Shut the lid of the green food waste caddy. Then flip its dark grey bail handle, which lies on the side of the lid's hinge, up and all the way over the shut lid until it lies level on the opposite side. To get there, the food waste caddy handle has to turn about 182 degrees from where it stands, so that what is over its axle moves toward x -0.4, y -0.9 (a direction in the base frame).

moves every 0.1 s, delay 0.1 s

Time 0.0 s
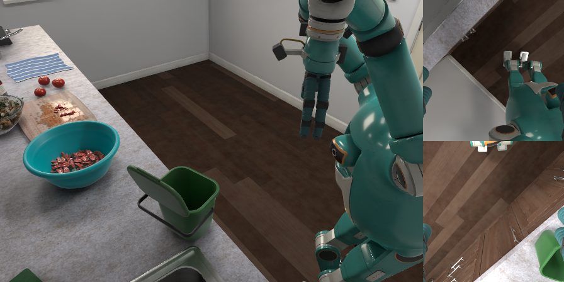C537 R567591453500600501483501402126t500425646i512574647m488574647e582568516 L547580386500600500517500599126t500575645i512426647m488426647e595559430

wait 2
L499501498500499500500
L498502496499497500500
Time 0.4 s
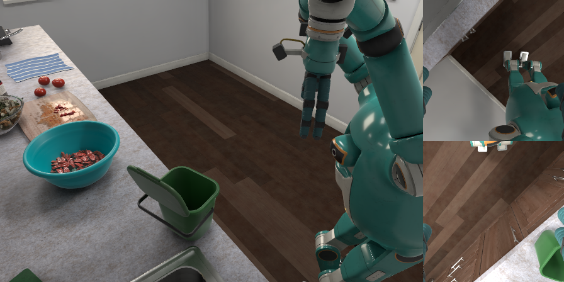C537 R567591453500600501483501402126t500425646i512574647m488574647e582568516 L547580386500600500517500599126t500575645i512426647m488426647e595559430

L498503493499496500500
L497504491498494499500
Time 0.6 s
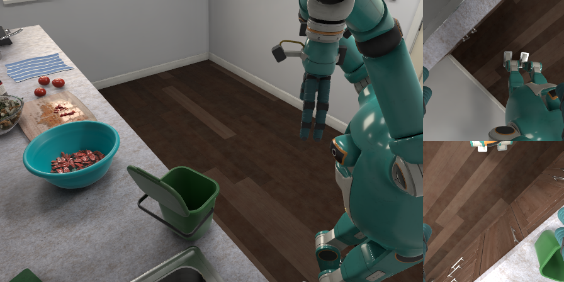C537 R567591453500600501483501402126t500425646i512574647m488574647e582568516 L546581385500600499515501599126t500575645i512426647m488426647e594559430

L496505487498492499500
L495507484497490500500
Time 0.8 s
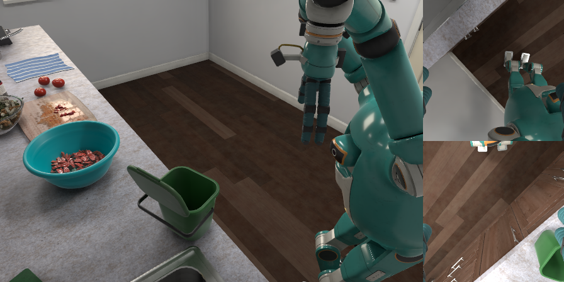C537 R567591453500600501483500402126t500425646i512574647m488574647e582568516 L546582383501600497510502600126t500575645i512426647m488426647e593559430

L495508482497488500500
L494509480496487499500
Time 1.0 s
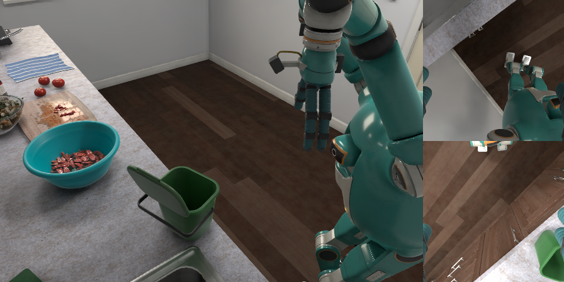C537 R567591453500600501483500402126t500425646i512574647m488574647e582568516 L545583380501600496504504600126t500575645i512426647m488426647e590560429

L494510476495486499500
L495511473494484499500
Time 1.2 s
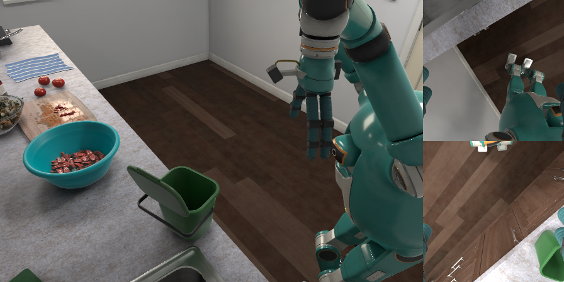C537 R567591453500600501483500402126t500425646i512574647m488574647e582568516 L543585374502600493492507599126t500575645i512426647m488426647e587561428

L497511470493482499500
L498512468492480499500
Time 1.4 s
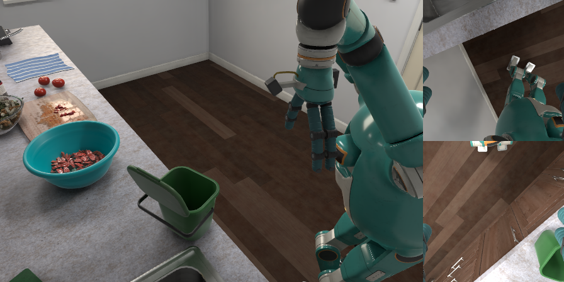C537 R567591453500600501483500402126t500425646i512574647m488574647e582568516 L542588368504599489479512597126t500575645i512426647m488426647e583562427

L499512465491479499500
L501513463490478499500
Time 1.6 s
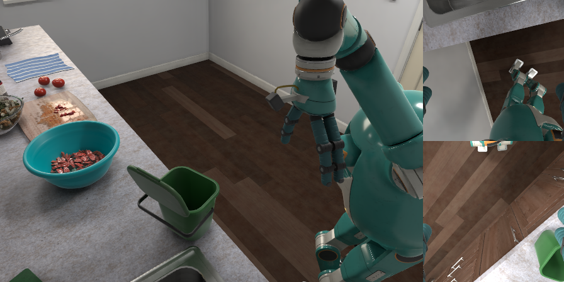C537 R567591453500600501483500402126t500425646i512574647m488574647e582568516 L542590361507598484465518592126t500575645i512426647m488426647e579564425

L503513463489478499500
L502512464488479499500
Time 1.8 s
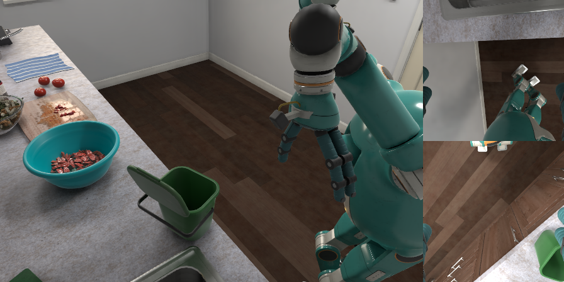C537 R567591453500600501483500402126t500425646i512574647m488574647e582568516 L543593353511597478450525583126t500575645i512426647m488426647e573567423

L498512468487480498500
L493514473486483497500
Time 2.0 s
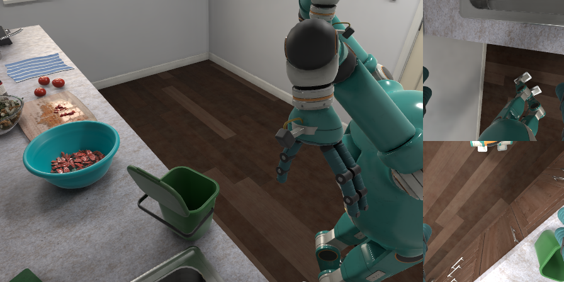C537 R567591453500600501483500402126t500425646i512574647m488574647e582568516 L543595347514595473441530575126t500575645i512426647m488426647e568570421

L489516477485486497500
L487516479485487498500
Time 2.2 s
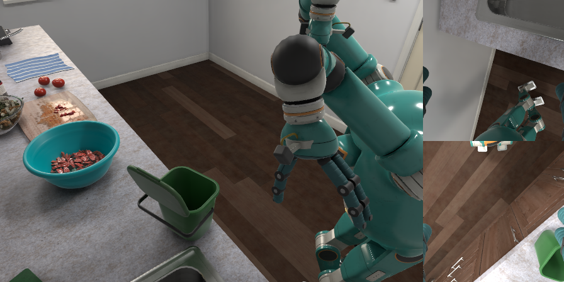C537 R567591453500600501483500402126t500425646i512574647m488574647e582568516 L541598339522591464431540560126t500575645i512426647m488426647e563575419

L487517479485488498500
L487518477484488498500
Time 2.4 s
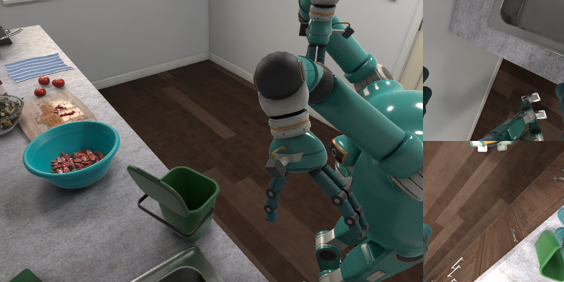C537 R567591453500600501483500402126t500425646i512574647m488574647e582568516 L539601336526587458427546551126t500575645i512426647m488426647e558581419

L487519476483488497500
L487519475482489498500e478541490
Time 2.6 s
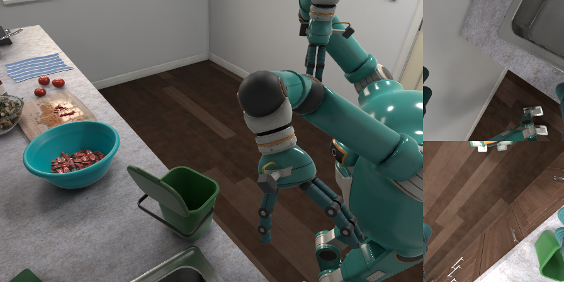C537 R567591453500600501483500402126t500425646i512574647m488574647e582568516 L536606329533580449423554535126t500575645i512426647m488426647e553588417

L489517475480490498500
L495501481473488496500
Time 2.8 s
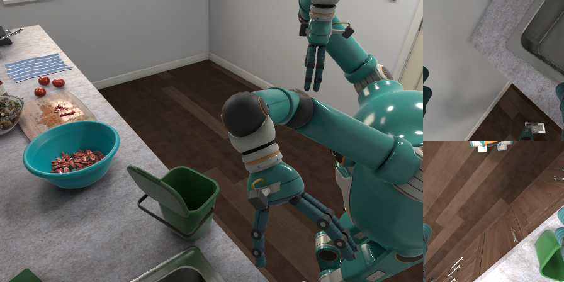C537 R567591453500600501483500402126t500425646i512574647m488574647e582568516 L534608325537574444422558525126t500575645i512426647m488426647e548597415

L506469500464484493500
L514441523459483493500e498535512
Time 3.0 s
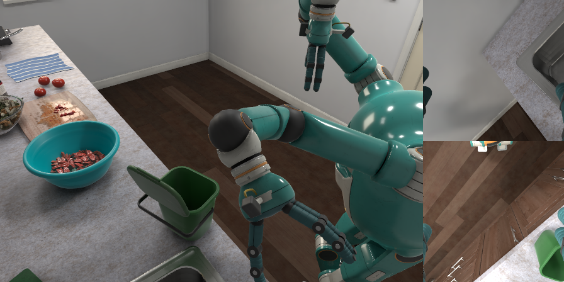C537 R567591452500600501483501402126t500425646i512574647m488574647e582568516 L533608320547556432423564500126t500575645i512426647m488426647e545606414

L515429543456484494500e503528517
L516429553454483495500e503528513
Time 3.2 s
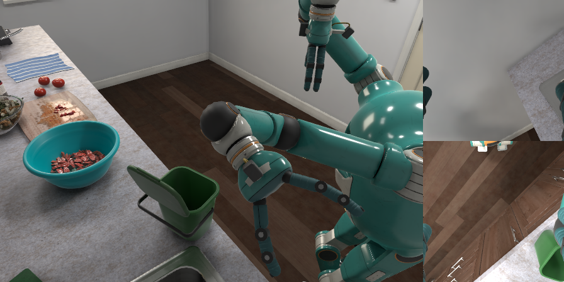C537 R567591453500600501483501402126t500425646i512574647m488574647e582568516 L537593326558531425428563470126t500575645i512426647m488426647e544614416

L524439545452477497500e497531495
L537456523452469499500e487533468
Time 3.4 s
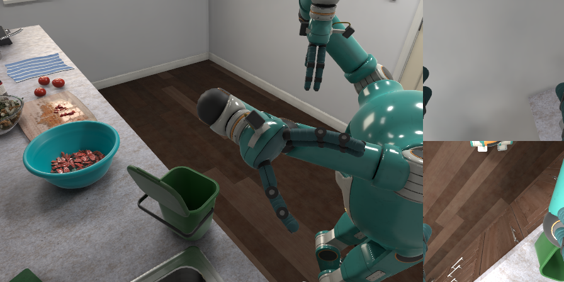C537 R567591453500600501483500402126t500425646i512574647m488574647e582568516 L539581335565510425433553449126t500575645i512426647m488426647e545620419

L544469506453465499500e484532446
L544474505454465497500e486530436
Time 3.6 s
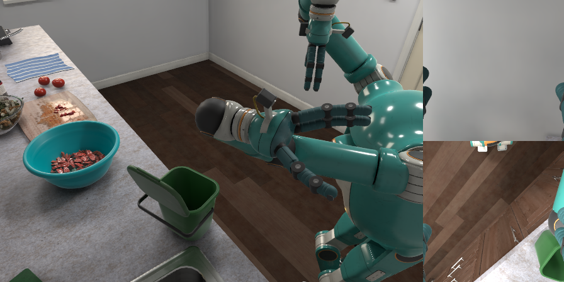C537 R567591453500600500483500402126t500425646i512574647m488574647e582568516 L549568341583482448452523415126t500575645i512426647m488426647e543627413

L543473514458466495500e492524434
L543473523466467495500e496516436
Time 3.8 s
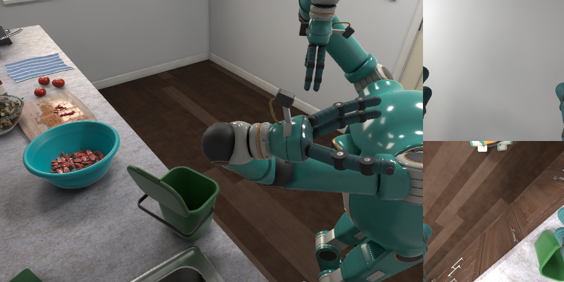C537 R567591452500600501483500402126t500425646i512574647m488574647e582568516 L559562344592467479475493403126t500575645i512426647m488426647e539633400

L545473531473468498500e501506438
L542479539477468499500e506503440
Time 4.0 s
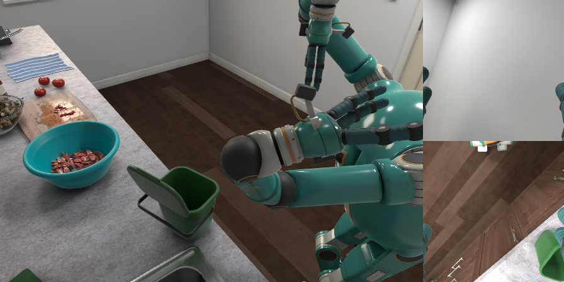C537 R567591453500600500483500402126t500425646i512574647m488574647e582568516 L568556350593464510498470405126t500575645i512426647m488426647e538636387

L535485547478469500500e510500441
L526492553477469500500e514498442
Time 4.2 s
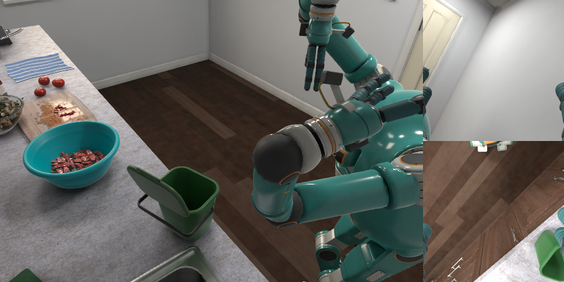C537 R567591453500600500483500402126t500425646i512574647m488574647e582568516 L575553357589466530515458410126t500575645i512426647m488426647e539637374

L513498551479470498500e519498442
L497497534485474493500e525500441
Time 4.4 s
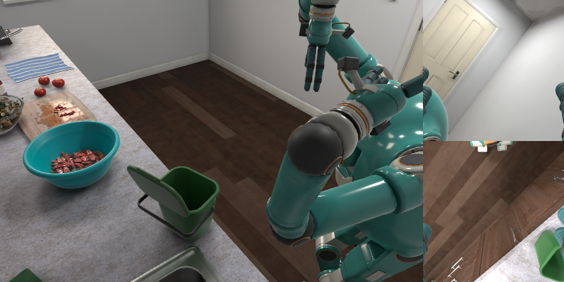C537 R567591453500600500483500402126t500425646i512574647m488574647e582568516 L582551372576476560538441429126t500575645i512426647m488426647e542637362

L481493512492477488500e531502441
L471489498497479486500e537501442
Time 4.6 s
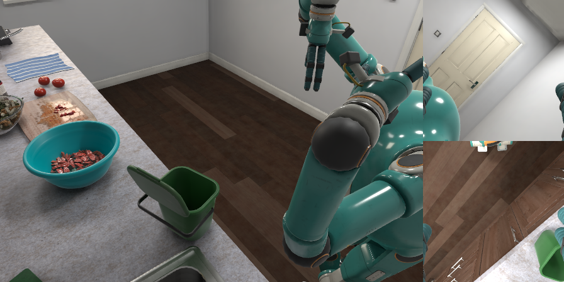C537 R567591453500600500483500401126t500425646i512574647m488574647e582568516 L579550379563478575545432442126t500575645i512426647m488426647e547637349

L467488494498480483500e542498446
L470490493497484475500e542500454
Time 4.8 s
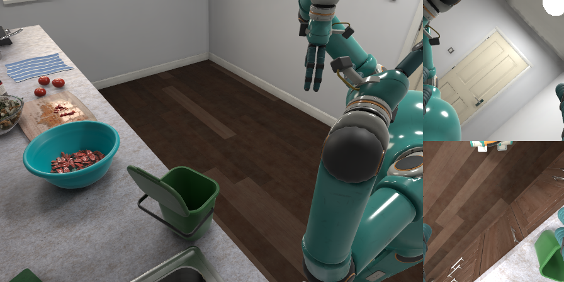C537 R567591453500600500483500402126t500425646i512574647m488574647e582568516 L574548378552475582546428449126t500575645i512426647m488426647e554637337

L476492492497489468500e540503463
L478494493498493465500e537503470
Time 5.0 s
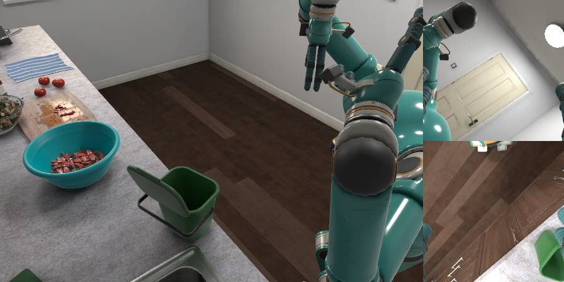C537 R567591453500600500483500402126t500425646i512574647m488574647e582568516 L567546377536470588539419456126t500575645i512426647m488426647e563636327

L479495495499495465500e536499474
L478497498500497464500e535497477
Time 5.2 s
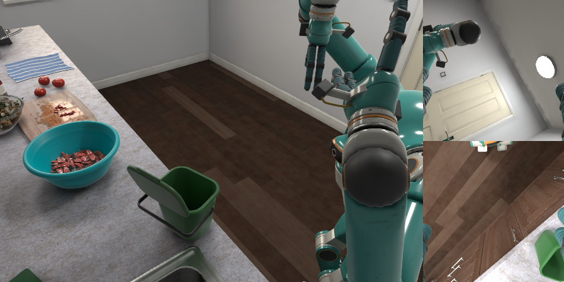C537 R567591453500600500483500402126t500425646i512574647m488574647e582568516 L562544375522464591519411460126t500575645i512426647m488426647e571637320

L479501498501502461500e532497481
L479508497502509456500e528499485
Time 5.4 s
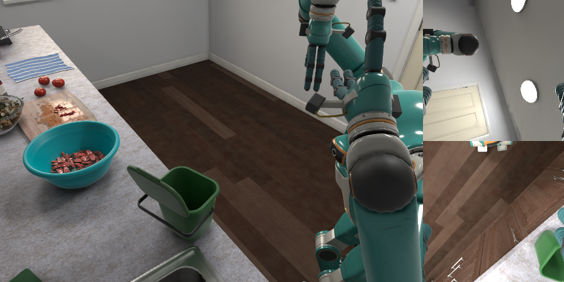C537 R567591453500600500483500402126t500425646i512574647m488574647e582568516 L555544375507459591489409460126t500575645i512426647m488426647e579636315

L480513495503514453500e526503488
L481515494505516453500e526504489
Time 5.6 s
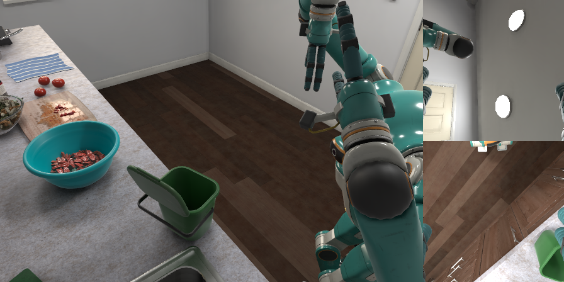C537 R567591453500600500483500402126t500425646i512574647m488574647e582568516 L551546374500457590456419461126t500575645i512426647m488426647e585636311

L482515494506516453500
L480517495507515453500
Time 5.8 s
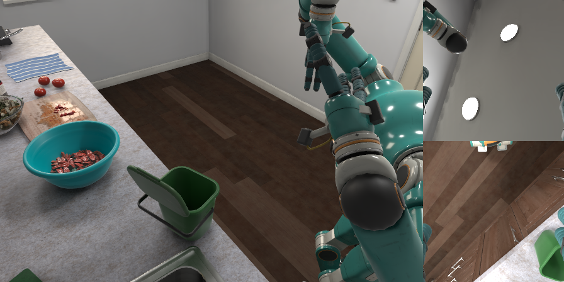C537 R567591453500600500483500401126t500425646i512574647m488574647e582568516 L548548373497454589433435464126t500575645i512426647m488426647e590637309

L481516495508515455500
L480517495509515455500
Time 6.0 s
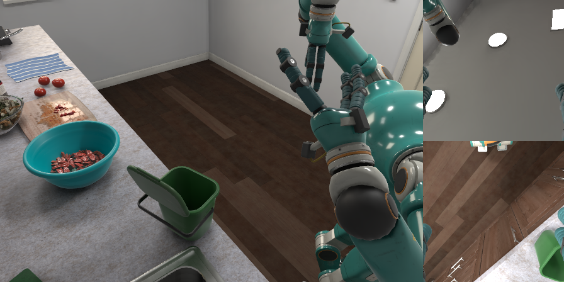C537 R567591453500600500483500402126t500425646i512574647m488574647e582568516 L542553372488452587408473473126t500575645i512426647m488426647e595637307

L480518496509515456500
L479519496510514457500
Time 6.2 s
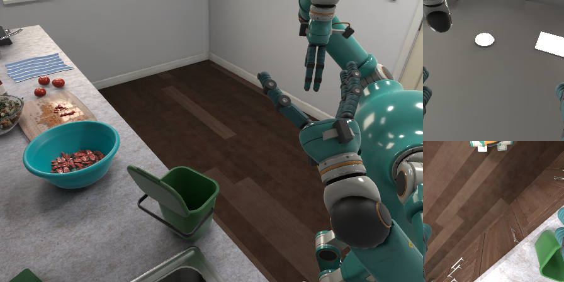C537 R567591453500600500483500402126t500425646i512574647m488574647e582568516 L538556371482451585402507483126t500575645i512426647m488426647e600636306

L479519495512513457500
L479521495513512458500
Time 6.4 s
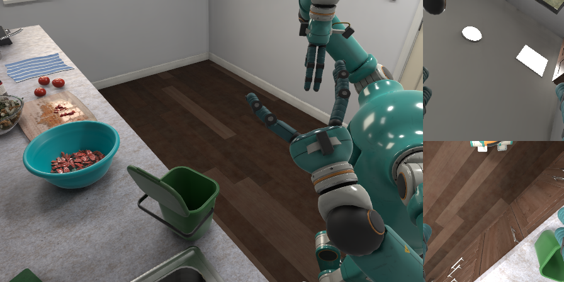C537 R567591453500600500483500402126t500425646i512574647m488574647e582568516 L533560370475452584408538495126t500575645i512426647m488426647e604634304

L480522495513512460500
L480523495514511461500e515487496
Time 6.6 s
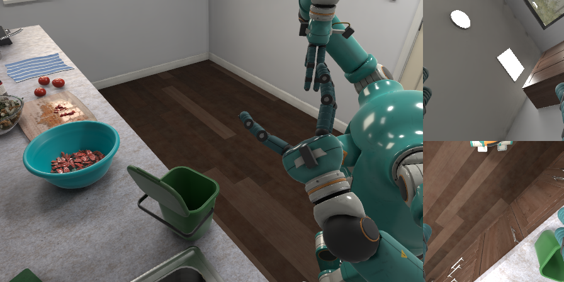C537 R567591453500600500483500402126t500425646i512574647m488574647e582568516 L528565369468453582424565507126t500575645i512426647m488426647e607633304

L480523495515510461500
L481524495515509462500
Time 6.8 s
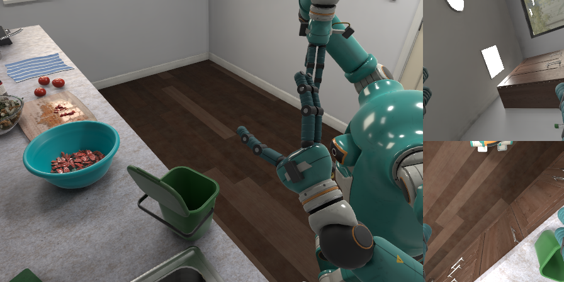C537 R567591453500600501483500402126t500425646i512574647m488574647e582568516 L524570367461455580447582521126t500575645i512426647m488426647e611630303

L482526495516508464500
L483526495516507466500
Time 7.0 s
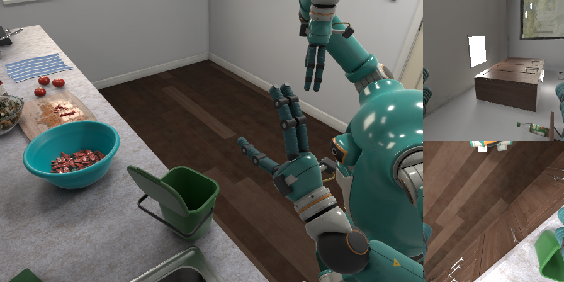C537 R567591453500600500483500401126t500425646i512574647m488574647e582568516 L520576366454458578473591533126t500575645i512426647m488426647e613628302

L484526495516506466500
L485526495516505467500
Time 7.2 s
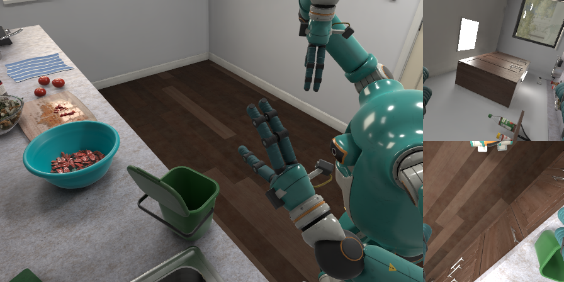C537 R567591453500600501483501402126t500425646i512574647m488574647e582568516 L517580366449460576492590542126t500575645i512426647m488426647e615626302

L487526495516504469500
L488527495516504471500
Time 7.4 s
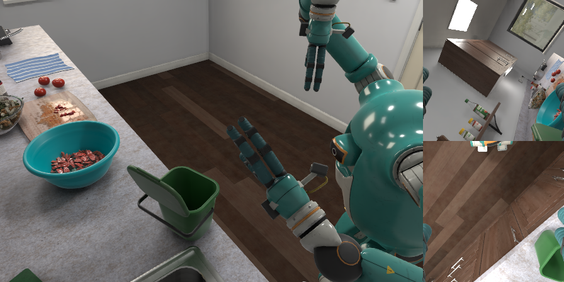C537 R567591453500600501483501402126t500425646i512574647m488574647e582568516 L513586364442465574516584552126t500575645i512426647m488426647e617623302

L488527495516503473500
L489527495516502474500e505488501
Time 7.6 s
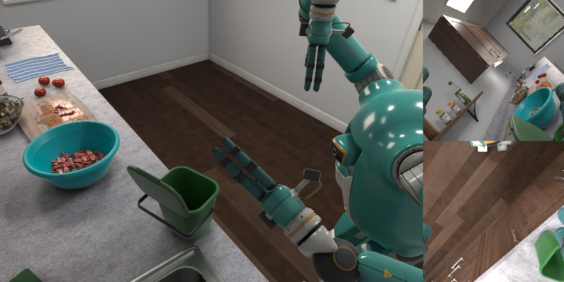C537 R567591453500600501483500402126t500425646i512574647m488574647e582568516 L510593363436471571539568563126t500575645i512426647m488426647e618621302

L491526495515501475500
L492525495514500476500
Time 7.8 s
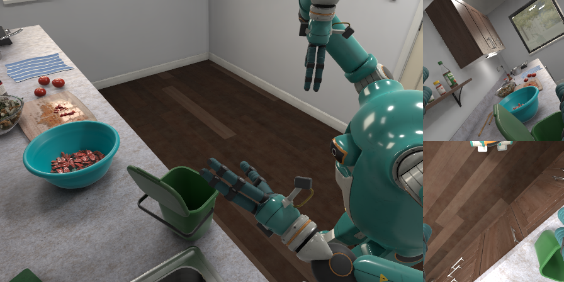C537 R567591453500600501483501402126t500425646i512574647m488574647e582568516 L507599362432475569551551569126t500575645i512426647m488426647e619619302

L494522495514500478500
L494524496513500480500
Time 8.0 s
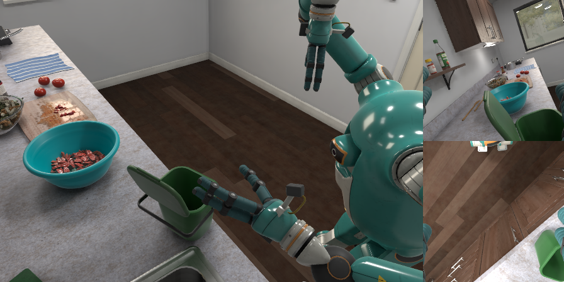C537 R567591453500600501483501402126t500425646i512574647m488574647e582568516 L506604361428481567559534574126t500575645i512426647m488426647e620617303

L495522496512499481500
L496521496511499482500
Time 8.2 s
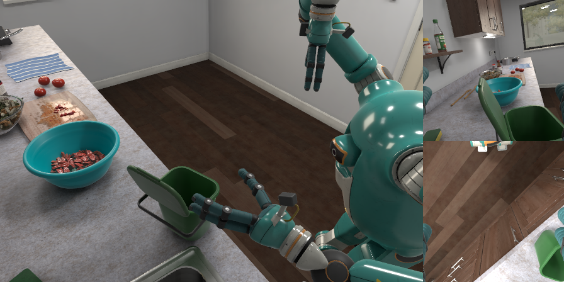C537 R567591453500600501483501402126t500425646i512574647m488574647e582568516 L505609360425485565563517576126t500575645i512426647m488426647e620615303

L497519496511499484500
L497518496510499486500
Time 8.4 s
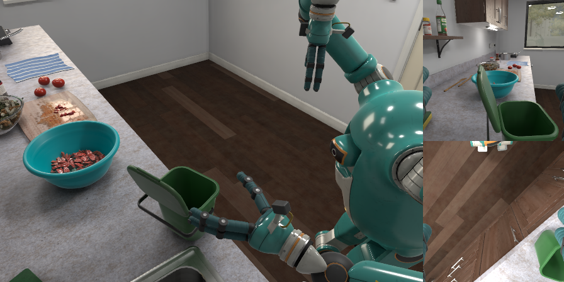C537 R567591453500600501483501402126t500425646i512574647m488574647e582568516 L504614359423490563563503577126t500575645i512426647m488426647e621614303

L498516497509498487500
L498515497508498489500
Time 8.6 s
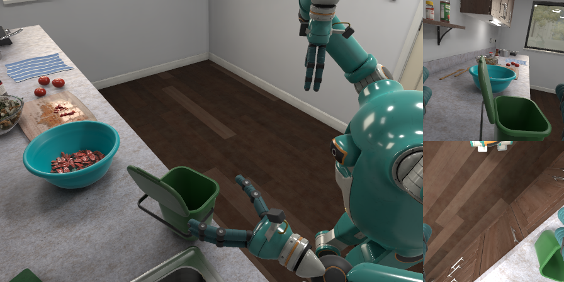C537 R567591453500600501483501402126t500425646i512574647m488574647e582568516 L503618358422493562562490578126t500575645i512426647m488426647e621613303

L499513497507498490500
L499511498505499492500
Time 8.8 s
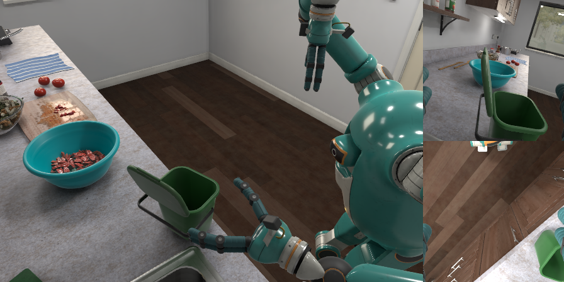C537 R567591453500600501483501402126t500425646i512574647m488574647e582568516 L503621357420496560560481578126t500575645i512426647m488426647e621612303

L500508499504499493500
L500507499504499495500
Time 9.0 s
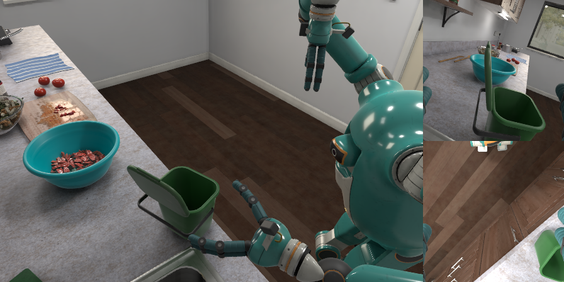C537 R567591453500600501483501402126t500425646i512574647m488574647e582568516 L503623357420498560558475577126t500575645i512426647m488426647e621612303

L500505499503499497500
L500503499502500498500
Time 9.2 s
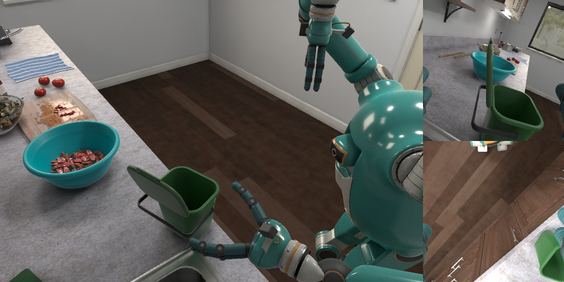C537 R567591453500600501483501402126t500425646i512574647m488574647e582568516 L503624357419499559557471577126t500575645i512426647m488426647e621611303

hold
hold
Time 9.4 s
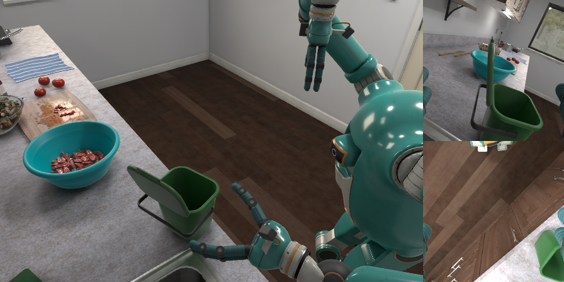C537 R567591453500600501483501402126t500425646i512574647m488574647e582568516 L503625357419500559556469577126t500575645i512426647m488426647e621611303

hold
L497500502t500493500i500507500m500507500
L494501504t500488500i500512500m500512500
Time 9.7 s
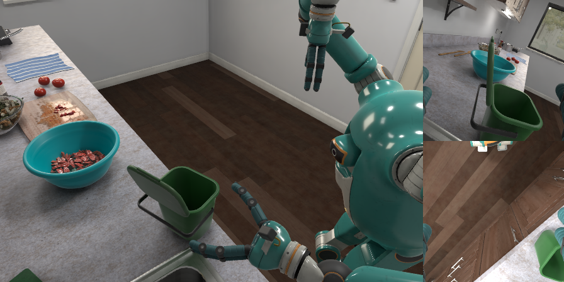C537 R567591453500600501483501402126t500425646i512574647m488574647e582568516 L502625357419500559556469577126t500575645i512426647m488426647e621611303

L493502504t500488500i500512500m500512500
L494502504t500490500i500511500m500511500
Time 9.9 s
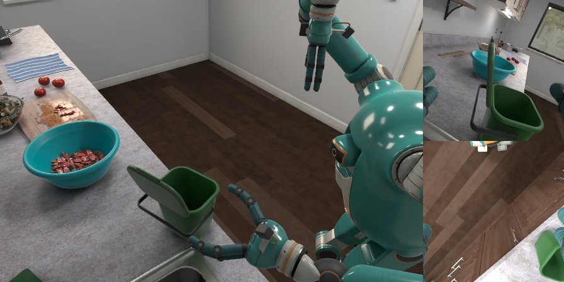C537 R567591453500600501483501402126t500425646i512574647m488574647e582568516 L501625358419500559556469577115t500566646i512435647m488435647e619611304

L494501505t500493500i500511500m500511500
L494501505t500495500i500511500m500511500
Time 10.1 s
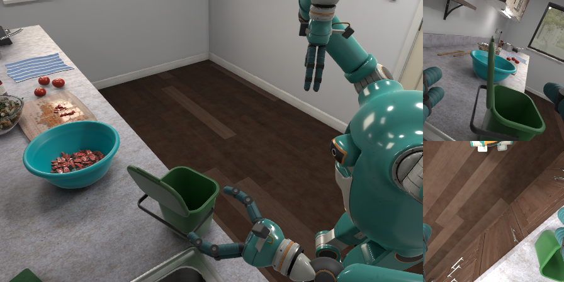C537 R567591453500600501483501402126t500425646i512574647m488574647e582568516 L500626359419500559556469577103t500561646i512441647m488441647e618611304

L493502505t500495500i500511500m500511500
L493502505t500494500i500511500m500511500
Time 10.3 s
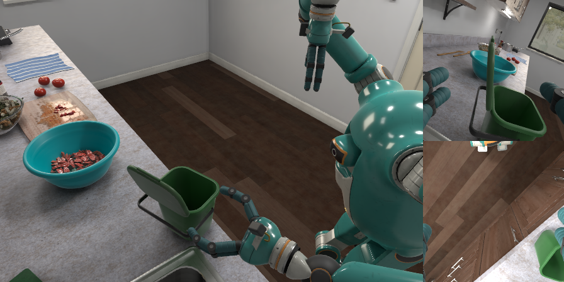C537 R567591453500600501483501402126t500425646i512574647m488574647e582568516 L498626360419500559556469577093t500558646i512448647m488448647e616611304

L494501505t500493500i500511500m500511500
L494501505t500492500i500511500m500511500
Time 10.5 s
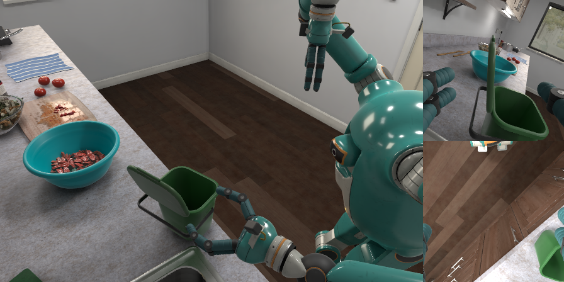C537 R567591453500600501483501402126t500425646i512574647m488574647e582568516 L497626361419500559556469577086t500555646i512452647m488452647e614611304

L494502504t500491500i500512500m500512500
L494502504t500491500i500512500m500512500
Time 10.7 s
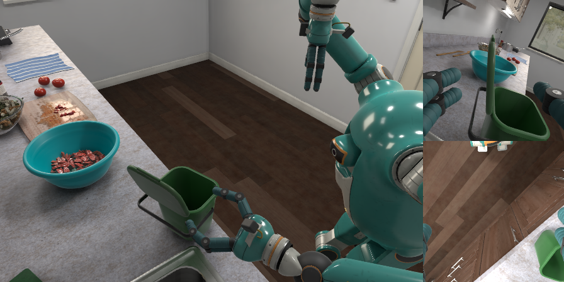C537 R567591453500600501483501402126t500425646i512574647m488574647e582568516 L496626362419500559556469577073t500550646i512460647m488460647e613611305

L494502505t500491500i500512500m500512500
L493501505t500491500i500513500m500513500
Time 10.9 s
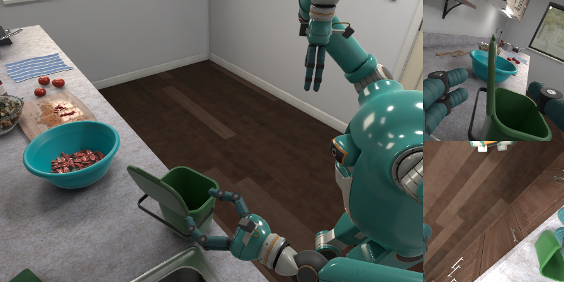C537 R567591453500600501483501402126t500425646i512574647m488574647e582568516 L494627363419500559556469577060t500544646i512467647m488467647e611611305

L493501504t500489500i500506500m500506500
L494501505t500488500i500506500m500506500
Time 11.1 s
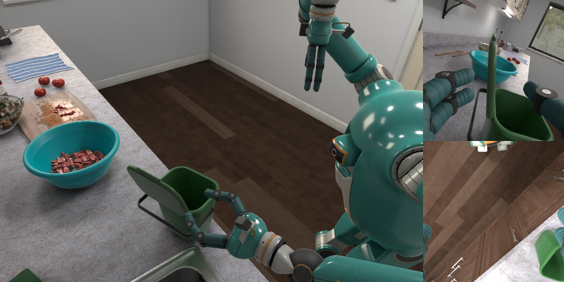C537 R567591453500600501483501402126t500425646i512574647m488574647e582568516 L493627364419500559556469577048t500539646i512474647m488474647e609611305

L494502505t500487500i500504500m500504500
L494501504t500497499i500502499m500502499
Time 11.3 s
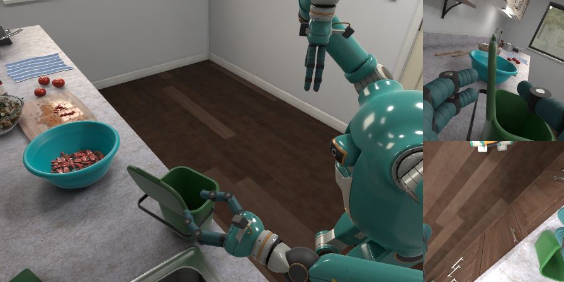C537 R567591453500600501483501402126t500425646i512574647m488574647e582568516 L492627365419500559556469577038t500532646i512476647m488476647e608610306

L494502504t500491498i500508498m500508498
L494502505t500495500i500501500m500501500
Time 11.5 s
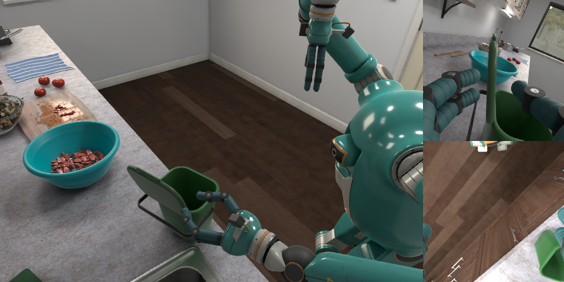C537 R567591453500600501483501402126t500425646i512574647m488574647e582568516 L490628366419500559556469577033t500528646i512478647m488478647e606610307

L494502505t500490498i500506499m500506499
L494501504t500482494i500512496m500512496
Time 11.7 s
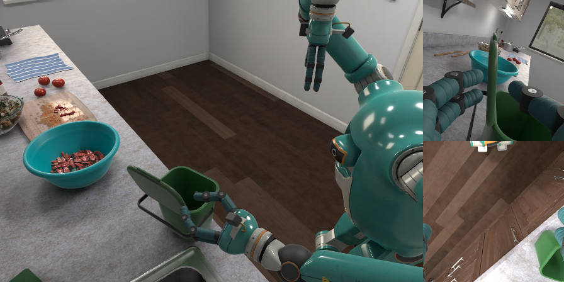C537 R567591453500600501483501402126t500425646i512574647m488574647e582568516 L489628367419500559556469577025t500523645i512481646m488481646e604609307

L494501504t500500501i500498500m500498500
L494501505t500504502
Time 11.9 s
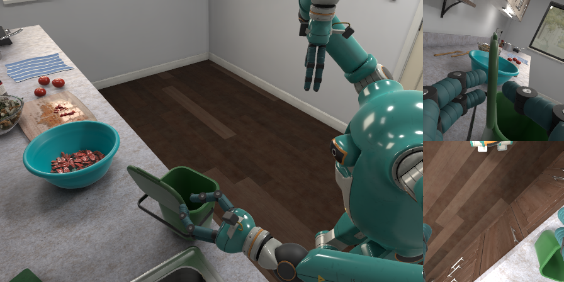C537 R567591453500600501483501402126t500425646i512574647m488574647e582568516 L488628368419500559556469577010t500514642i512487644m488487644e602608308

L493502505t500509503
L493502505
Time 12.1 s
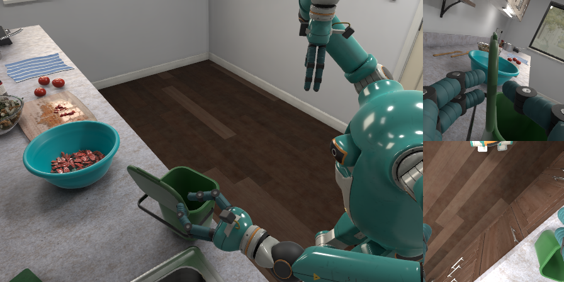C537 R567591453500600501483501402126t500425646i512574647m488574647e582568516 L487629369419500559556469577017t500518645i512484645m488484645e601607309

L494501504i500498501m500498501
L494501505
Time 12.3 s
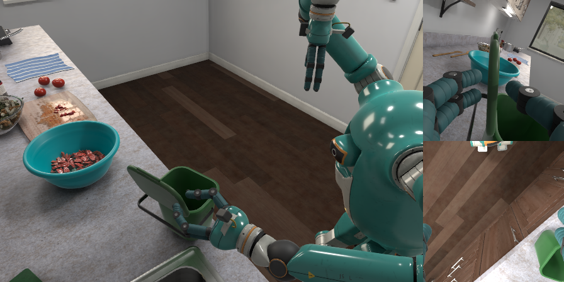C537 R567591453500600501483501402126t500425646i512574647m488574647e582568516 L485629370419500559556469577024t500521645i512480646m488480646e599605310

L494502505
L494502505
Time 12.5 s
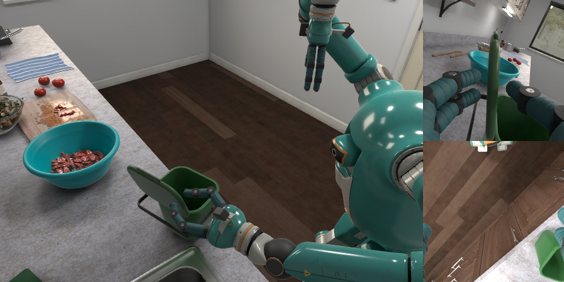C537 R567591453500600501483501402126t500425646i512574647m488574647e582568516 L484629371419500559556469577026t500522645i512479647m488479647e597604311

L494502504
L494502504
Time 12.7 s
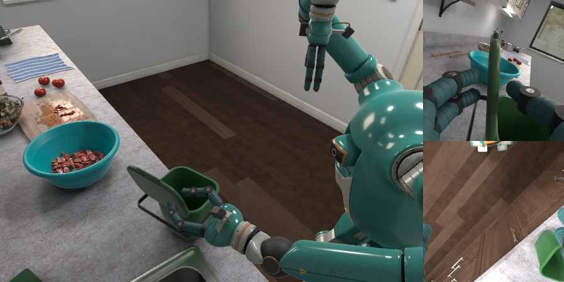C537 R567591453500600501483501402126t500425646i512574647m488574647e582568516 L482630372419500559556469577026t500522645i512479647m488479647e595603312

hold
L499500501
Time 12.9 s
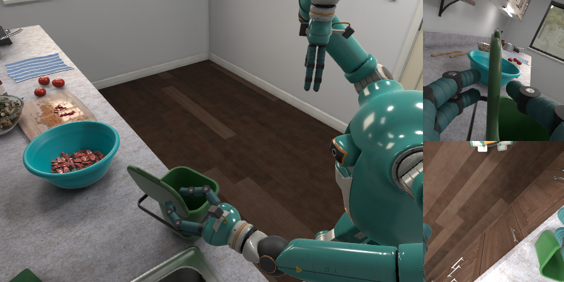C537 R567591453500600501483501402126t500425646i512574647m488574647e582568516 L481630373419500559556469577026t500522645i512479647m488479647e593602314

hold
hold
L501499502498500501500
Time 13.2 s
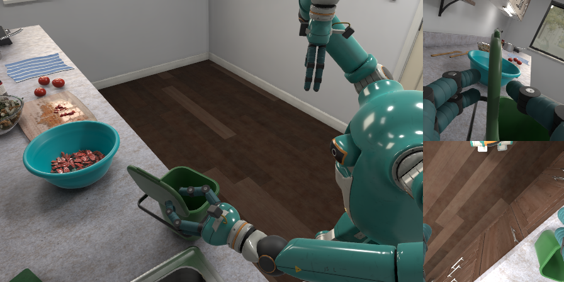C537 R567591453500600501483501402126t500425646i512574647m488574647e582568516 L481630373419500559556469577026t500522645i512479647m488479647e593602314

L502498504496500503500
L504497505494500504500
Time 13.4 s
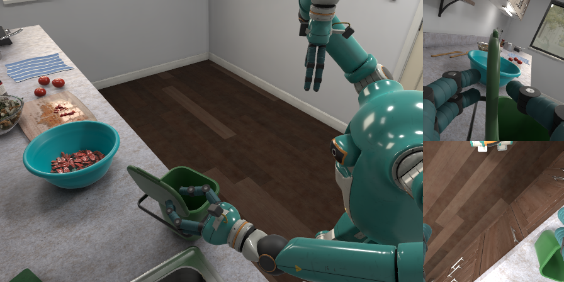C537 R567591453500600501483501402126t500425646i512574647m488574647e582568516 L481630373419500559557471577026t500522645i512479647m488479647e593602314

L505498506493500505500
L505498506492500505500
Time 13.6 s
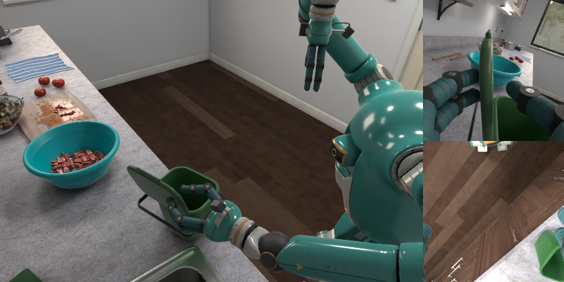C537 R567591453500600501483501402126t500425646i512574647m488574647e582568516 L482629375419500559557477578026t500522645i512479647m488479647e594602314

L505499506492500506500
L505498507491500507500
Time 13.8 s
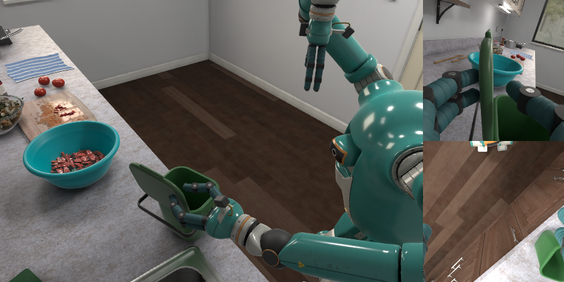C537 R567591453500600501483501402126t500425646i512574647m488574647e582568516 L483629376419500559558482579026t500522645i512479647m488479647e594602313

L505498508491500507500
L506498509490500507500
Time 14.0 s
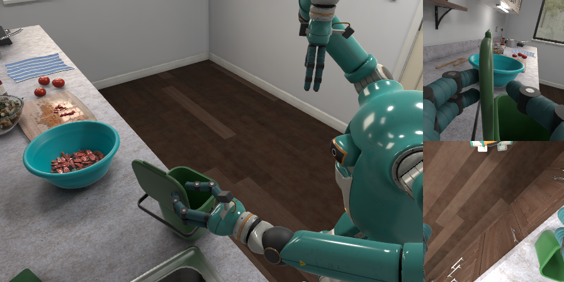C537 R567591453500600501483501402126t500425646i512574647m488574647e582568516 L484629377419500559559492581026t500522645i512479647m488479647e595603313

L506500509490500507500
L506500509490500507500
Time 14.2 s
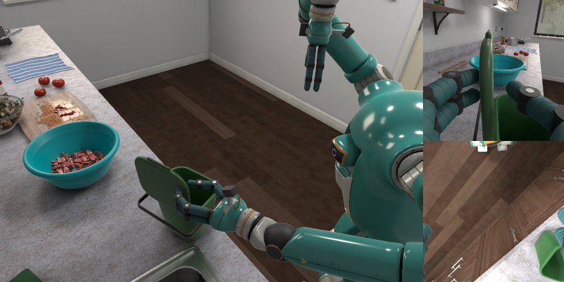C537 R567591453500600501483501402126t500425646i512574647m488574647e582568516 L485628379419500559559499581026t500522645i512479647m488479647e595603312

L506500509490500507500
L506501508490500507500
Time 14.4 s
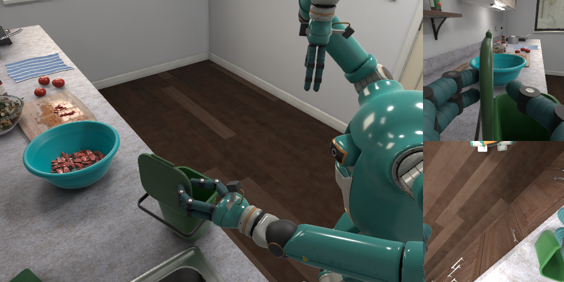C537 R567591453500600501483501402126t500425646i512574647m488574647e582568516 L487628381419500559558510580026t500522645i512479647m488479647e595603312

L506502508490500507500
L506502508490500507500
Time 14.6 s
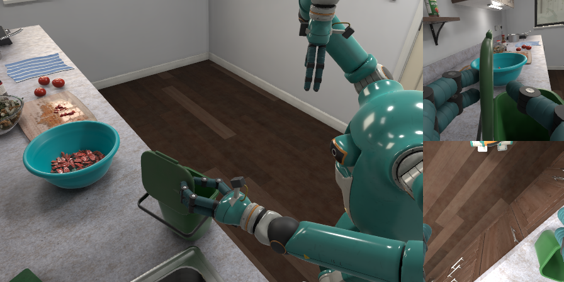C537 R567591453500600501483501402126t500425646i512574647m488574647e582568516 L488629383419500559558520579026t500522645i512479647m488479647e596603312

L506502508490500507500
L505502507491500507500
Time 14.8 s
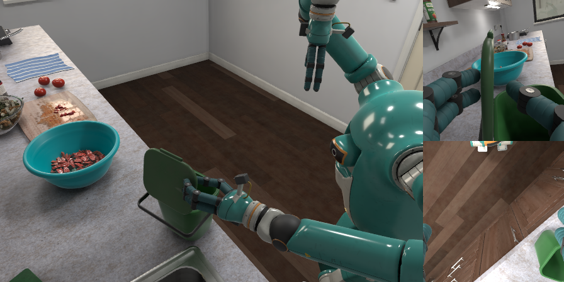C537 R567591453500600501483501402126t500425646i512574647m488574647e582568516 L489629384419500559557526578026t500522645i512479647m488479647e596603312

L505502506491500506500
L505503506492501506500
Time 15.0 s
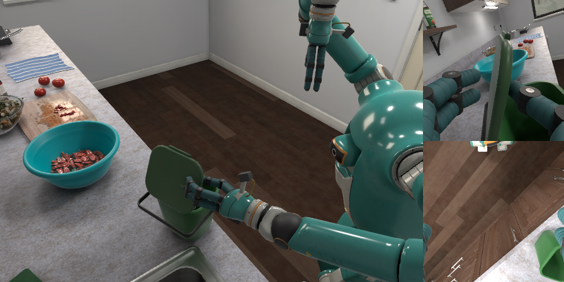C537 R567591453500600501483501402126t500425646i512574647m488574647e582568516 L490629386419500559555536576026t500522645i512479647m488479647e596603312

L504503506493500505500
L503503506494500504500
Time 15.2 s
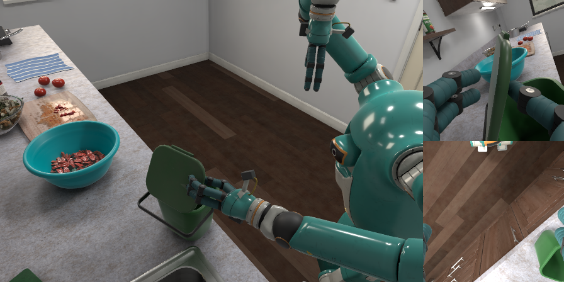C537 R567591453500600501483501402126t500425646i512574647m488574647e582568516 L491630387419500559554542573026t500522645i512479647m488479647e596603312

L503502505495500504500
hold
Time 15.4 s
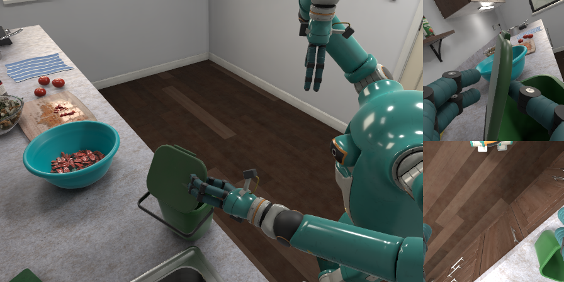C537 R567591453500600501483501402126t500425646i512574647m488574647e582568516 L492631388419500559552548571026t500522645i512479647m488479647e595603312

L500500500499500501500
L500500500
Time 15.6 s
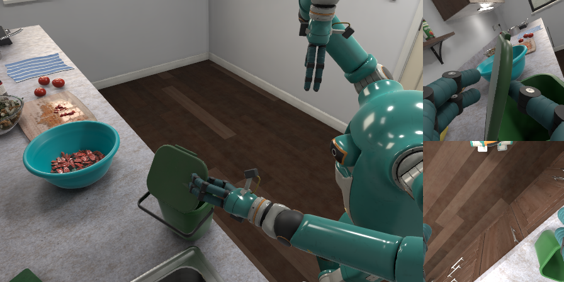C537 R567591453500600501483501402126t500425646i512574647m488574647e582568516 L493631389419500559551549570027t500522645i512479647m488479647e595603313

L500500500
L500500500499500500500
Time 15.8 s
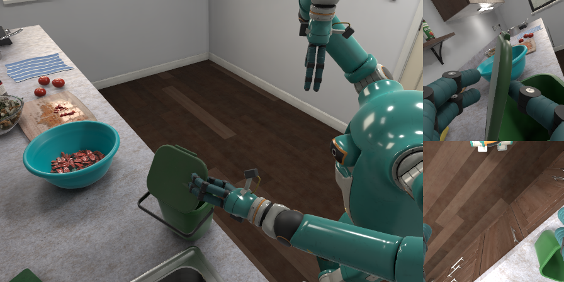C537 R567591453500600501483501402126t500425646i512574647m488574647e582568516 L493631389419500559551550570027t500522645i512479647m488479647e595603313

L501501501497500501500
L503502503495500503500
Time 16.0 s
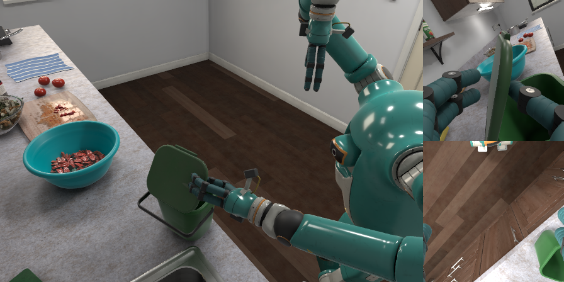C537 R567591453500600501483501402126t500425646i512574647m488574647e582568516 L493631389419500559551551570027t500522645i512479647m488479647e595603313

L504504506493500505500
L504505507492500506500
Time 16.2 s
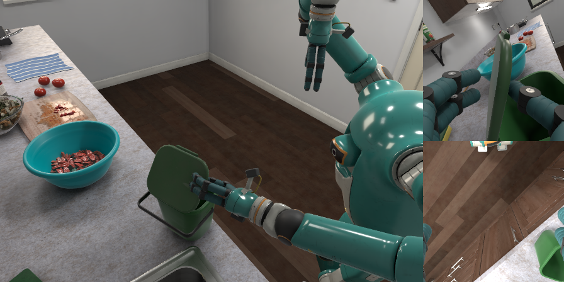C537 R567591453500600501483501402126t500425646i512574647m488574647e582568516 L493631390419500559549555567027t500522645i512479647m488479647e595603313

L505506507490500507500
L505507507489500508500
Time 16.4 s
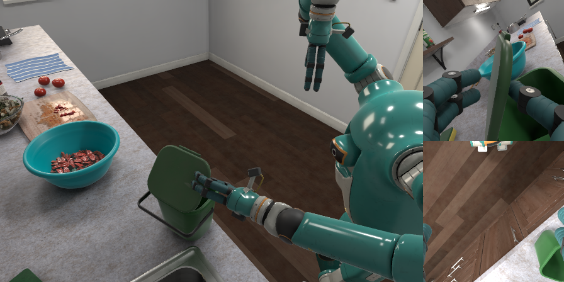C537 R567591453500600501483501402126t500425646i512574647m488574647e582568516 L494633391419500559546562564027t500522645i512479647m488479647e594602313

L506507507489500509500
L506508507489500508500
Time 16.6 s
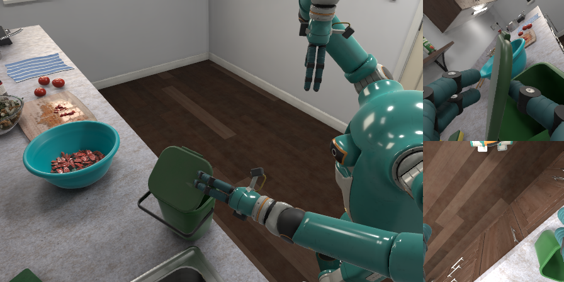C537 R567591453500600501483501402126t500425646i512574647m488574647e582568516 L495634393419500559542570558027t500522645i512479647m488479647e593602314

L506508506488500508500
L506508505488500508500
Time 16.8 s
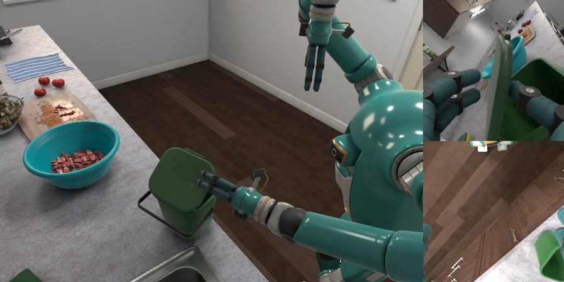C537 R567591453500600501483501402126t500425646i512574647m488574647e582568516 L497636394419500559537577552027t500522645i512479647m488479647e593601314

L505509504490500507500t500500501
L505509503491500507500
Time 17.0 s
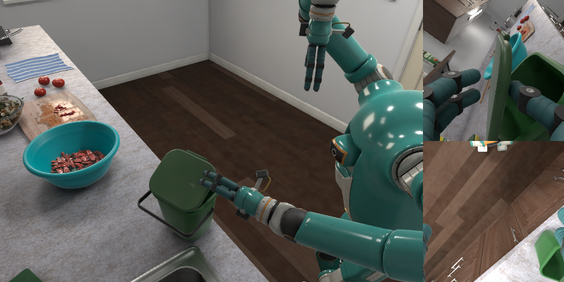C537 R567591453500600501483501402126t500425646i512574647m488574647e582568516 L498637395419500559534582546027t500522645i512479647m488479647e592601315

L504507503491500506500
L504507502492500505500t500499500
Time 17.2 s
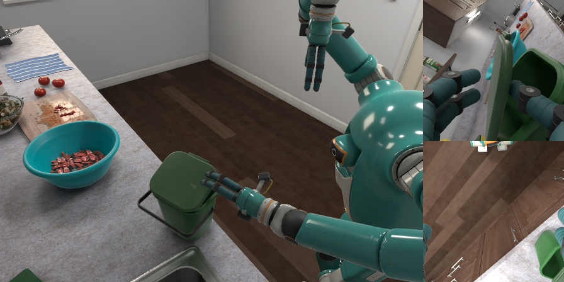C537 R567591453500600501483501402126t500425646i512574647m488574647e582568516 L499640396419500559528588539027t500523646i512479647m488479647e591600316

L504506502493500505500
L504506501494501504500t500498499
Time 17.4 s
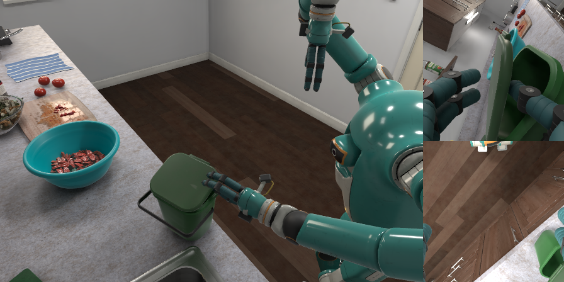C537 R567591453500600501483501402126t500425646i512574647m488574647e582568516 L500641396419500559525591534027t500523646i512479647m488479647e590600316

L503504500495501503500
L503503499496500503500
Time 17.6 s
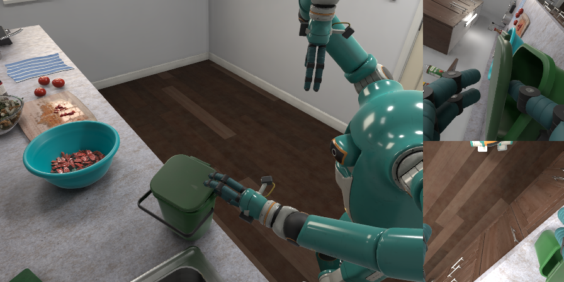C537 R567591453500600501483501402126t500425646i512574647m488574647e582568516 L501642396419500559522593530027t500522646i512479647m488479647e590600316

L504502499497500503500
L504502499t500499499
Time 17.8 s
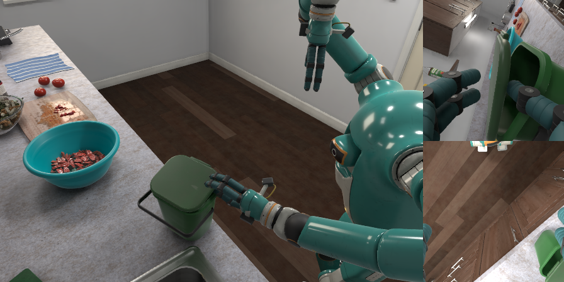C537 R567591453500600501483501402126t500425646i512574647m488574647e582568516 L501643396419500559520594527026t500522646i512479647m488479647e590600316

L504502498499500501500
L504501498
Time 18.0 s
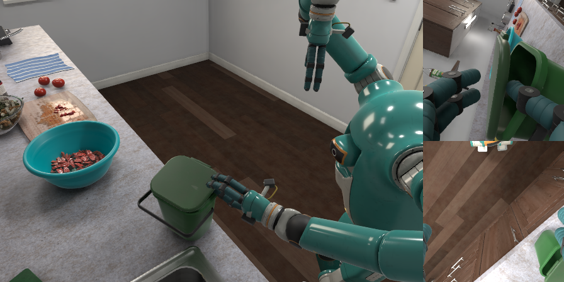C537 R567591453500600501483501402126t500425646i512574647m488574647e582568516 L502643396419500559519594526026t500522645i512479647m488479647e590601316

L504500497499500500500
L504500497
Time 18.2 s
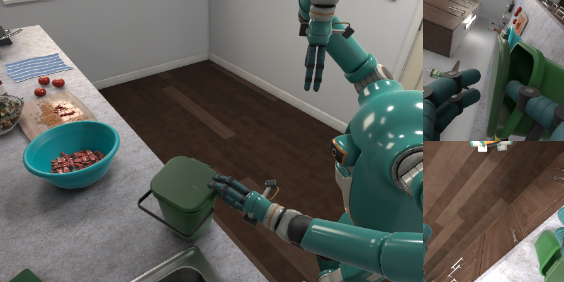C537 R567591453500600501483501402126t500425646i512574647m488574647e582568516 L503643396419500559519595526026t500522645i512479647m488479647e591601315

L505500497
L505500496
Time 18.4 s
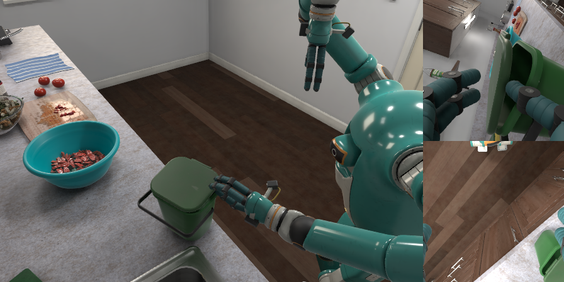C537 R567591453500600501483501402126t500425646i512574647m488574647e582568516 L504644395419500559519595525026t500522645i512479647m488479647e593602314

L506500495
L508500495t500500501
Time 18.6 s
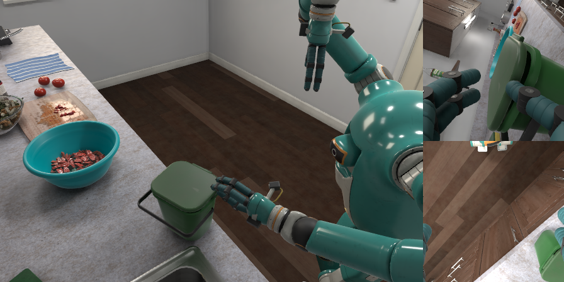C537 R567591453500600501483500402126t500425646i512574647m488574647e582568516 L505643394419500559519595525026t500521645i512479647m488479647e594603313

L508500495
L507500495
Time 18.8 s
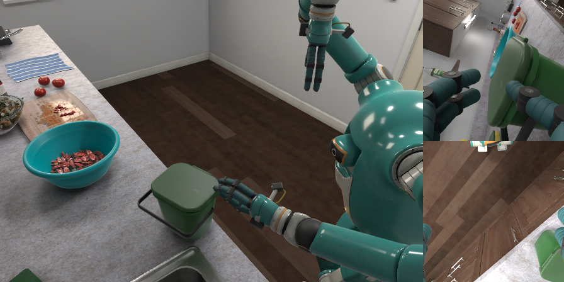C537 R567591453500600500483500402126t500425646i512574647m488574647e582568516 L507643393419500559519595525026t500521645i512479647m488479647e597605311

L504500497
L502500499
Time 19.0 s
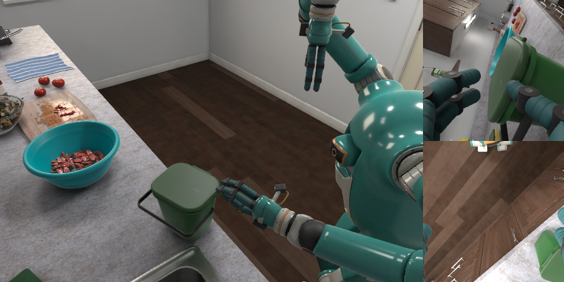C537 R567591453500600501483500402126t500425646i512574647m488574647e582568516 L508643392419500559519595525026t500522646i512479647m488479647e599607309

hold
hold
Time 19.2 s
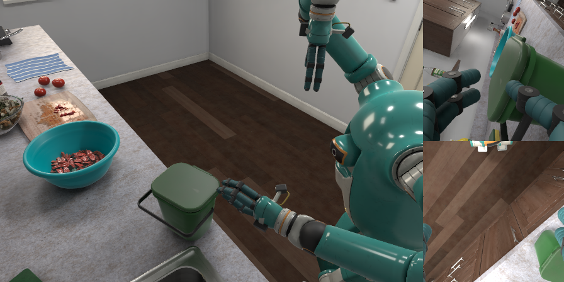C537 R567591453500600501483500402126t500425646i512574647m488574647e582568516 L508644392419500559519595525026t500522646i512479647m488479647e600607309

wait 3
Le500503499
Le501506498
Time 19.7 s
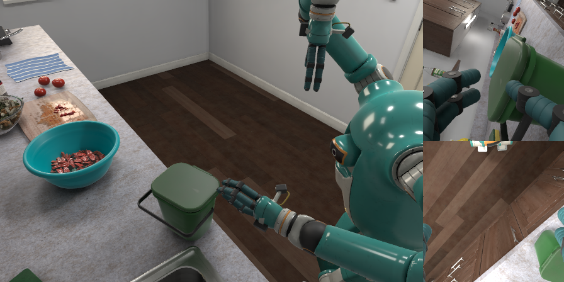C537 R567591453500600501483501402126t500425646i512574647m488574647e582568516 L508643392419500559519595525026t500522646i512479647m488479647e600607309

hold
L500501499501500499500t500497499i500502499m500502499e502506498
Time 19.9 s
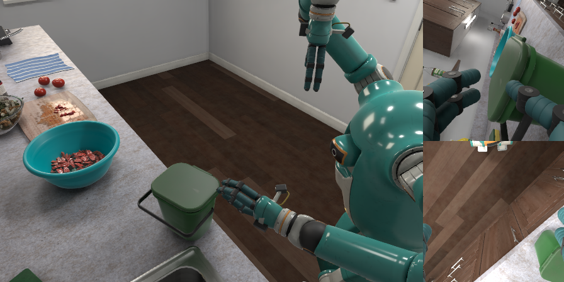C537 R567591453500600501483501402126t500425646i512574647m488574647e582568516 L508643392419500559519595525026t500522646i512479647m488479647e601608308

L500502498504500497500t500488496i500509497m500509497e502506497
L500502497507500496500t500497499i500502499m500502499
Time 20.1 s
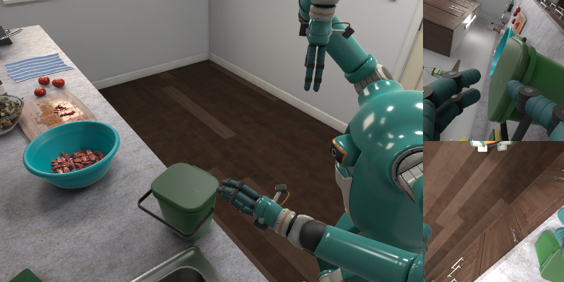C537 R567591453500600501483501402126t500425646i512574647m488574647e582568516 L508643392419500559519595526026t500521646i512479647m488479647e601609308

L499500497508500495500t500488495i500510497m500509497
L499504496508500494500t500503502i500499502m500499502
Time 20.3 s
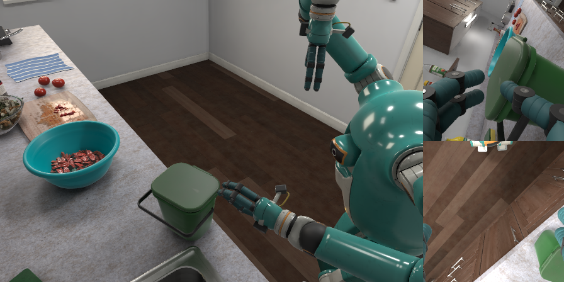C537 R567591453500600501483500401126t500425646i512574647m488574647e582568516 L508644391419499559522593531014t500514644i512484645m488484645e601611308

L499502496509500494500t500496499i500503500m500503500
L499502496510500493500t500506503i500497502m500497502
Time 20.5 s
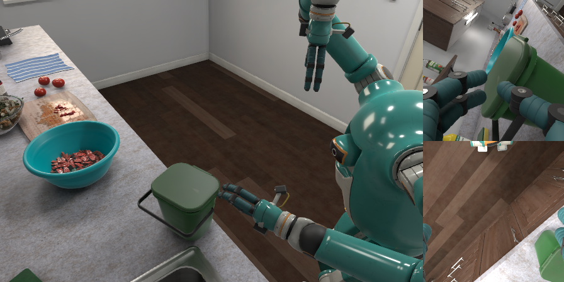C537 R567591453500600501483501401126t500425646i512574647m488574647e582568516 L508644390419500559526589536008t500511642i512486645m488486645e602611307

L498503495510500492500m500499501
L498503495510500492500
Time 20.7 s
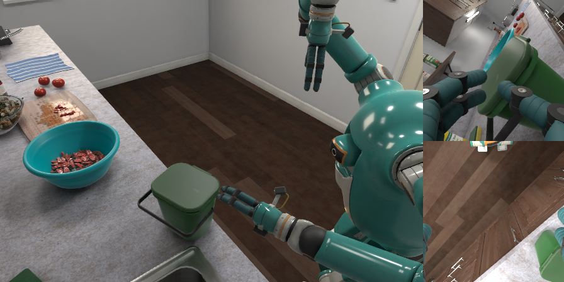C537 R567591453500600501483501402126t500425646i512574647m488574647e582568516 L508645389419500559531585543011t500513644i512485646m488485646e603613307

L499503495511500492500
L499503496512500492500e504509497
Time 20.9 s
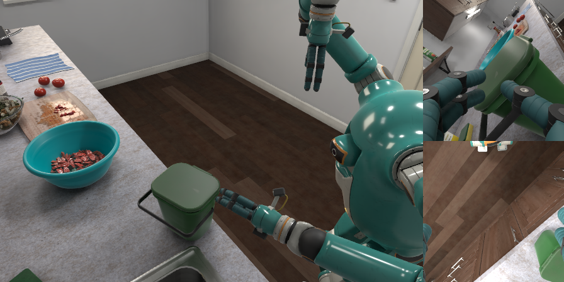C537 R567591453500600501483501402126t500425646i512574647m488574647e582568516 L507646388419500559536580549016t500517645i512484646m488484647e603615306

L499503495513500491500e504509498
L498503495513500491500e506513496
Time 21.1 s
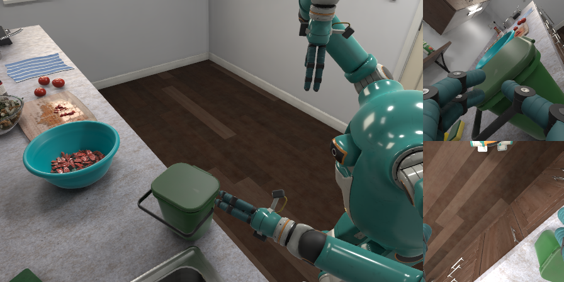C537 R567591453500600501483500402126t500425646i512574647m488574647e582568516 L507646387419500559541573556017t500517645i512484647m488484647e604617305

L498503495513500491500e508517495
L498502495513500490500e508518496
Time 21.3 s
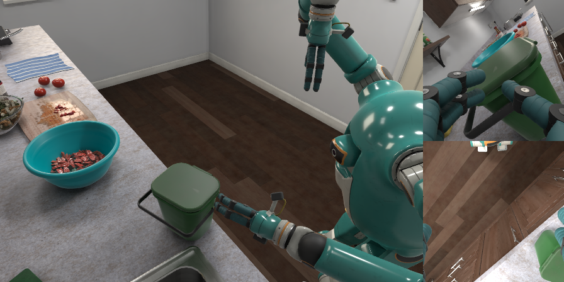C537 R567591453500600501483500402126t500425646i512574647m488574647e582568516 L507647386419500559544566560017t500517645i512484647m488484647e606620305

L498504494513500490500e507520497
L498503494514500490500e508522497
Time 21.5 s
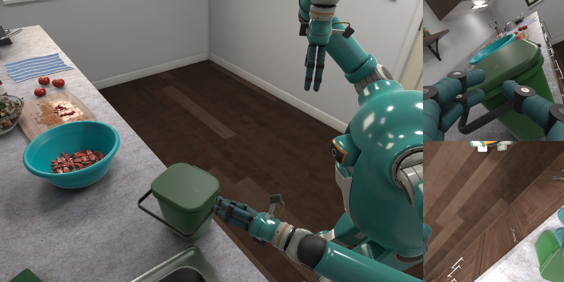C537 R567591453500600500483500402126t500425646i512574647m488574647e582568516 L507648385419500559550554568017t500517645i512484647m488484647e607624304

L498504494514500490500
L498504494515500490500
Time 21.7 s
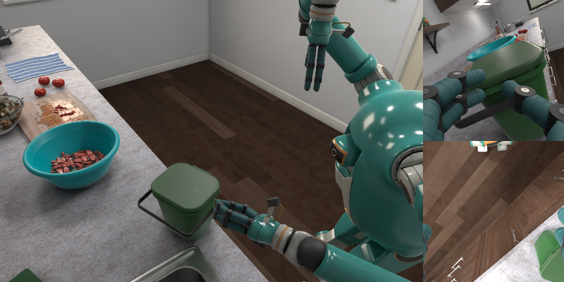C537 R567591453500600501483500402126t500425646i512574647m488574647e582568516 L506648384419500559552546572017t500517645i512484647m488484647e609628303

L498504494515500489500
L497504494515500489500
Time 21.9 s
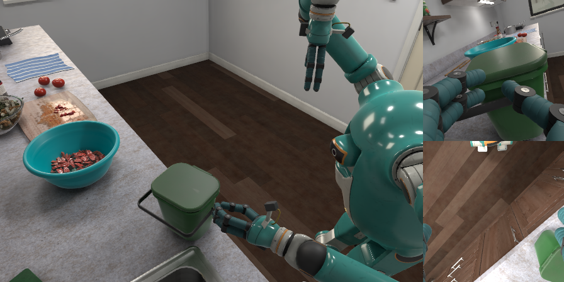C537 R567591453500600501483500402126t500425646i512574647m488574647e582568516 L506649382419500559556530577017t500517645i512484647m488484647e611634303

L497504494515500489500
L497504494515500489500
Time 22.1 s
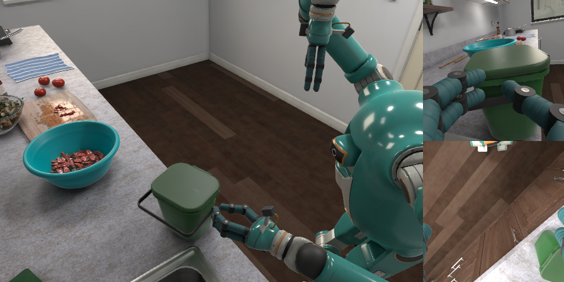C537 R567591453500600501483501402126t500425646i512574647m488574647e582568516 L505650381419500559558517580017t500517645i512484647m488484647e612639303

L497503494515500489500
L497503495515500489500
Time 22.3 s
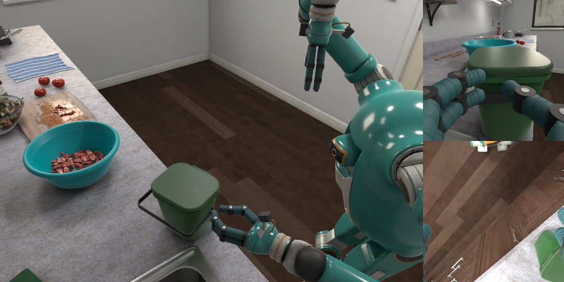C537 R567591453500600501483500402126t500425646i512574647m488574647e582568516 L504651380419500559559506581017t500517645i512484647m488484647e613644304

L497504495516500489500
L497504495516500489500
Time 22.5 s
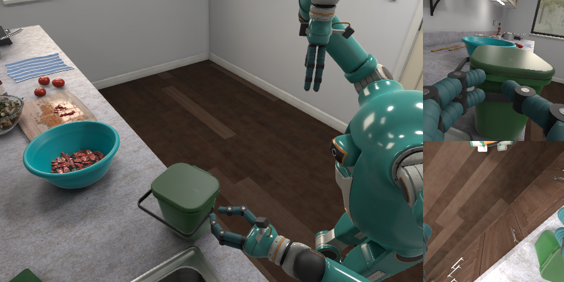C537 R567591453500600501483501402126t500425646i512574647m488574647e582568516 L504651379419500559559489580017t500517645i512484647m488484647e614647304

L497504495515500489500
L496504495515500489500
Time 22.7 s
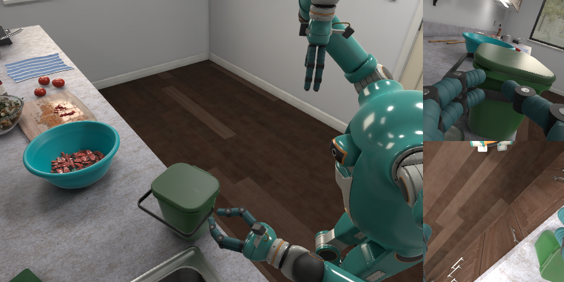C537 R567591453500600501483500402126t500425646i512574647m488574647e582568516 L503652378419500559558477579017t500517645i512484647m488484647e615651305

L495504495515500489500
L496504495515500489500
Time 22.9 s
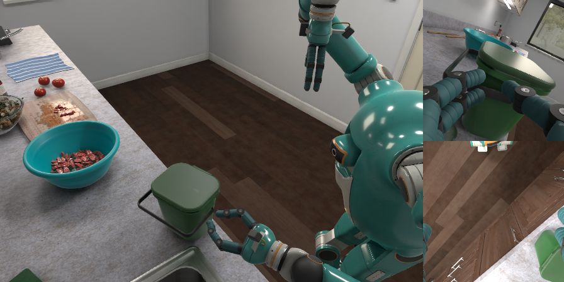C537 R567591453500600501483501402126t500425646i512574647m488574647e582568516 L502653377419500559555461574017t500517645i512484647m488484647e615653306

L496504495515500489500
L496503495515500489500
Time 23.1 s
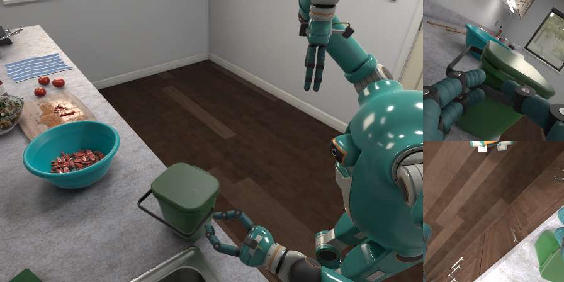C537 R567591453500600501483501402126t500425646i512574647m488574647e582568516 L501654376420500559551448569017t500517645i512484647m488484647e615654306

L496504496515500489500
L495504496514499490500
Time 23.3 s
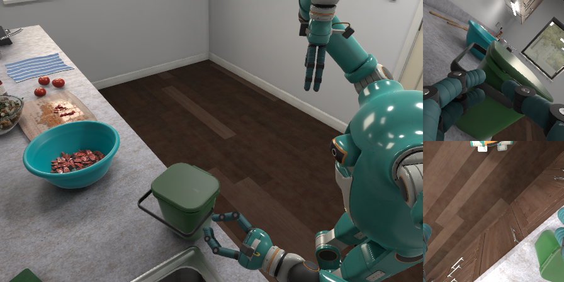C537 R567591453500600501483501402126t500425646i512574647m488574647e582568516 L501655375419500559547440564017t500517645i512484647m488484647e614655306

L495504495514499490500
L496504496514500490500
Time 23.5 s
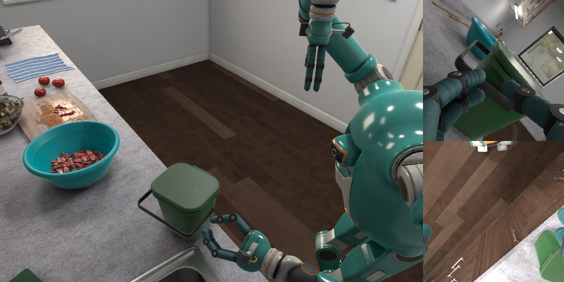C537 R567591453500600501483501402126t500425646i512574647m488574647e582568516 L499656374419500559540427555017t500517645i512484647m488484647e614656307

L496504496514500490500
L496503496513500491500
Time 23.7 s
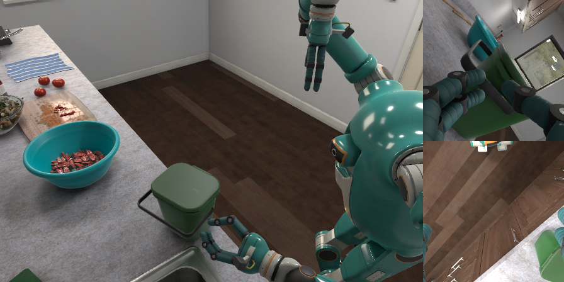C537 R567591453500600501483501402126t500425646i512574647m488574647e582568516 L498656373419500559534419547017t500517645i512484647m488484647e614657307

L496502496512500491500
L496503496512500491500e498505502
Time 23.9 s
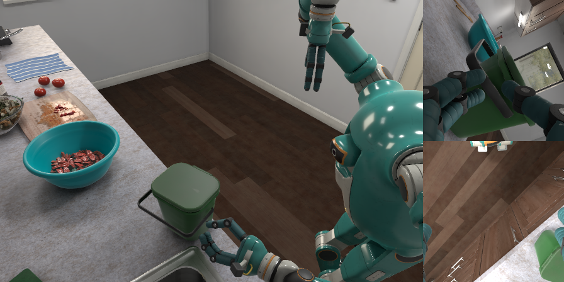C537 R567591453500600501483501402126t500425646i512574647m488574647e582568516 L498657372419500559528412539017t500517645i512484647m488484647e613658307

L496503497512500491500e498508503
L496503497512500492500
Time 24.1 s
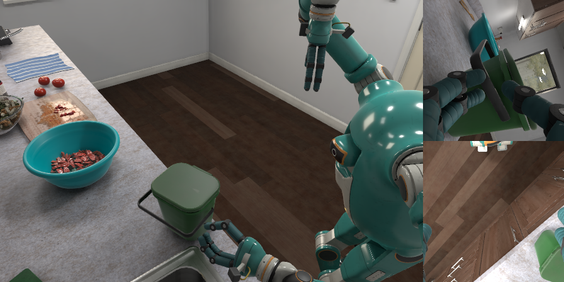C537 R567591453500600501483501402126t500425646i512574647m488574647e582568516 L497658371419500559522407531017t500517645i512484647m488484647e613658308

L496502497511500492500
L497503497510500492500
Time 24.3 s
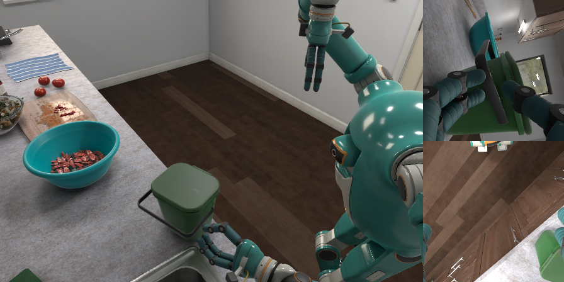C537 R567591453500600501483501402126t500425646i512574647m488574647e582568516 L496658371419500559516404522017t500517645i512484647m488484647e612660308

L497503498510500493500
L497503498510500493500e499506503
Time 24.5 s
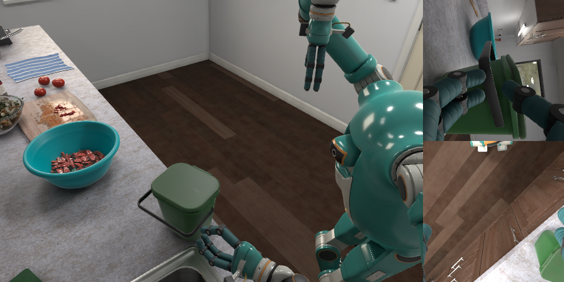C537 R567591453500600501483501402126t500425646i512574647m488574647e582568516 L495659370419500559512402516017t500517645i512484647m488484647e612660308

L497502497509500494500
L497502497508500494500
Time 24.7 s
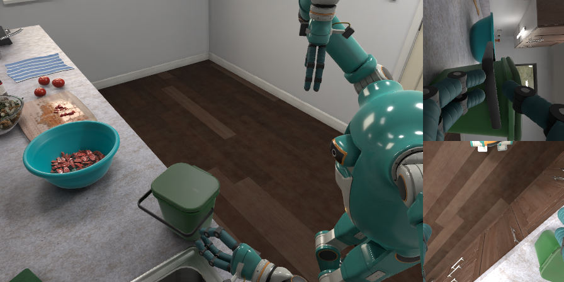C537 R567591453500600501483501402126t500425646i512574647m488574647e582568516 L494660370419500559505400507017t500517645i512484647m488484647e612661309

L498503498507500494500
L498501499505500496500
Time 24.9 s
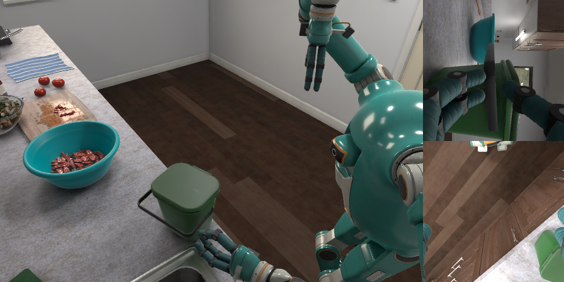C537 R567591453500600501483501401126t500425646i512574647m488574647e582568516 L494660369419500559500400501017t500517645i512484647m488484647e611662309

hold
L500500500501500500500
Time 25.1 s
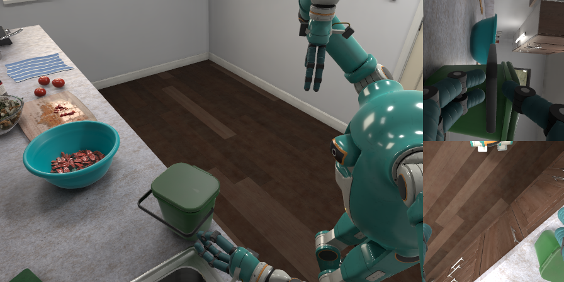C537 R567591453500600501483501401126t500425646i512574647m488574647e582568516 L493660369419500559497400497017t500517645i512484647m488484647e611661309

hold
hold
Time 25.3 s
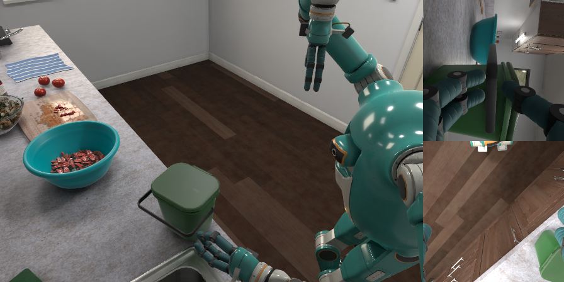C537 R567591453500600501483501402126t500425646i512574647m488574647e582568516 L493660369419500559497400496017t500517645i512484647m488484647e611662309

L496500502
L493501504501500499500
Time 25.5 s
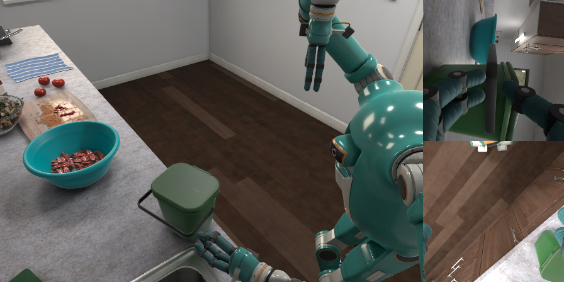C537 R567591453500600501483501402126t500425646i512574647m488574647e582568516 L493660369419500559497400496017t500517645i512484647m488484647e611662309

L491501505
L492500506
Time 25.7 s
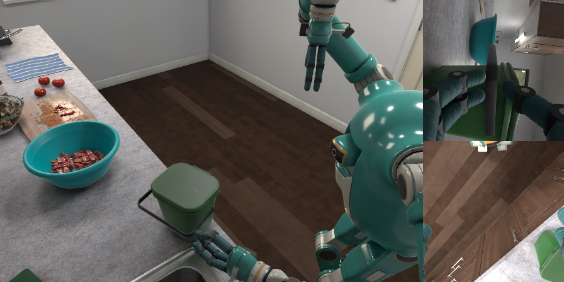C537 R567591453500600501483501402126t500425646i512574647m488574647e582568516 L492660369419500559497400495017t500517645i512484647m488484647e609662310

L492500506
L493500506
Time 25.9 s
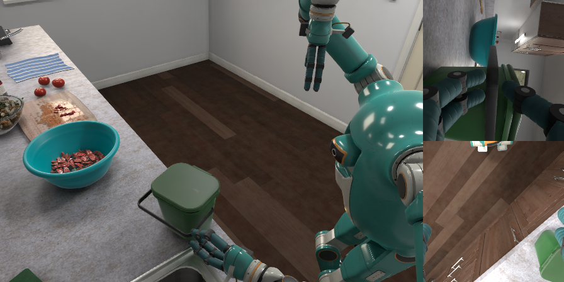C537 R567591453500600501483501402126t500425646i512574647m488574647e582568516 L490660371419500559496400495017t500517645i512484647m488484647e607662310

L494500504
L495500503
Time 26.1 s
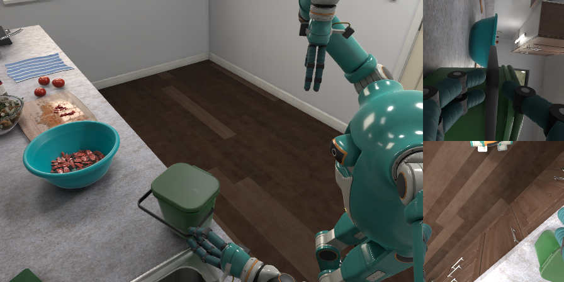C537 R567591453500600501483501402126t500425646i512574647m488574647e582568516 L488661372419500559496400495017t500517645i512484647m488484647e605662311

L497500502
hold
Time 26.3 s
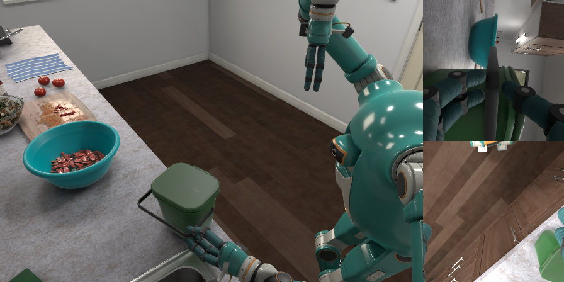C537 R567591453500600501483501402126t500425646i512574647m488574647e582568516 L488661372419500559496400495017t500517645i512484647m488484647e604662311

hold
hold
L500498500497500502500
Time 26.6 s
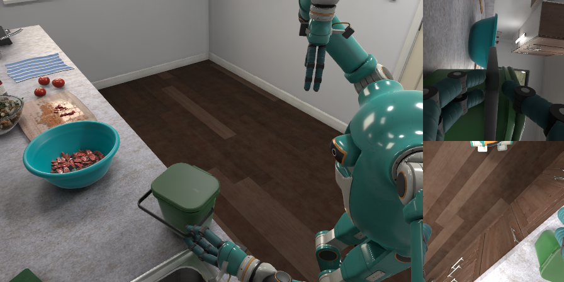C537 R567591453500600501483501402126t500425646i512574647m488574647e582568516 L487661373419500559496400495017t500517645i512484647m488484647e604661311

L500495500495500503500
L500493500494500504500
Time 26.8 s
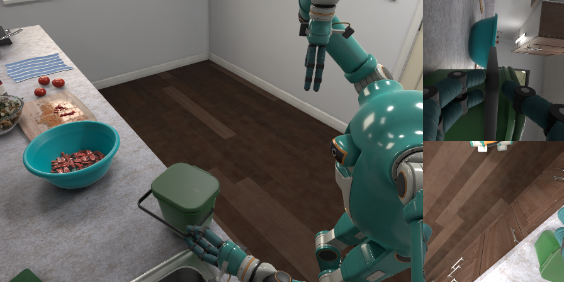C537 R567591453500600501483501402126t500425646i512574647m488574647e582568516 L487660373419500559497400496017t500517645i512484647m488484647e604661311

L500493500493500505500
L500493500492500506500
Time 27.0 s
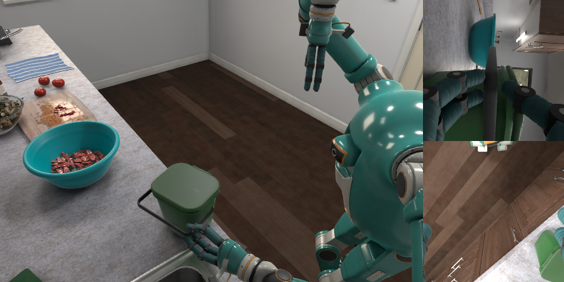C537 R567591453500600501483501402126t500425646i512574647m488574647e582568516 L487659373419500559499400500017t500517645i512483647m488484647e604660310

L500491501491500507500
L501490501491500507500i500501500
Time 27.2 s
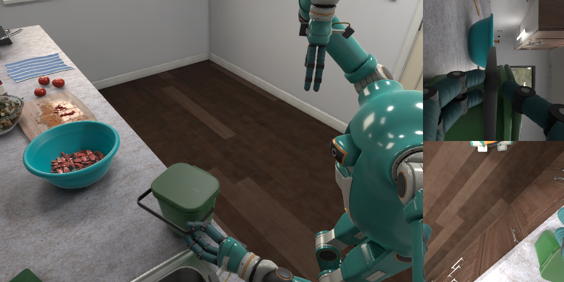C537 R567591453500600501483501402126t500425646i512574647m488574647e582568516 L487657373419500559504400507017t500517645i512483647m488484647e603659310

L501490501490500507500
L501491502490500508500
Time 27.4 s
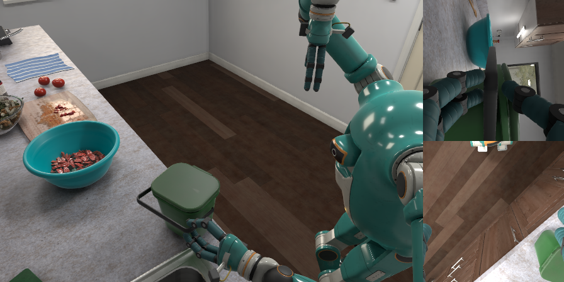C537 R567591453500600501483501402126t500425646i512574647m488574647e582568516 L487656373419500559509401512017t500517645i512483647m488484647e603658309

L502490503490500508500
L502490503489500508500
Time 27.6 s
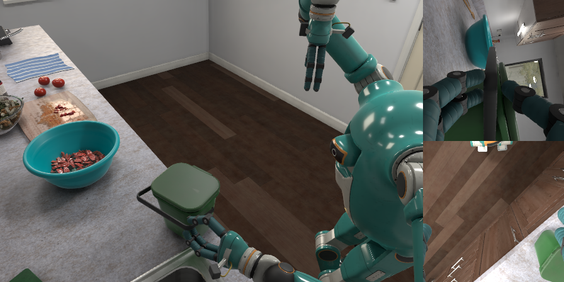C537 R567591453500600501483501402126t500425646i512574647m488574647e582568516 L487653373419500559515403521017t500517645i512483647m488484647e603656309

L502489503488500508500
L503489504488500508500
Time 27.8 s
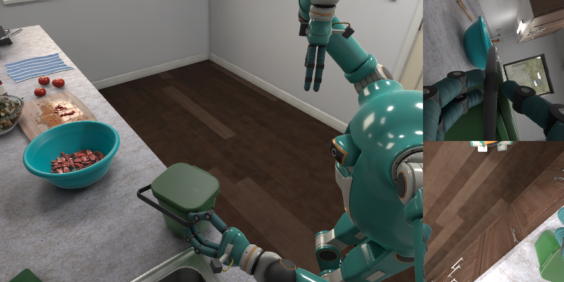C537 R567591453500600501483501402126t500425646i512574647m488574647e582568516 L488651374419500559521407529017t500517645i512483647m488484647e603654308

L504490505489500508500
L504491505489500508500i500501499
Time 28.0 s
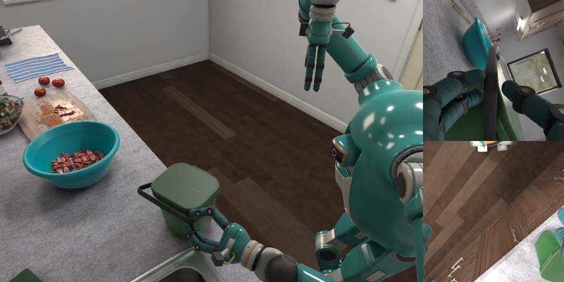C537 R567591453500600501483501402126t500425646i512574647m488574647e582568516 L489649375419500559527411537017t500517645i512483647m488484647e603651307

L504491505489500508500
L503491505489500508500
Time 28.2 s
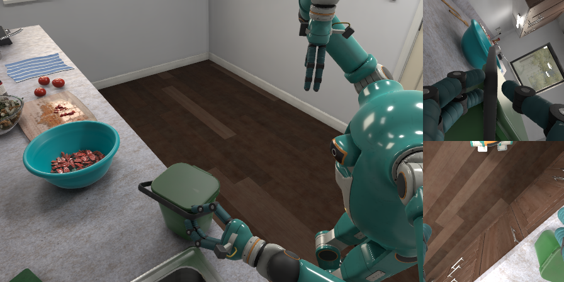C537 R567591453500600501483501402126t500425646i512574647m488574647e582568516 L489647376419500559532416544017t500517645i512483647m488484647e603648307

L504491506489500508500
L504492506489500508500i500501500
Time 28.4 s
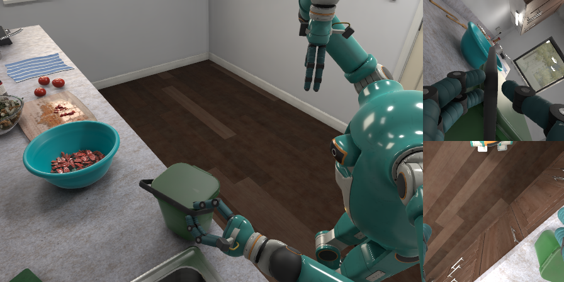C537 R567591453500600501483501402126t500425646i512574647m488574647e582568516 L490645377419500559536420549017t500517645i512484646m488484647e603645306

L504493505490500507500
L504494505491500507500
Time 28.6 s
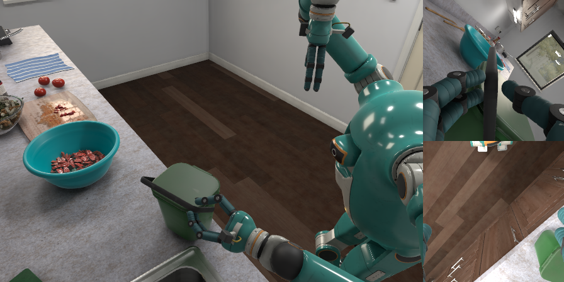C537 R567591453500600501483501402126t500425646i512574647m488574647e582568516 L491643378419500559541429557017t500517645i512484646m488484647e602641305

L504494506491500507500
L504495506491500506500
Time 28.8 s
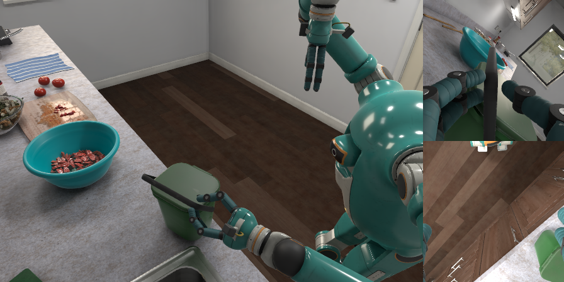C537 R567591453500600501483501402126t500425646i512574647m488574647e582568516 L492642379419500559545435562017t500517645i512484646m488484647e602638305

L503496506492500505500i500500501
L503497505494500504500
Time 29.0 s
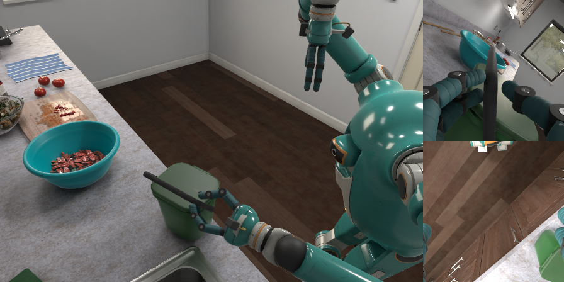C537 R567591453500600501483501402126t500425646i512574647m488574647e582568516 L493640381419500559548442566017t500517645i512484646m488484647e602634305

L503497504495500504500
hold
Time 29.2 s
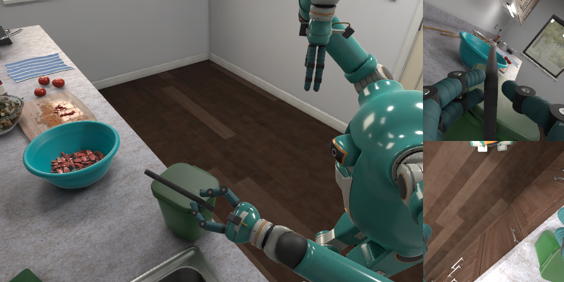C537 R567591453500600501483501402126t500425646i512574647m488574647e582568516 L493640382419500559550447569017t500517645i512483647m488484647e602630305

Li500500499
hold
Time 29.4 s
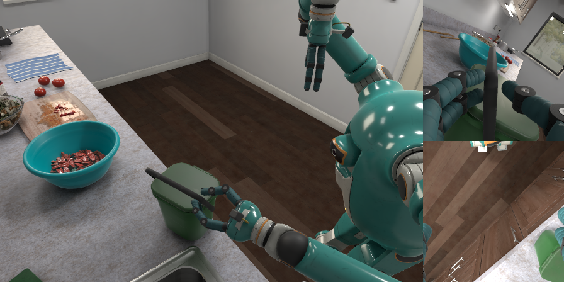C537 R567591453500600501483501402126t500425646i512574647m488574647e582568516 L494639382419500559551449570017t500517645i512483647m488484647e602629305

hold
L501499501497500502500
L502498503495500504500
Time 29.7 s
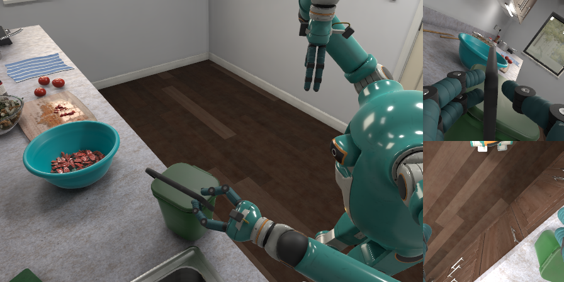C537 R567591453500600501483501402126t500425646i512574647m488574647e582568516 L494639382419500559551449570017t500517645i512483647m488484647e602629305

L503497505494500504500
L503497505494500504500
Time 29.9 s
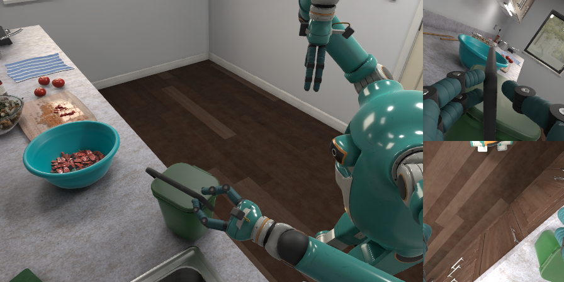C537 R567591453500600501483501402126t500425646i512574647m488574647e582568516 L494639383419500559552454572017t500517645i512483646m488484647e601627305

L504497505493500505500
L504498505493501505500
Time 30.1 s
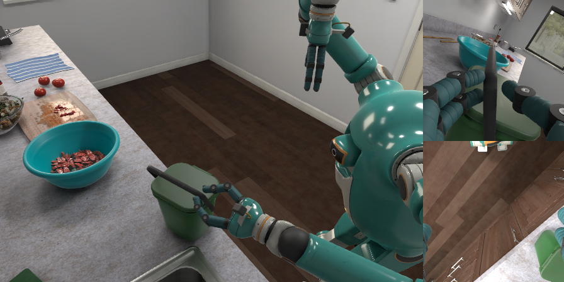C537 R567591453500600501483501402126t500425646i512574647m488574647e582568516 L495638383419500559553457573017t500517645i512483646m488484647e601623305

L504497506492500505500
L504497506492500506500
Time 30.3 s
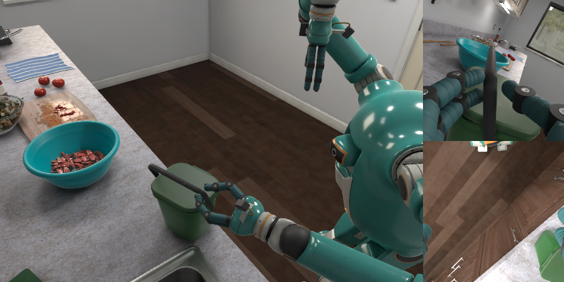C537 R567591453500600501483501402126t500425646i512574647m488574647e582568516 L496638385419500559555463575017t500517645i512483646m488484647e601621306

L505497507491500506500
L505499507491500506500
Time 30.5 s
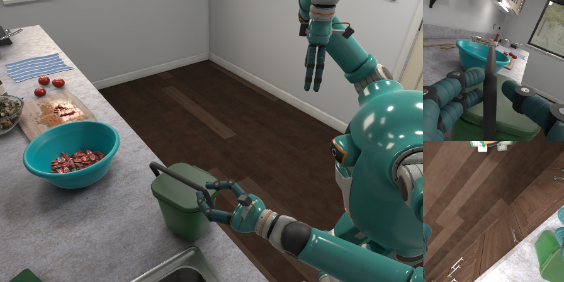C537 R567591453500600501483501402126t500425646i512574647m488574647e582568516 L497637386419500559557472577017t500517645i512483646m488484647e600616307

L505499507491500507500
L505499508491500507500
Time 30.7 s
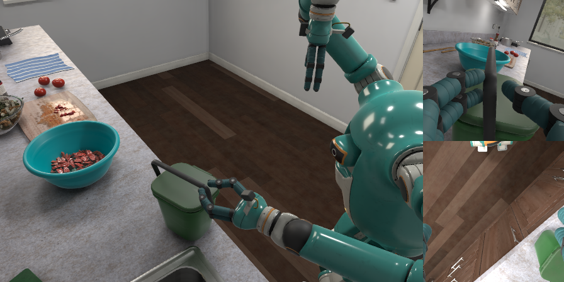C537 R567591453500600501483501402126t500425646i512574647m488574647e582568516 L498637387419500559557478579017t500517645i512483646m488484647e599612308

L506499508490500507500
L506499508490500507500i500501500
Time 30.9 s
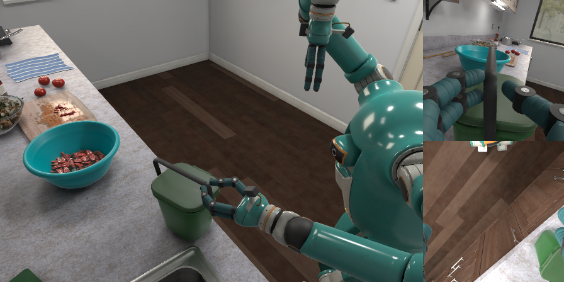C537 R567591453500600501483501402126t500425646i512574647m488574647e582568516 L499637389419500559558486580017t500517645i512483646m488484647e598609309

L506500508490500508500
L506500509489500508500
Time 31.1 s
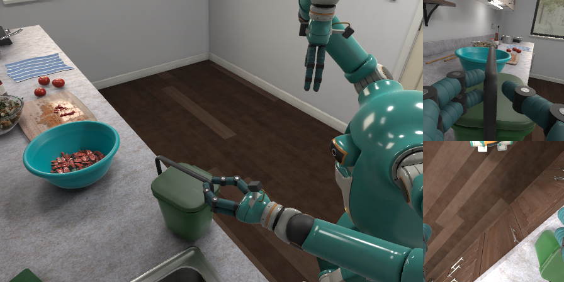C537 R567591453500600501483501402126t500425646i512574647m488574647e582568516 L500637391419500559559497581017t500517645i512483646m488484647e598607310

L506501509489500508500e496492505
L506501509489500508500e496490506
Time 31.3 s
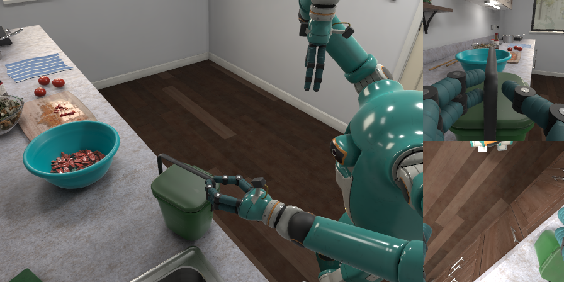C537 R567591453500600501483501402126t500425646i512574647m488574647e582568516 L502637393419500559559508581017t500517645i512483646m488484647e597603311

L506503508488500508500
L507502509488500508500
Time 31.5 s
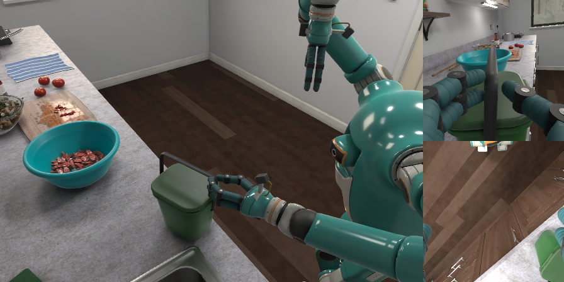C537 R567591453500600501483501402126t500425646i512574647m488574647e582568516 L503637395419500559558518580017t500517645i512484646m488484647e596602313

L507503509489500508500
L507504509489500508500
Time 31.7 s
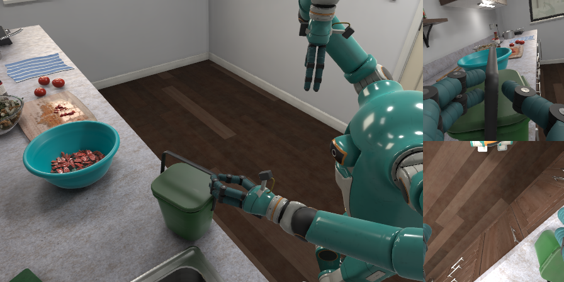C537 R567591453500600501483501402126t500425646i512574647m488574647e582568516 L504637396419500559557526578017t500517645i512484646m488484647e594598315

L506505508488500508500
L505505508488500508500
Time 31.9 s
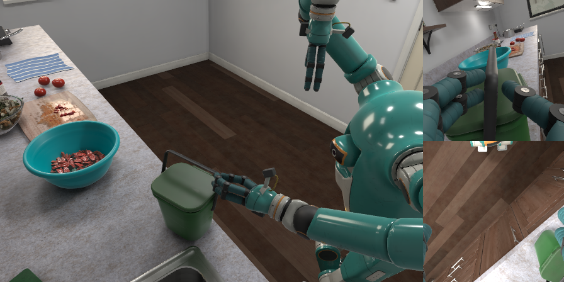C537 R567591453500600501483501402126t500425646i512574647m488574647e582568516 L506638398419500559554538575017t500517645i512484646m488484647e592594318

L505505508488500509500
L506506508488500509500
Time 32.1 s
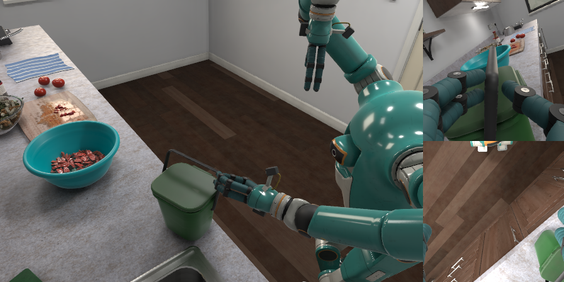C537 R567591453500600501483501402126t500425646i512574647m488574647e582568516 L507639400419500559552548571017t500517645i512484646m488484647e590591321

L506507508488501508500
L505507508489501508500
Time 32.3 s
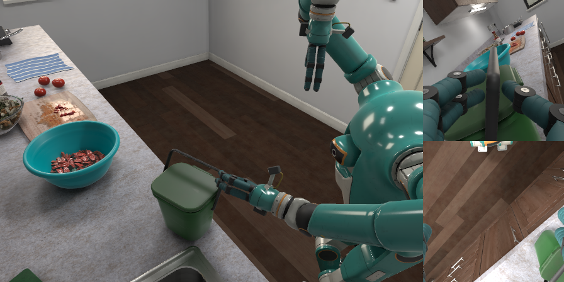C537 R567591453500600501483501402126t500425646i512574647m488574647e582568516 L508641402419500559548558566017t500517645i512484646m488484647e587589324

L505508507489500508500
L505508507489500508500e488499511
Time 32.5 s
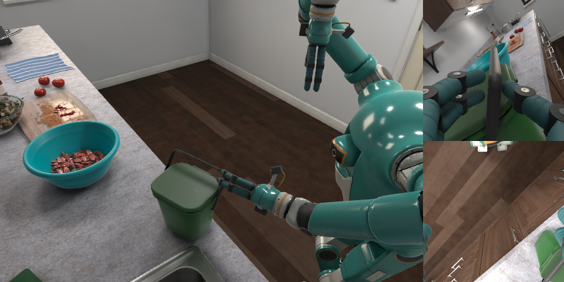C537 R567591453500600501483501402126t500425646i512574647m488574647e582568516 L509642403419500559545566561017t500517645i512484646m488484647e585587327

L504508506489500508500e491504504
L504508505489500508500e492508502
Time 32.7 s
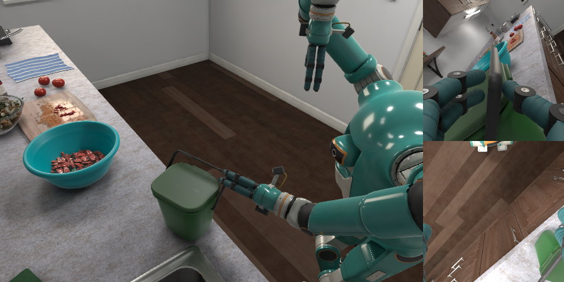C537 R567591453500600501483501402126t500425646i512574647m488574647e582568516 L511644405419500559540573555017t500517645i512484646m488484647e582586329

L504509505489500508500e493507500
L503509505489500508500e493508500
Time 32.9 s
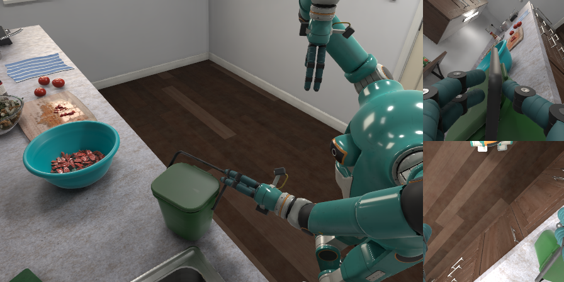C537 R567591453500600501483501401126t500425646i512574647m488574647e582568516 L511645406419500559537578550017t500517645i512484646m488484647e581588330

L503508504489500508500e494507500
L503509504489500507500e493508502
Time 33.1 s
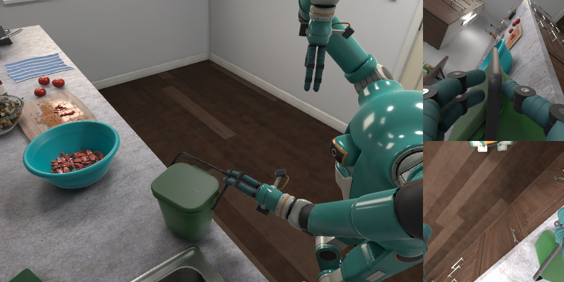C537 R567591453500600501483501402126t500425646i512574647m488574647e582568516 L512647407419500559530586542017t500517645i512484646m488484647e579589330

L503509503490500507500e493507502
L502509503490500507500e492507504
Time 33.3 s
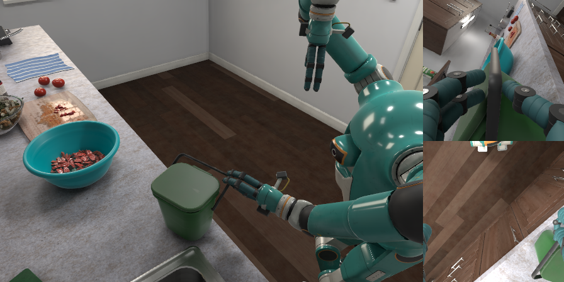C537 R567591453500600501483501402126t500425646i512574647m488574647e582568516 L513649408419500559526589536017t500517645i512484646m488484647e578591330

L502509503491500507500e493508501
L501508502491500506500e495506501
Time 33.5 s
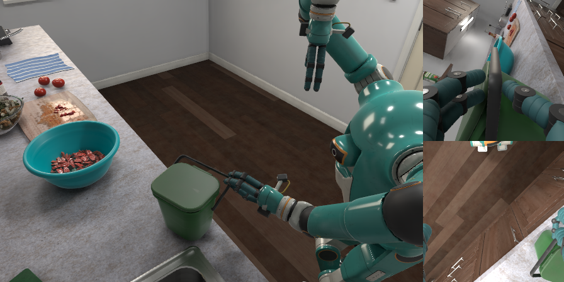C537 R567591453500600501483501402126t500425646i512574647m488574647e582568516 L513651409419500559520594528017t500517645i512484646m488484647e576592331

L501508501491500506500e494504503
L501508501492500506500
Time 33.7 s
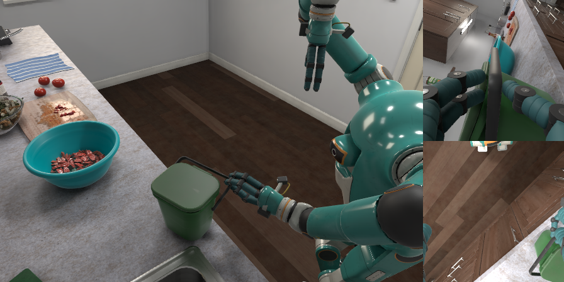C537 R567591453500600501483501401126t500425646i512574647m488574647e582568516 L514653409419500559516596522017t500517645i512484646m488484647e575594331

L501507501493500506500
L501509502492500505500e494504503
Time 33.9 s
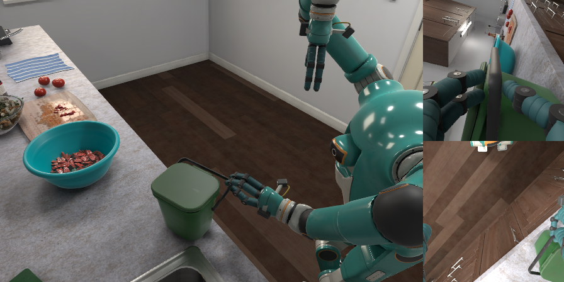C537 R567591453500600501483501402126t500425646i512574647m488574647e582568516 L514654409419500559512598517017t500517645i512484646m488484647e573594332

L500506501493500505500e497505499
L500506500494500504500e497506499
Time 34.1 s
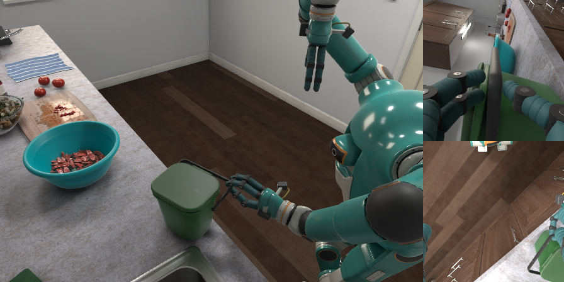C537 R567591453500600501483500401126t500425646i512574647m488574647e582568516 L514656410419500559507599510017t500517645i512484646m488484647e572595334

L500505500494500504500e498502502
L500505500495500504500e496502503
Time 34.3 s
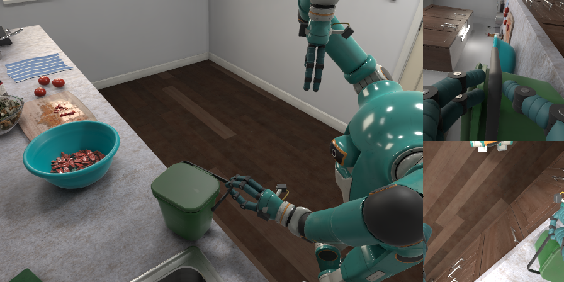C537 R567591453500600501483501402126t500425646i512574647m488574647e581569516 L514658410419500559504600505017t500517645i512484646m488484647e571597333

L500502500497500503500
hold
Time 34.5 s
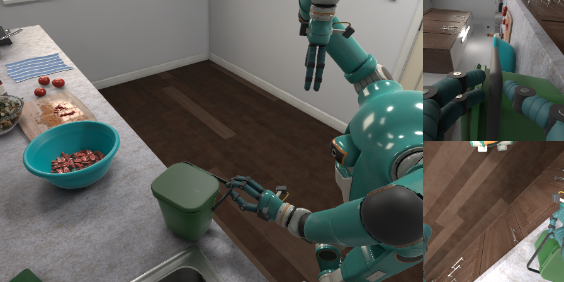C537 R567591453500600501483501402126t500425646i512574647m488574647e582568516 L514659410419500559501600502017t500517645i512484646m488484647e570597334

hold
hold
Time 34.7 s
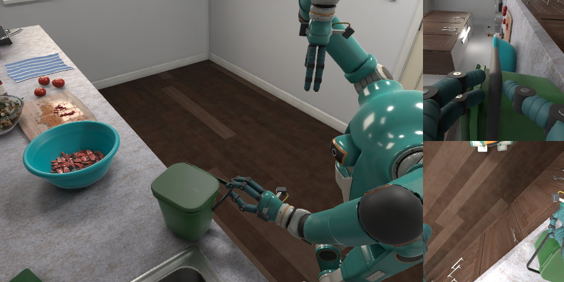C537 R567591453500600501483501401126t500425646i512574647m488574647e582568516 L514659410419499559499600500017t500518645i512484646m488484647e570597334

L501500500t500504500i500496500m500496500
L502500499t500513500i500487500m500487500
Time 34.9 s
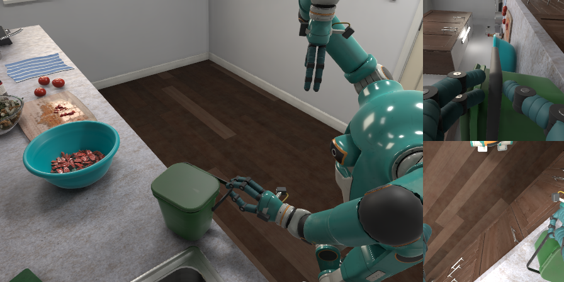C537 R567591453500600501483501402126t500425646i512574647m488574647e582568516 L514659410419500559500600500017t500518645i512484646m488484647e570597334

L503501498t500521500i500479500m500479500
L503501497t500526500i500474500m500474500
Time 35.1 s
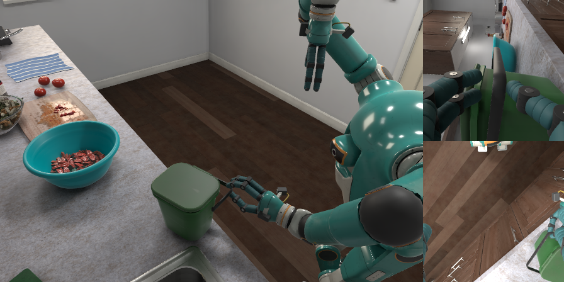C537 R567591453500600501483501402126t500425646i512574647m488574647e582568516 L515659409419500559500600500031t500525646i512477647m488477647e570597334

L504500497t500527500i500472500m500472500
L505499496t500525500i500471500m500471500
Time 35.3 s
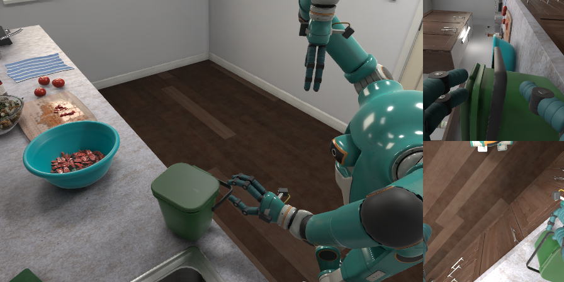C537 R567591453500600501483501402126t500425646i512574647m488574647e582568516 L515659409419500559500600500053t500536646i512466647m488466647e571598333

L506499495t500527499i500476500m500471499
L507500495t500524499i500481500m500477499
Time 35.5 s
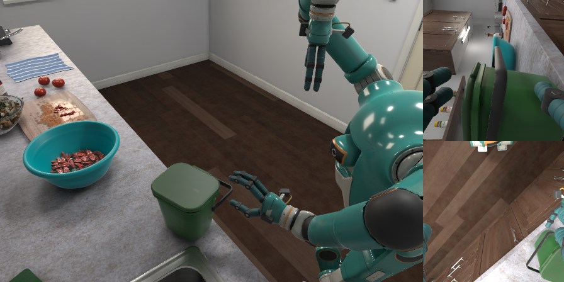C537 R567591453500600501483500402126t500425646i512574647m488574647e582568516 L516659408419500559500600500095t500556646i512444647m488444648e572598332

L507500494t500515500i500487500
L507499493t500506500i500491500
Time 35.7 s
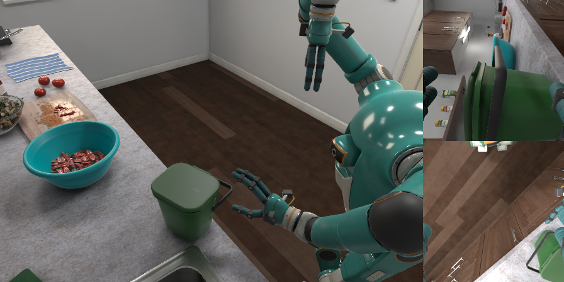C537 R567591453500600501483500402126t500425646i512574647m488574647e582568516 L518659407419500559500600500118t500569646i512435647m488431647e573598331

L507498492t500501500i500495499
L506497491
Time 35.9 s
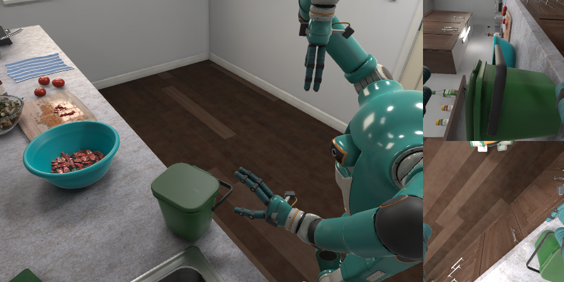C537 R567591453500600500483500402126t500425646i512574647m488574647e582568516 L519659405419500559500600500126t500575646i512428647m488426646e575598329

L506496491
L506496491
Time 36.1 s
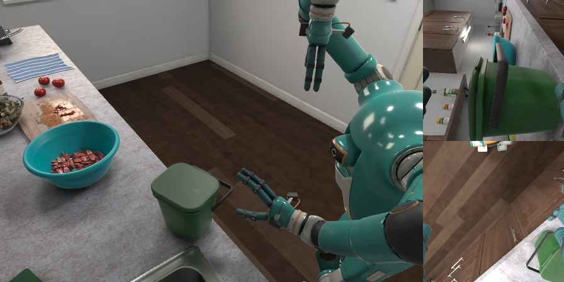C537 R567591453500600500483500402126t500425646i512574647m488574647e582568516 L521658403419500559500600500126t500575646i512426647m488426647e578598326

L505495490
L505494490
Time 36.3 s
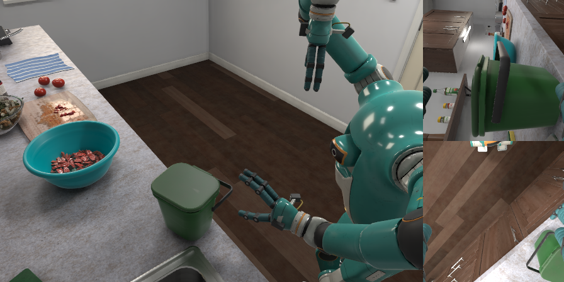C537 R567591453500600500483500402126t500425646i512574647m488574647e582568516 L522657401419500559500600500126t500575645i512426646m488426647e581598323

L504493489
L503492489
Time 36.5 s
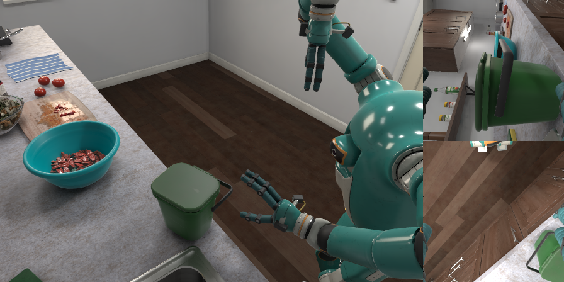C537 R567591453500600500483500402126t500425646i512574647m488574647e582568516 L523656399419500559500600500126t500575645i512426646m488426647e586600319

L502491489
L502491489
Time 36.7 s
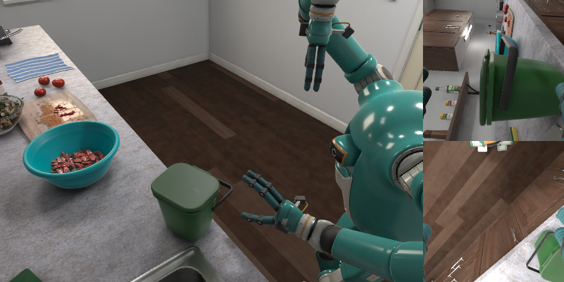C537 R567591453500600500483500402126t500425646i512574647m488574647e582568516 L523654396419500559500600500126t500575645i512426646m488426647e593603313

L501489488
L500488488
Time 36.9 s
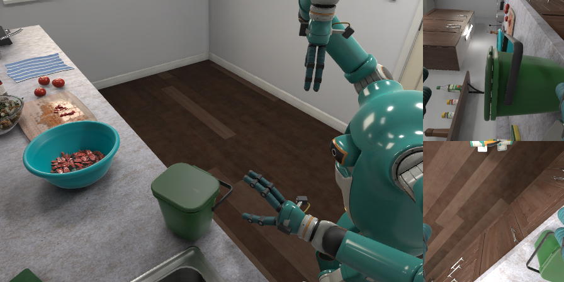C537 R567591453500600500483500402126t500425646i512574647m488574647e582568516 L524652394419500559500600500126t500575645i512426646m488426647e603611307

L498487488
L498486487
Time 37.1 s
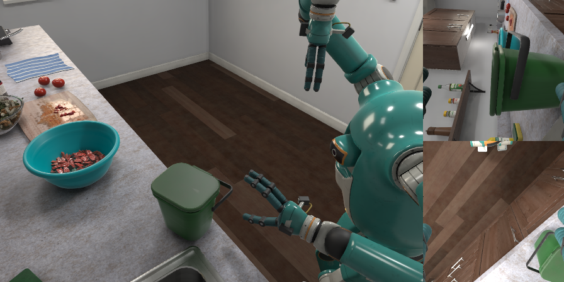C537 R567591453500600501483500402126t500425646i512574647m488574647e582568516 L524650392419500559500600500126t500575645i512426646m488426647e611618304

L498485487
L497485487
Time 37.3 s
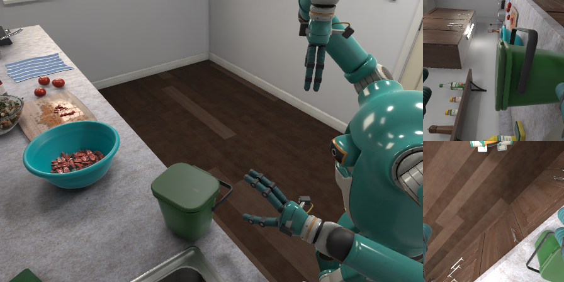C537 R567591453500600500483500402126t500425646i512574647m488574647e582568516 L523646389419500559500600500126t500575645i512426646m488426647e617621302

L496484488
L496484489
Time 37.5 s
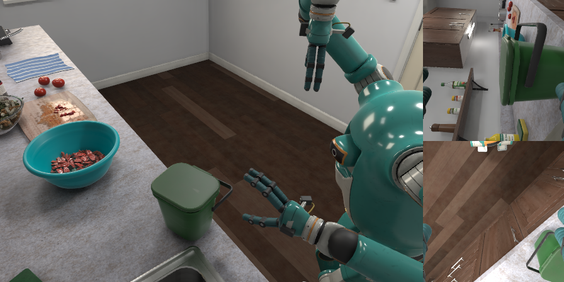C537 R567591453500600501483500402126t500425646i512574647m488574647e582568516 L522643386419500559500600500126t500575645i512426646m488426647e621622302

L495485489
L495486490
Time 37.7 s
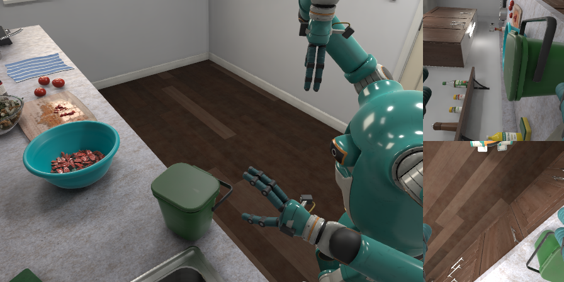C537 R567591453500600500483500402126t500425646i512574647m488574647e582568516 L522639384419500559500600500126t500575645i512426646m488426647e624623302

L495487491
L496489492
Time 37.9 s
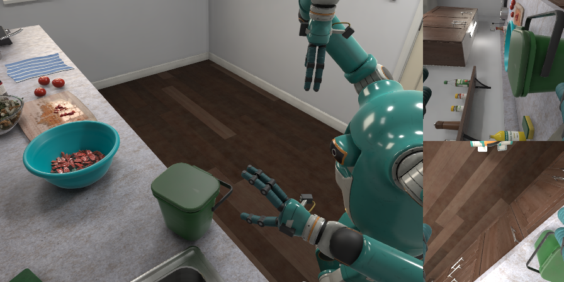C537 R567591453500600501483501402126t500425646i512574647m488574647e582568516 L520636381419500559500600500126t500575645i512426646m488426647e625624302

L497490493
L497492494
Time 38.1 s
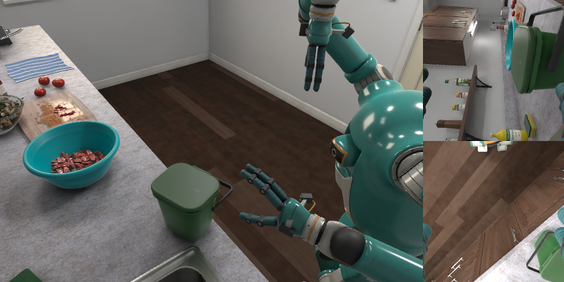C537 R567591453500600501483501402126t500425646i512574647m488574647e582568516 L520635380419500559500600500126t500575645i512426646m488426647e627624302

L498495495
L499497497
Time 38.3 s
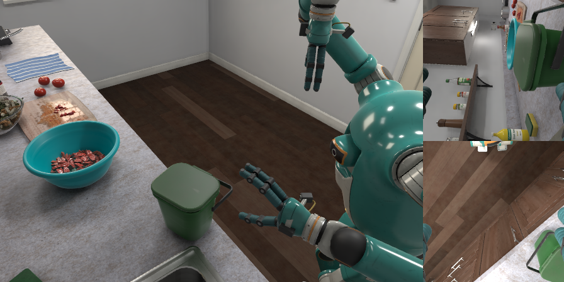C537 R567591453500600501483501402126t500425646i512574647m488574647e582568516 L519633378419500559500600500126t500575645i512426646m488426647e627625302

L499498499500500500500
hold
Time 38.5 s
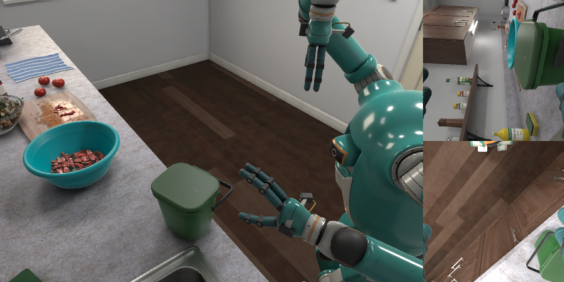C537 R567591453500600501483501402126t500425646i512574647m488574647e582568516 L519632378419500559500600500126t500575645i512426646m488426647e628625302

hold
hold
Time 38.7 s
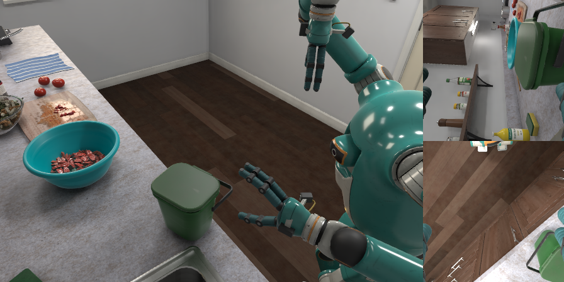C537 R567591453500600501483501402126t500425646i512574647m488574647e582568516 L519632378419500559500600500126t500575645i512426646m488426647e627625302

hold
hold
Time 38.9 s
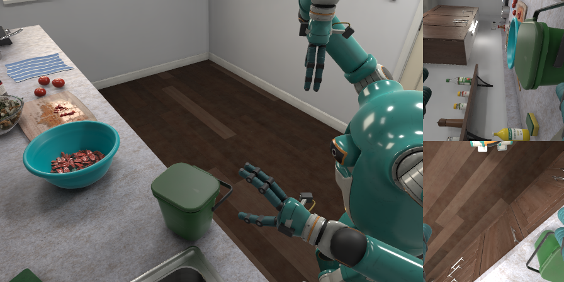C537 R567591453500600501483501402126t500425646i512574647m488574647e582568516 L519632378419500559500600500126t500575645i512426646m488426647e627625302

hold
hold
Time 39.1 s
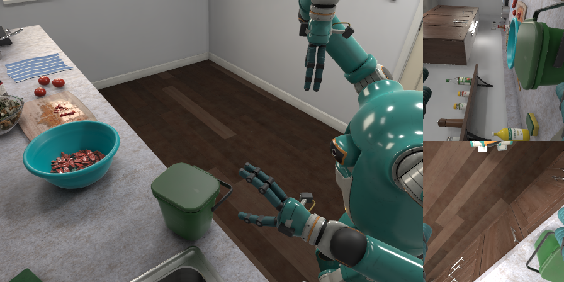C537 R567591453500600501483501402126t500425646i512574647m488574647e582568516 L519632378419500559500600500126t500575645i512426646m488426647e627625302

hold
hold
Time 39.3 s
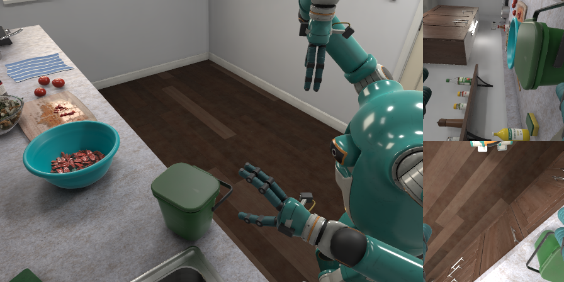C537 R567591453500600501483501402126t500425646i512574647m488574647e582568516 L519632378419500559500600500126t500575645i512426646m488426647e627625302

done
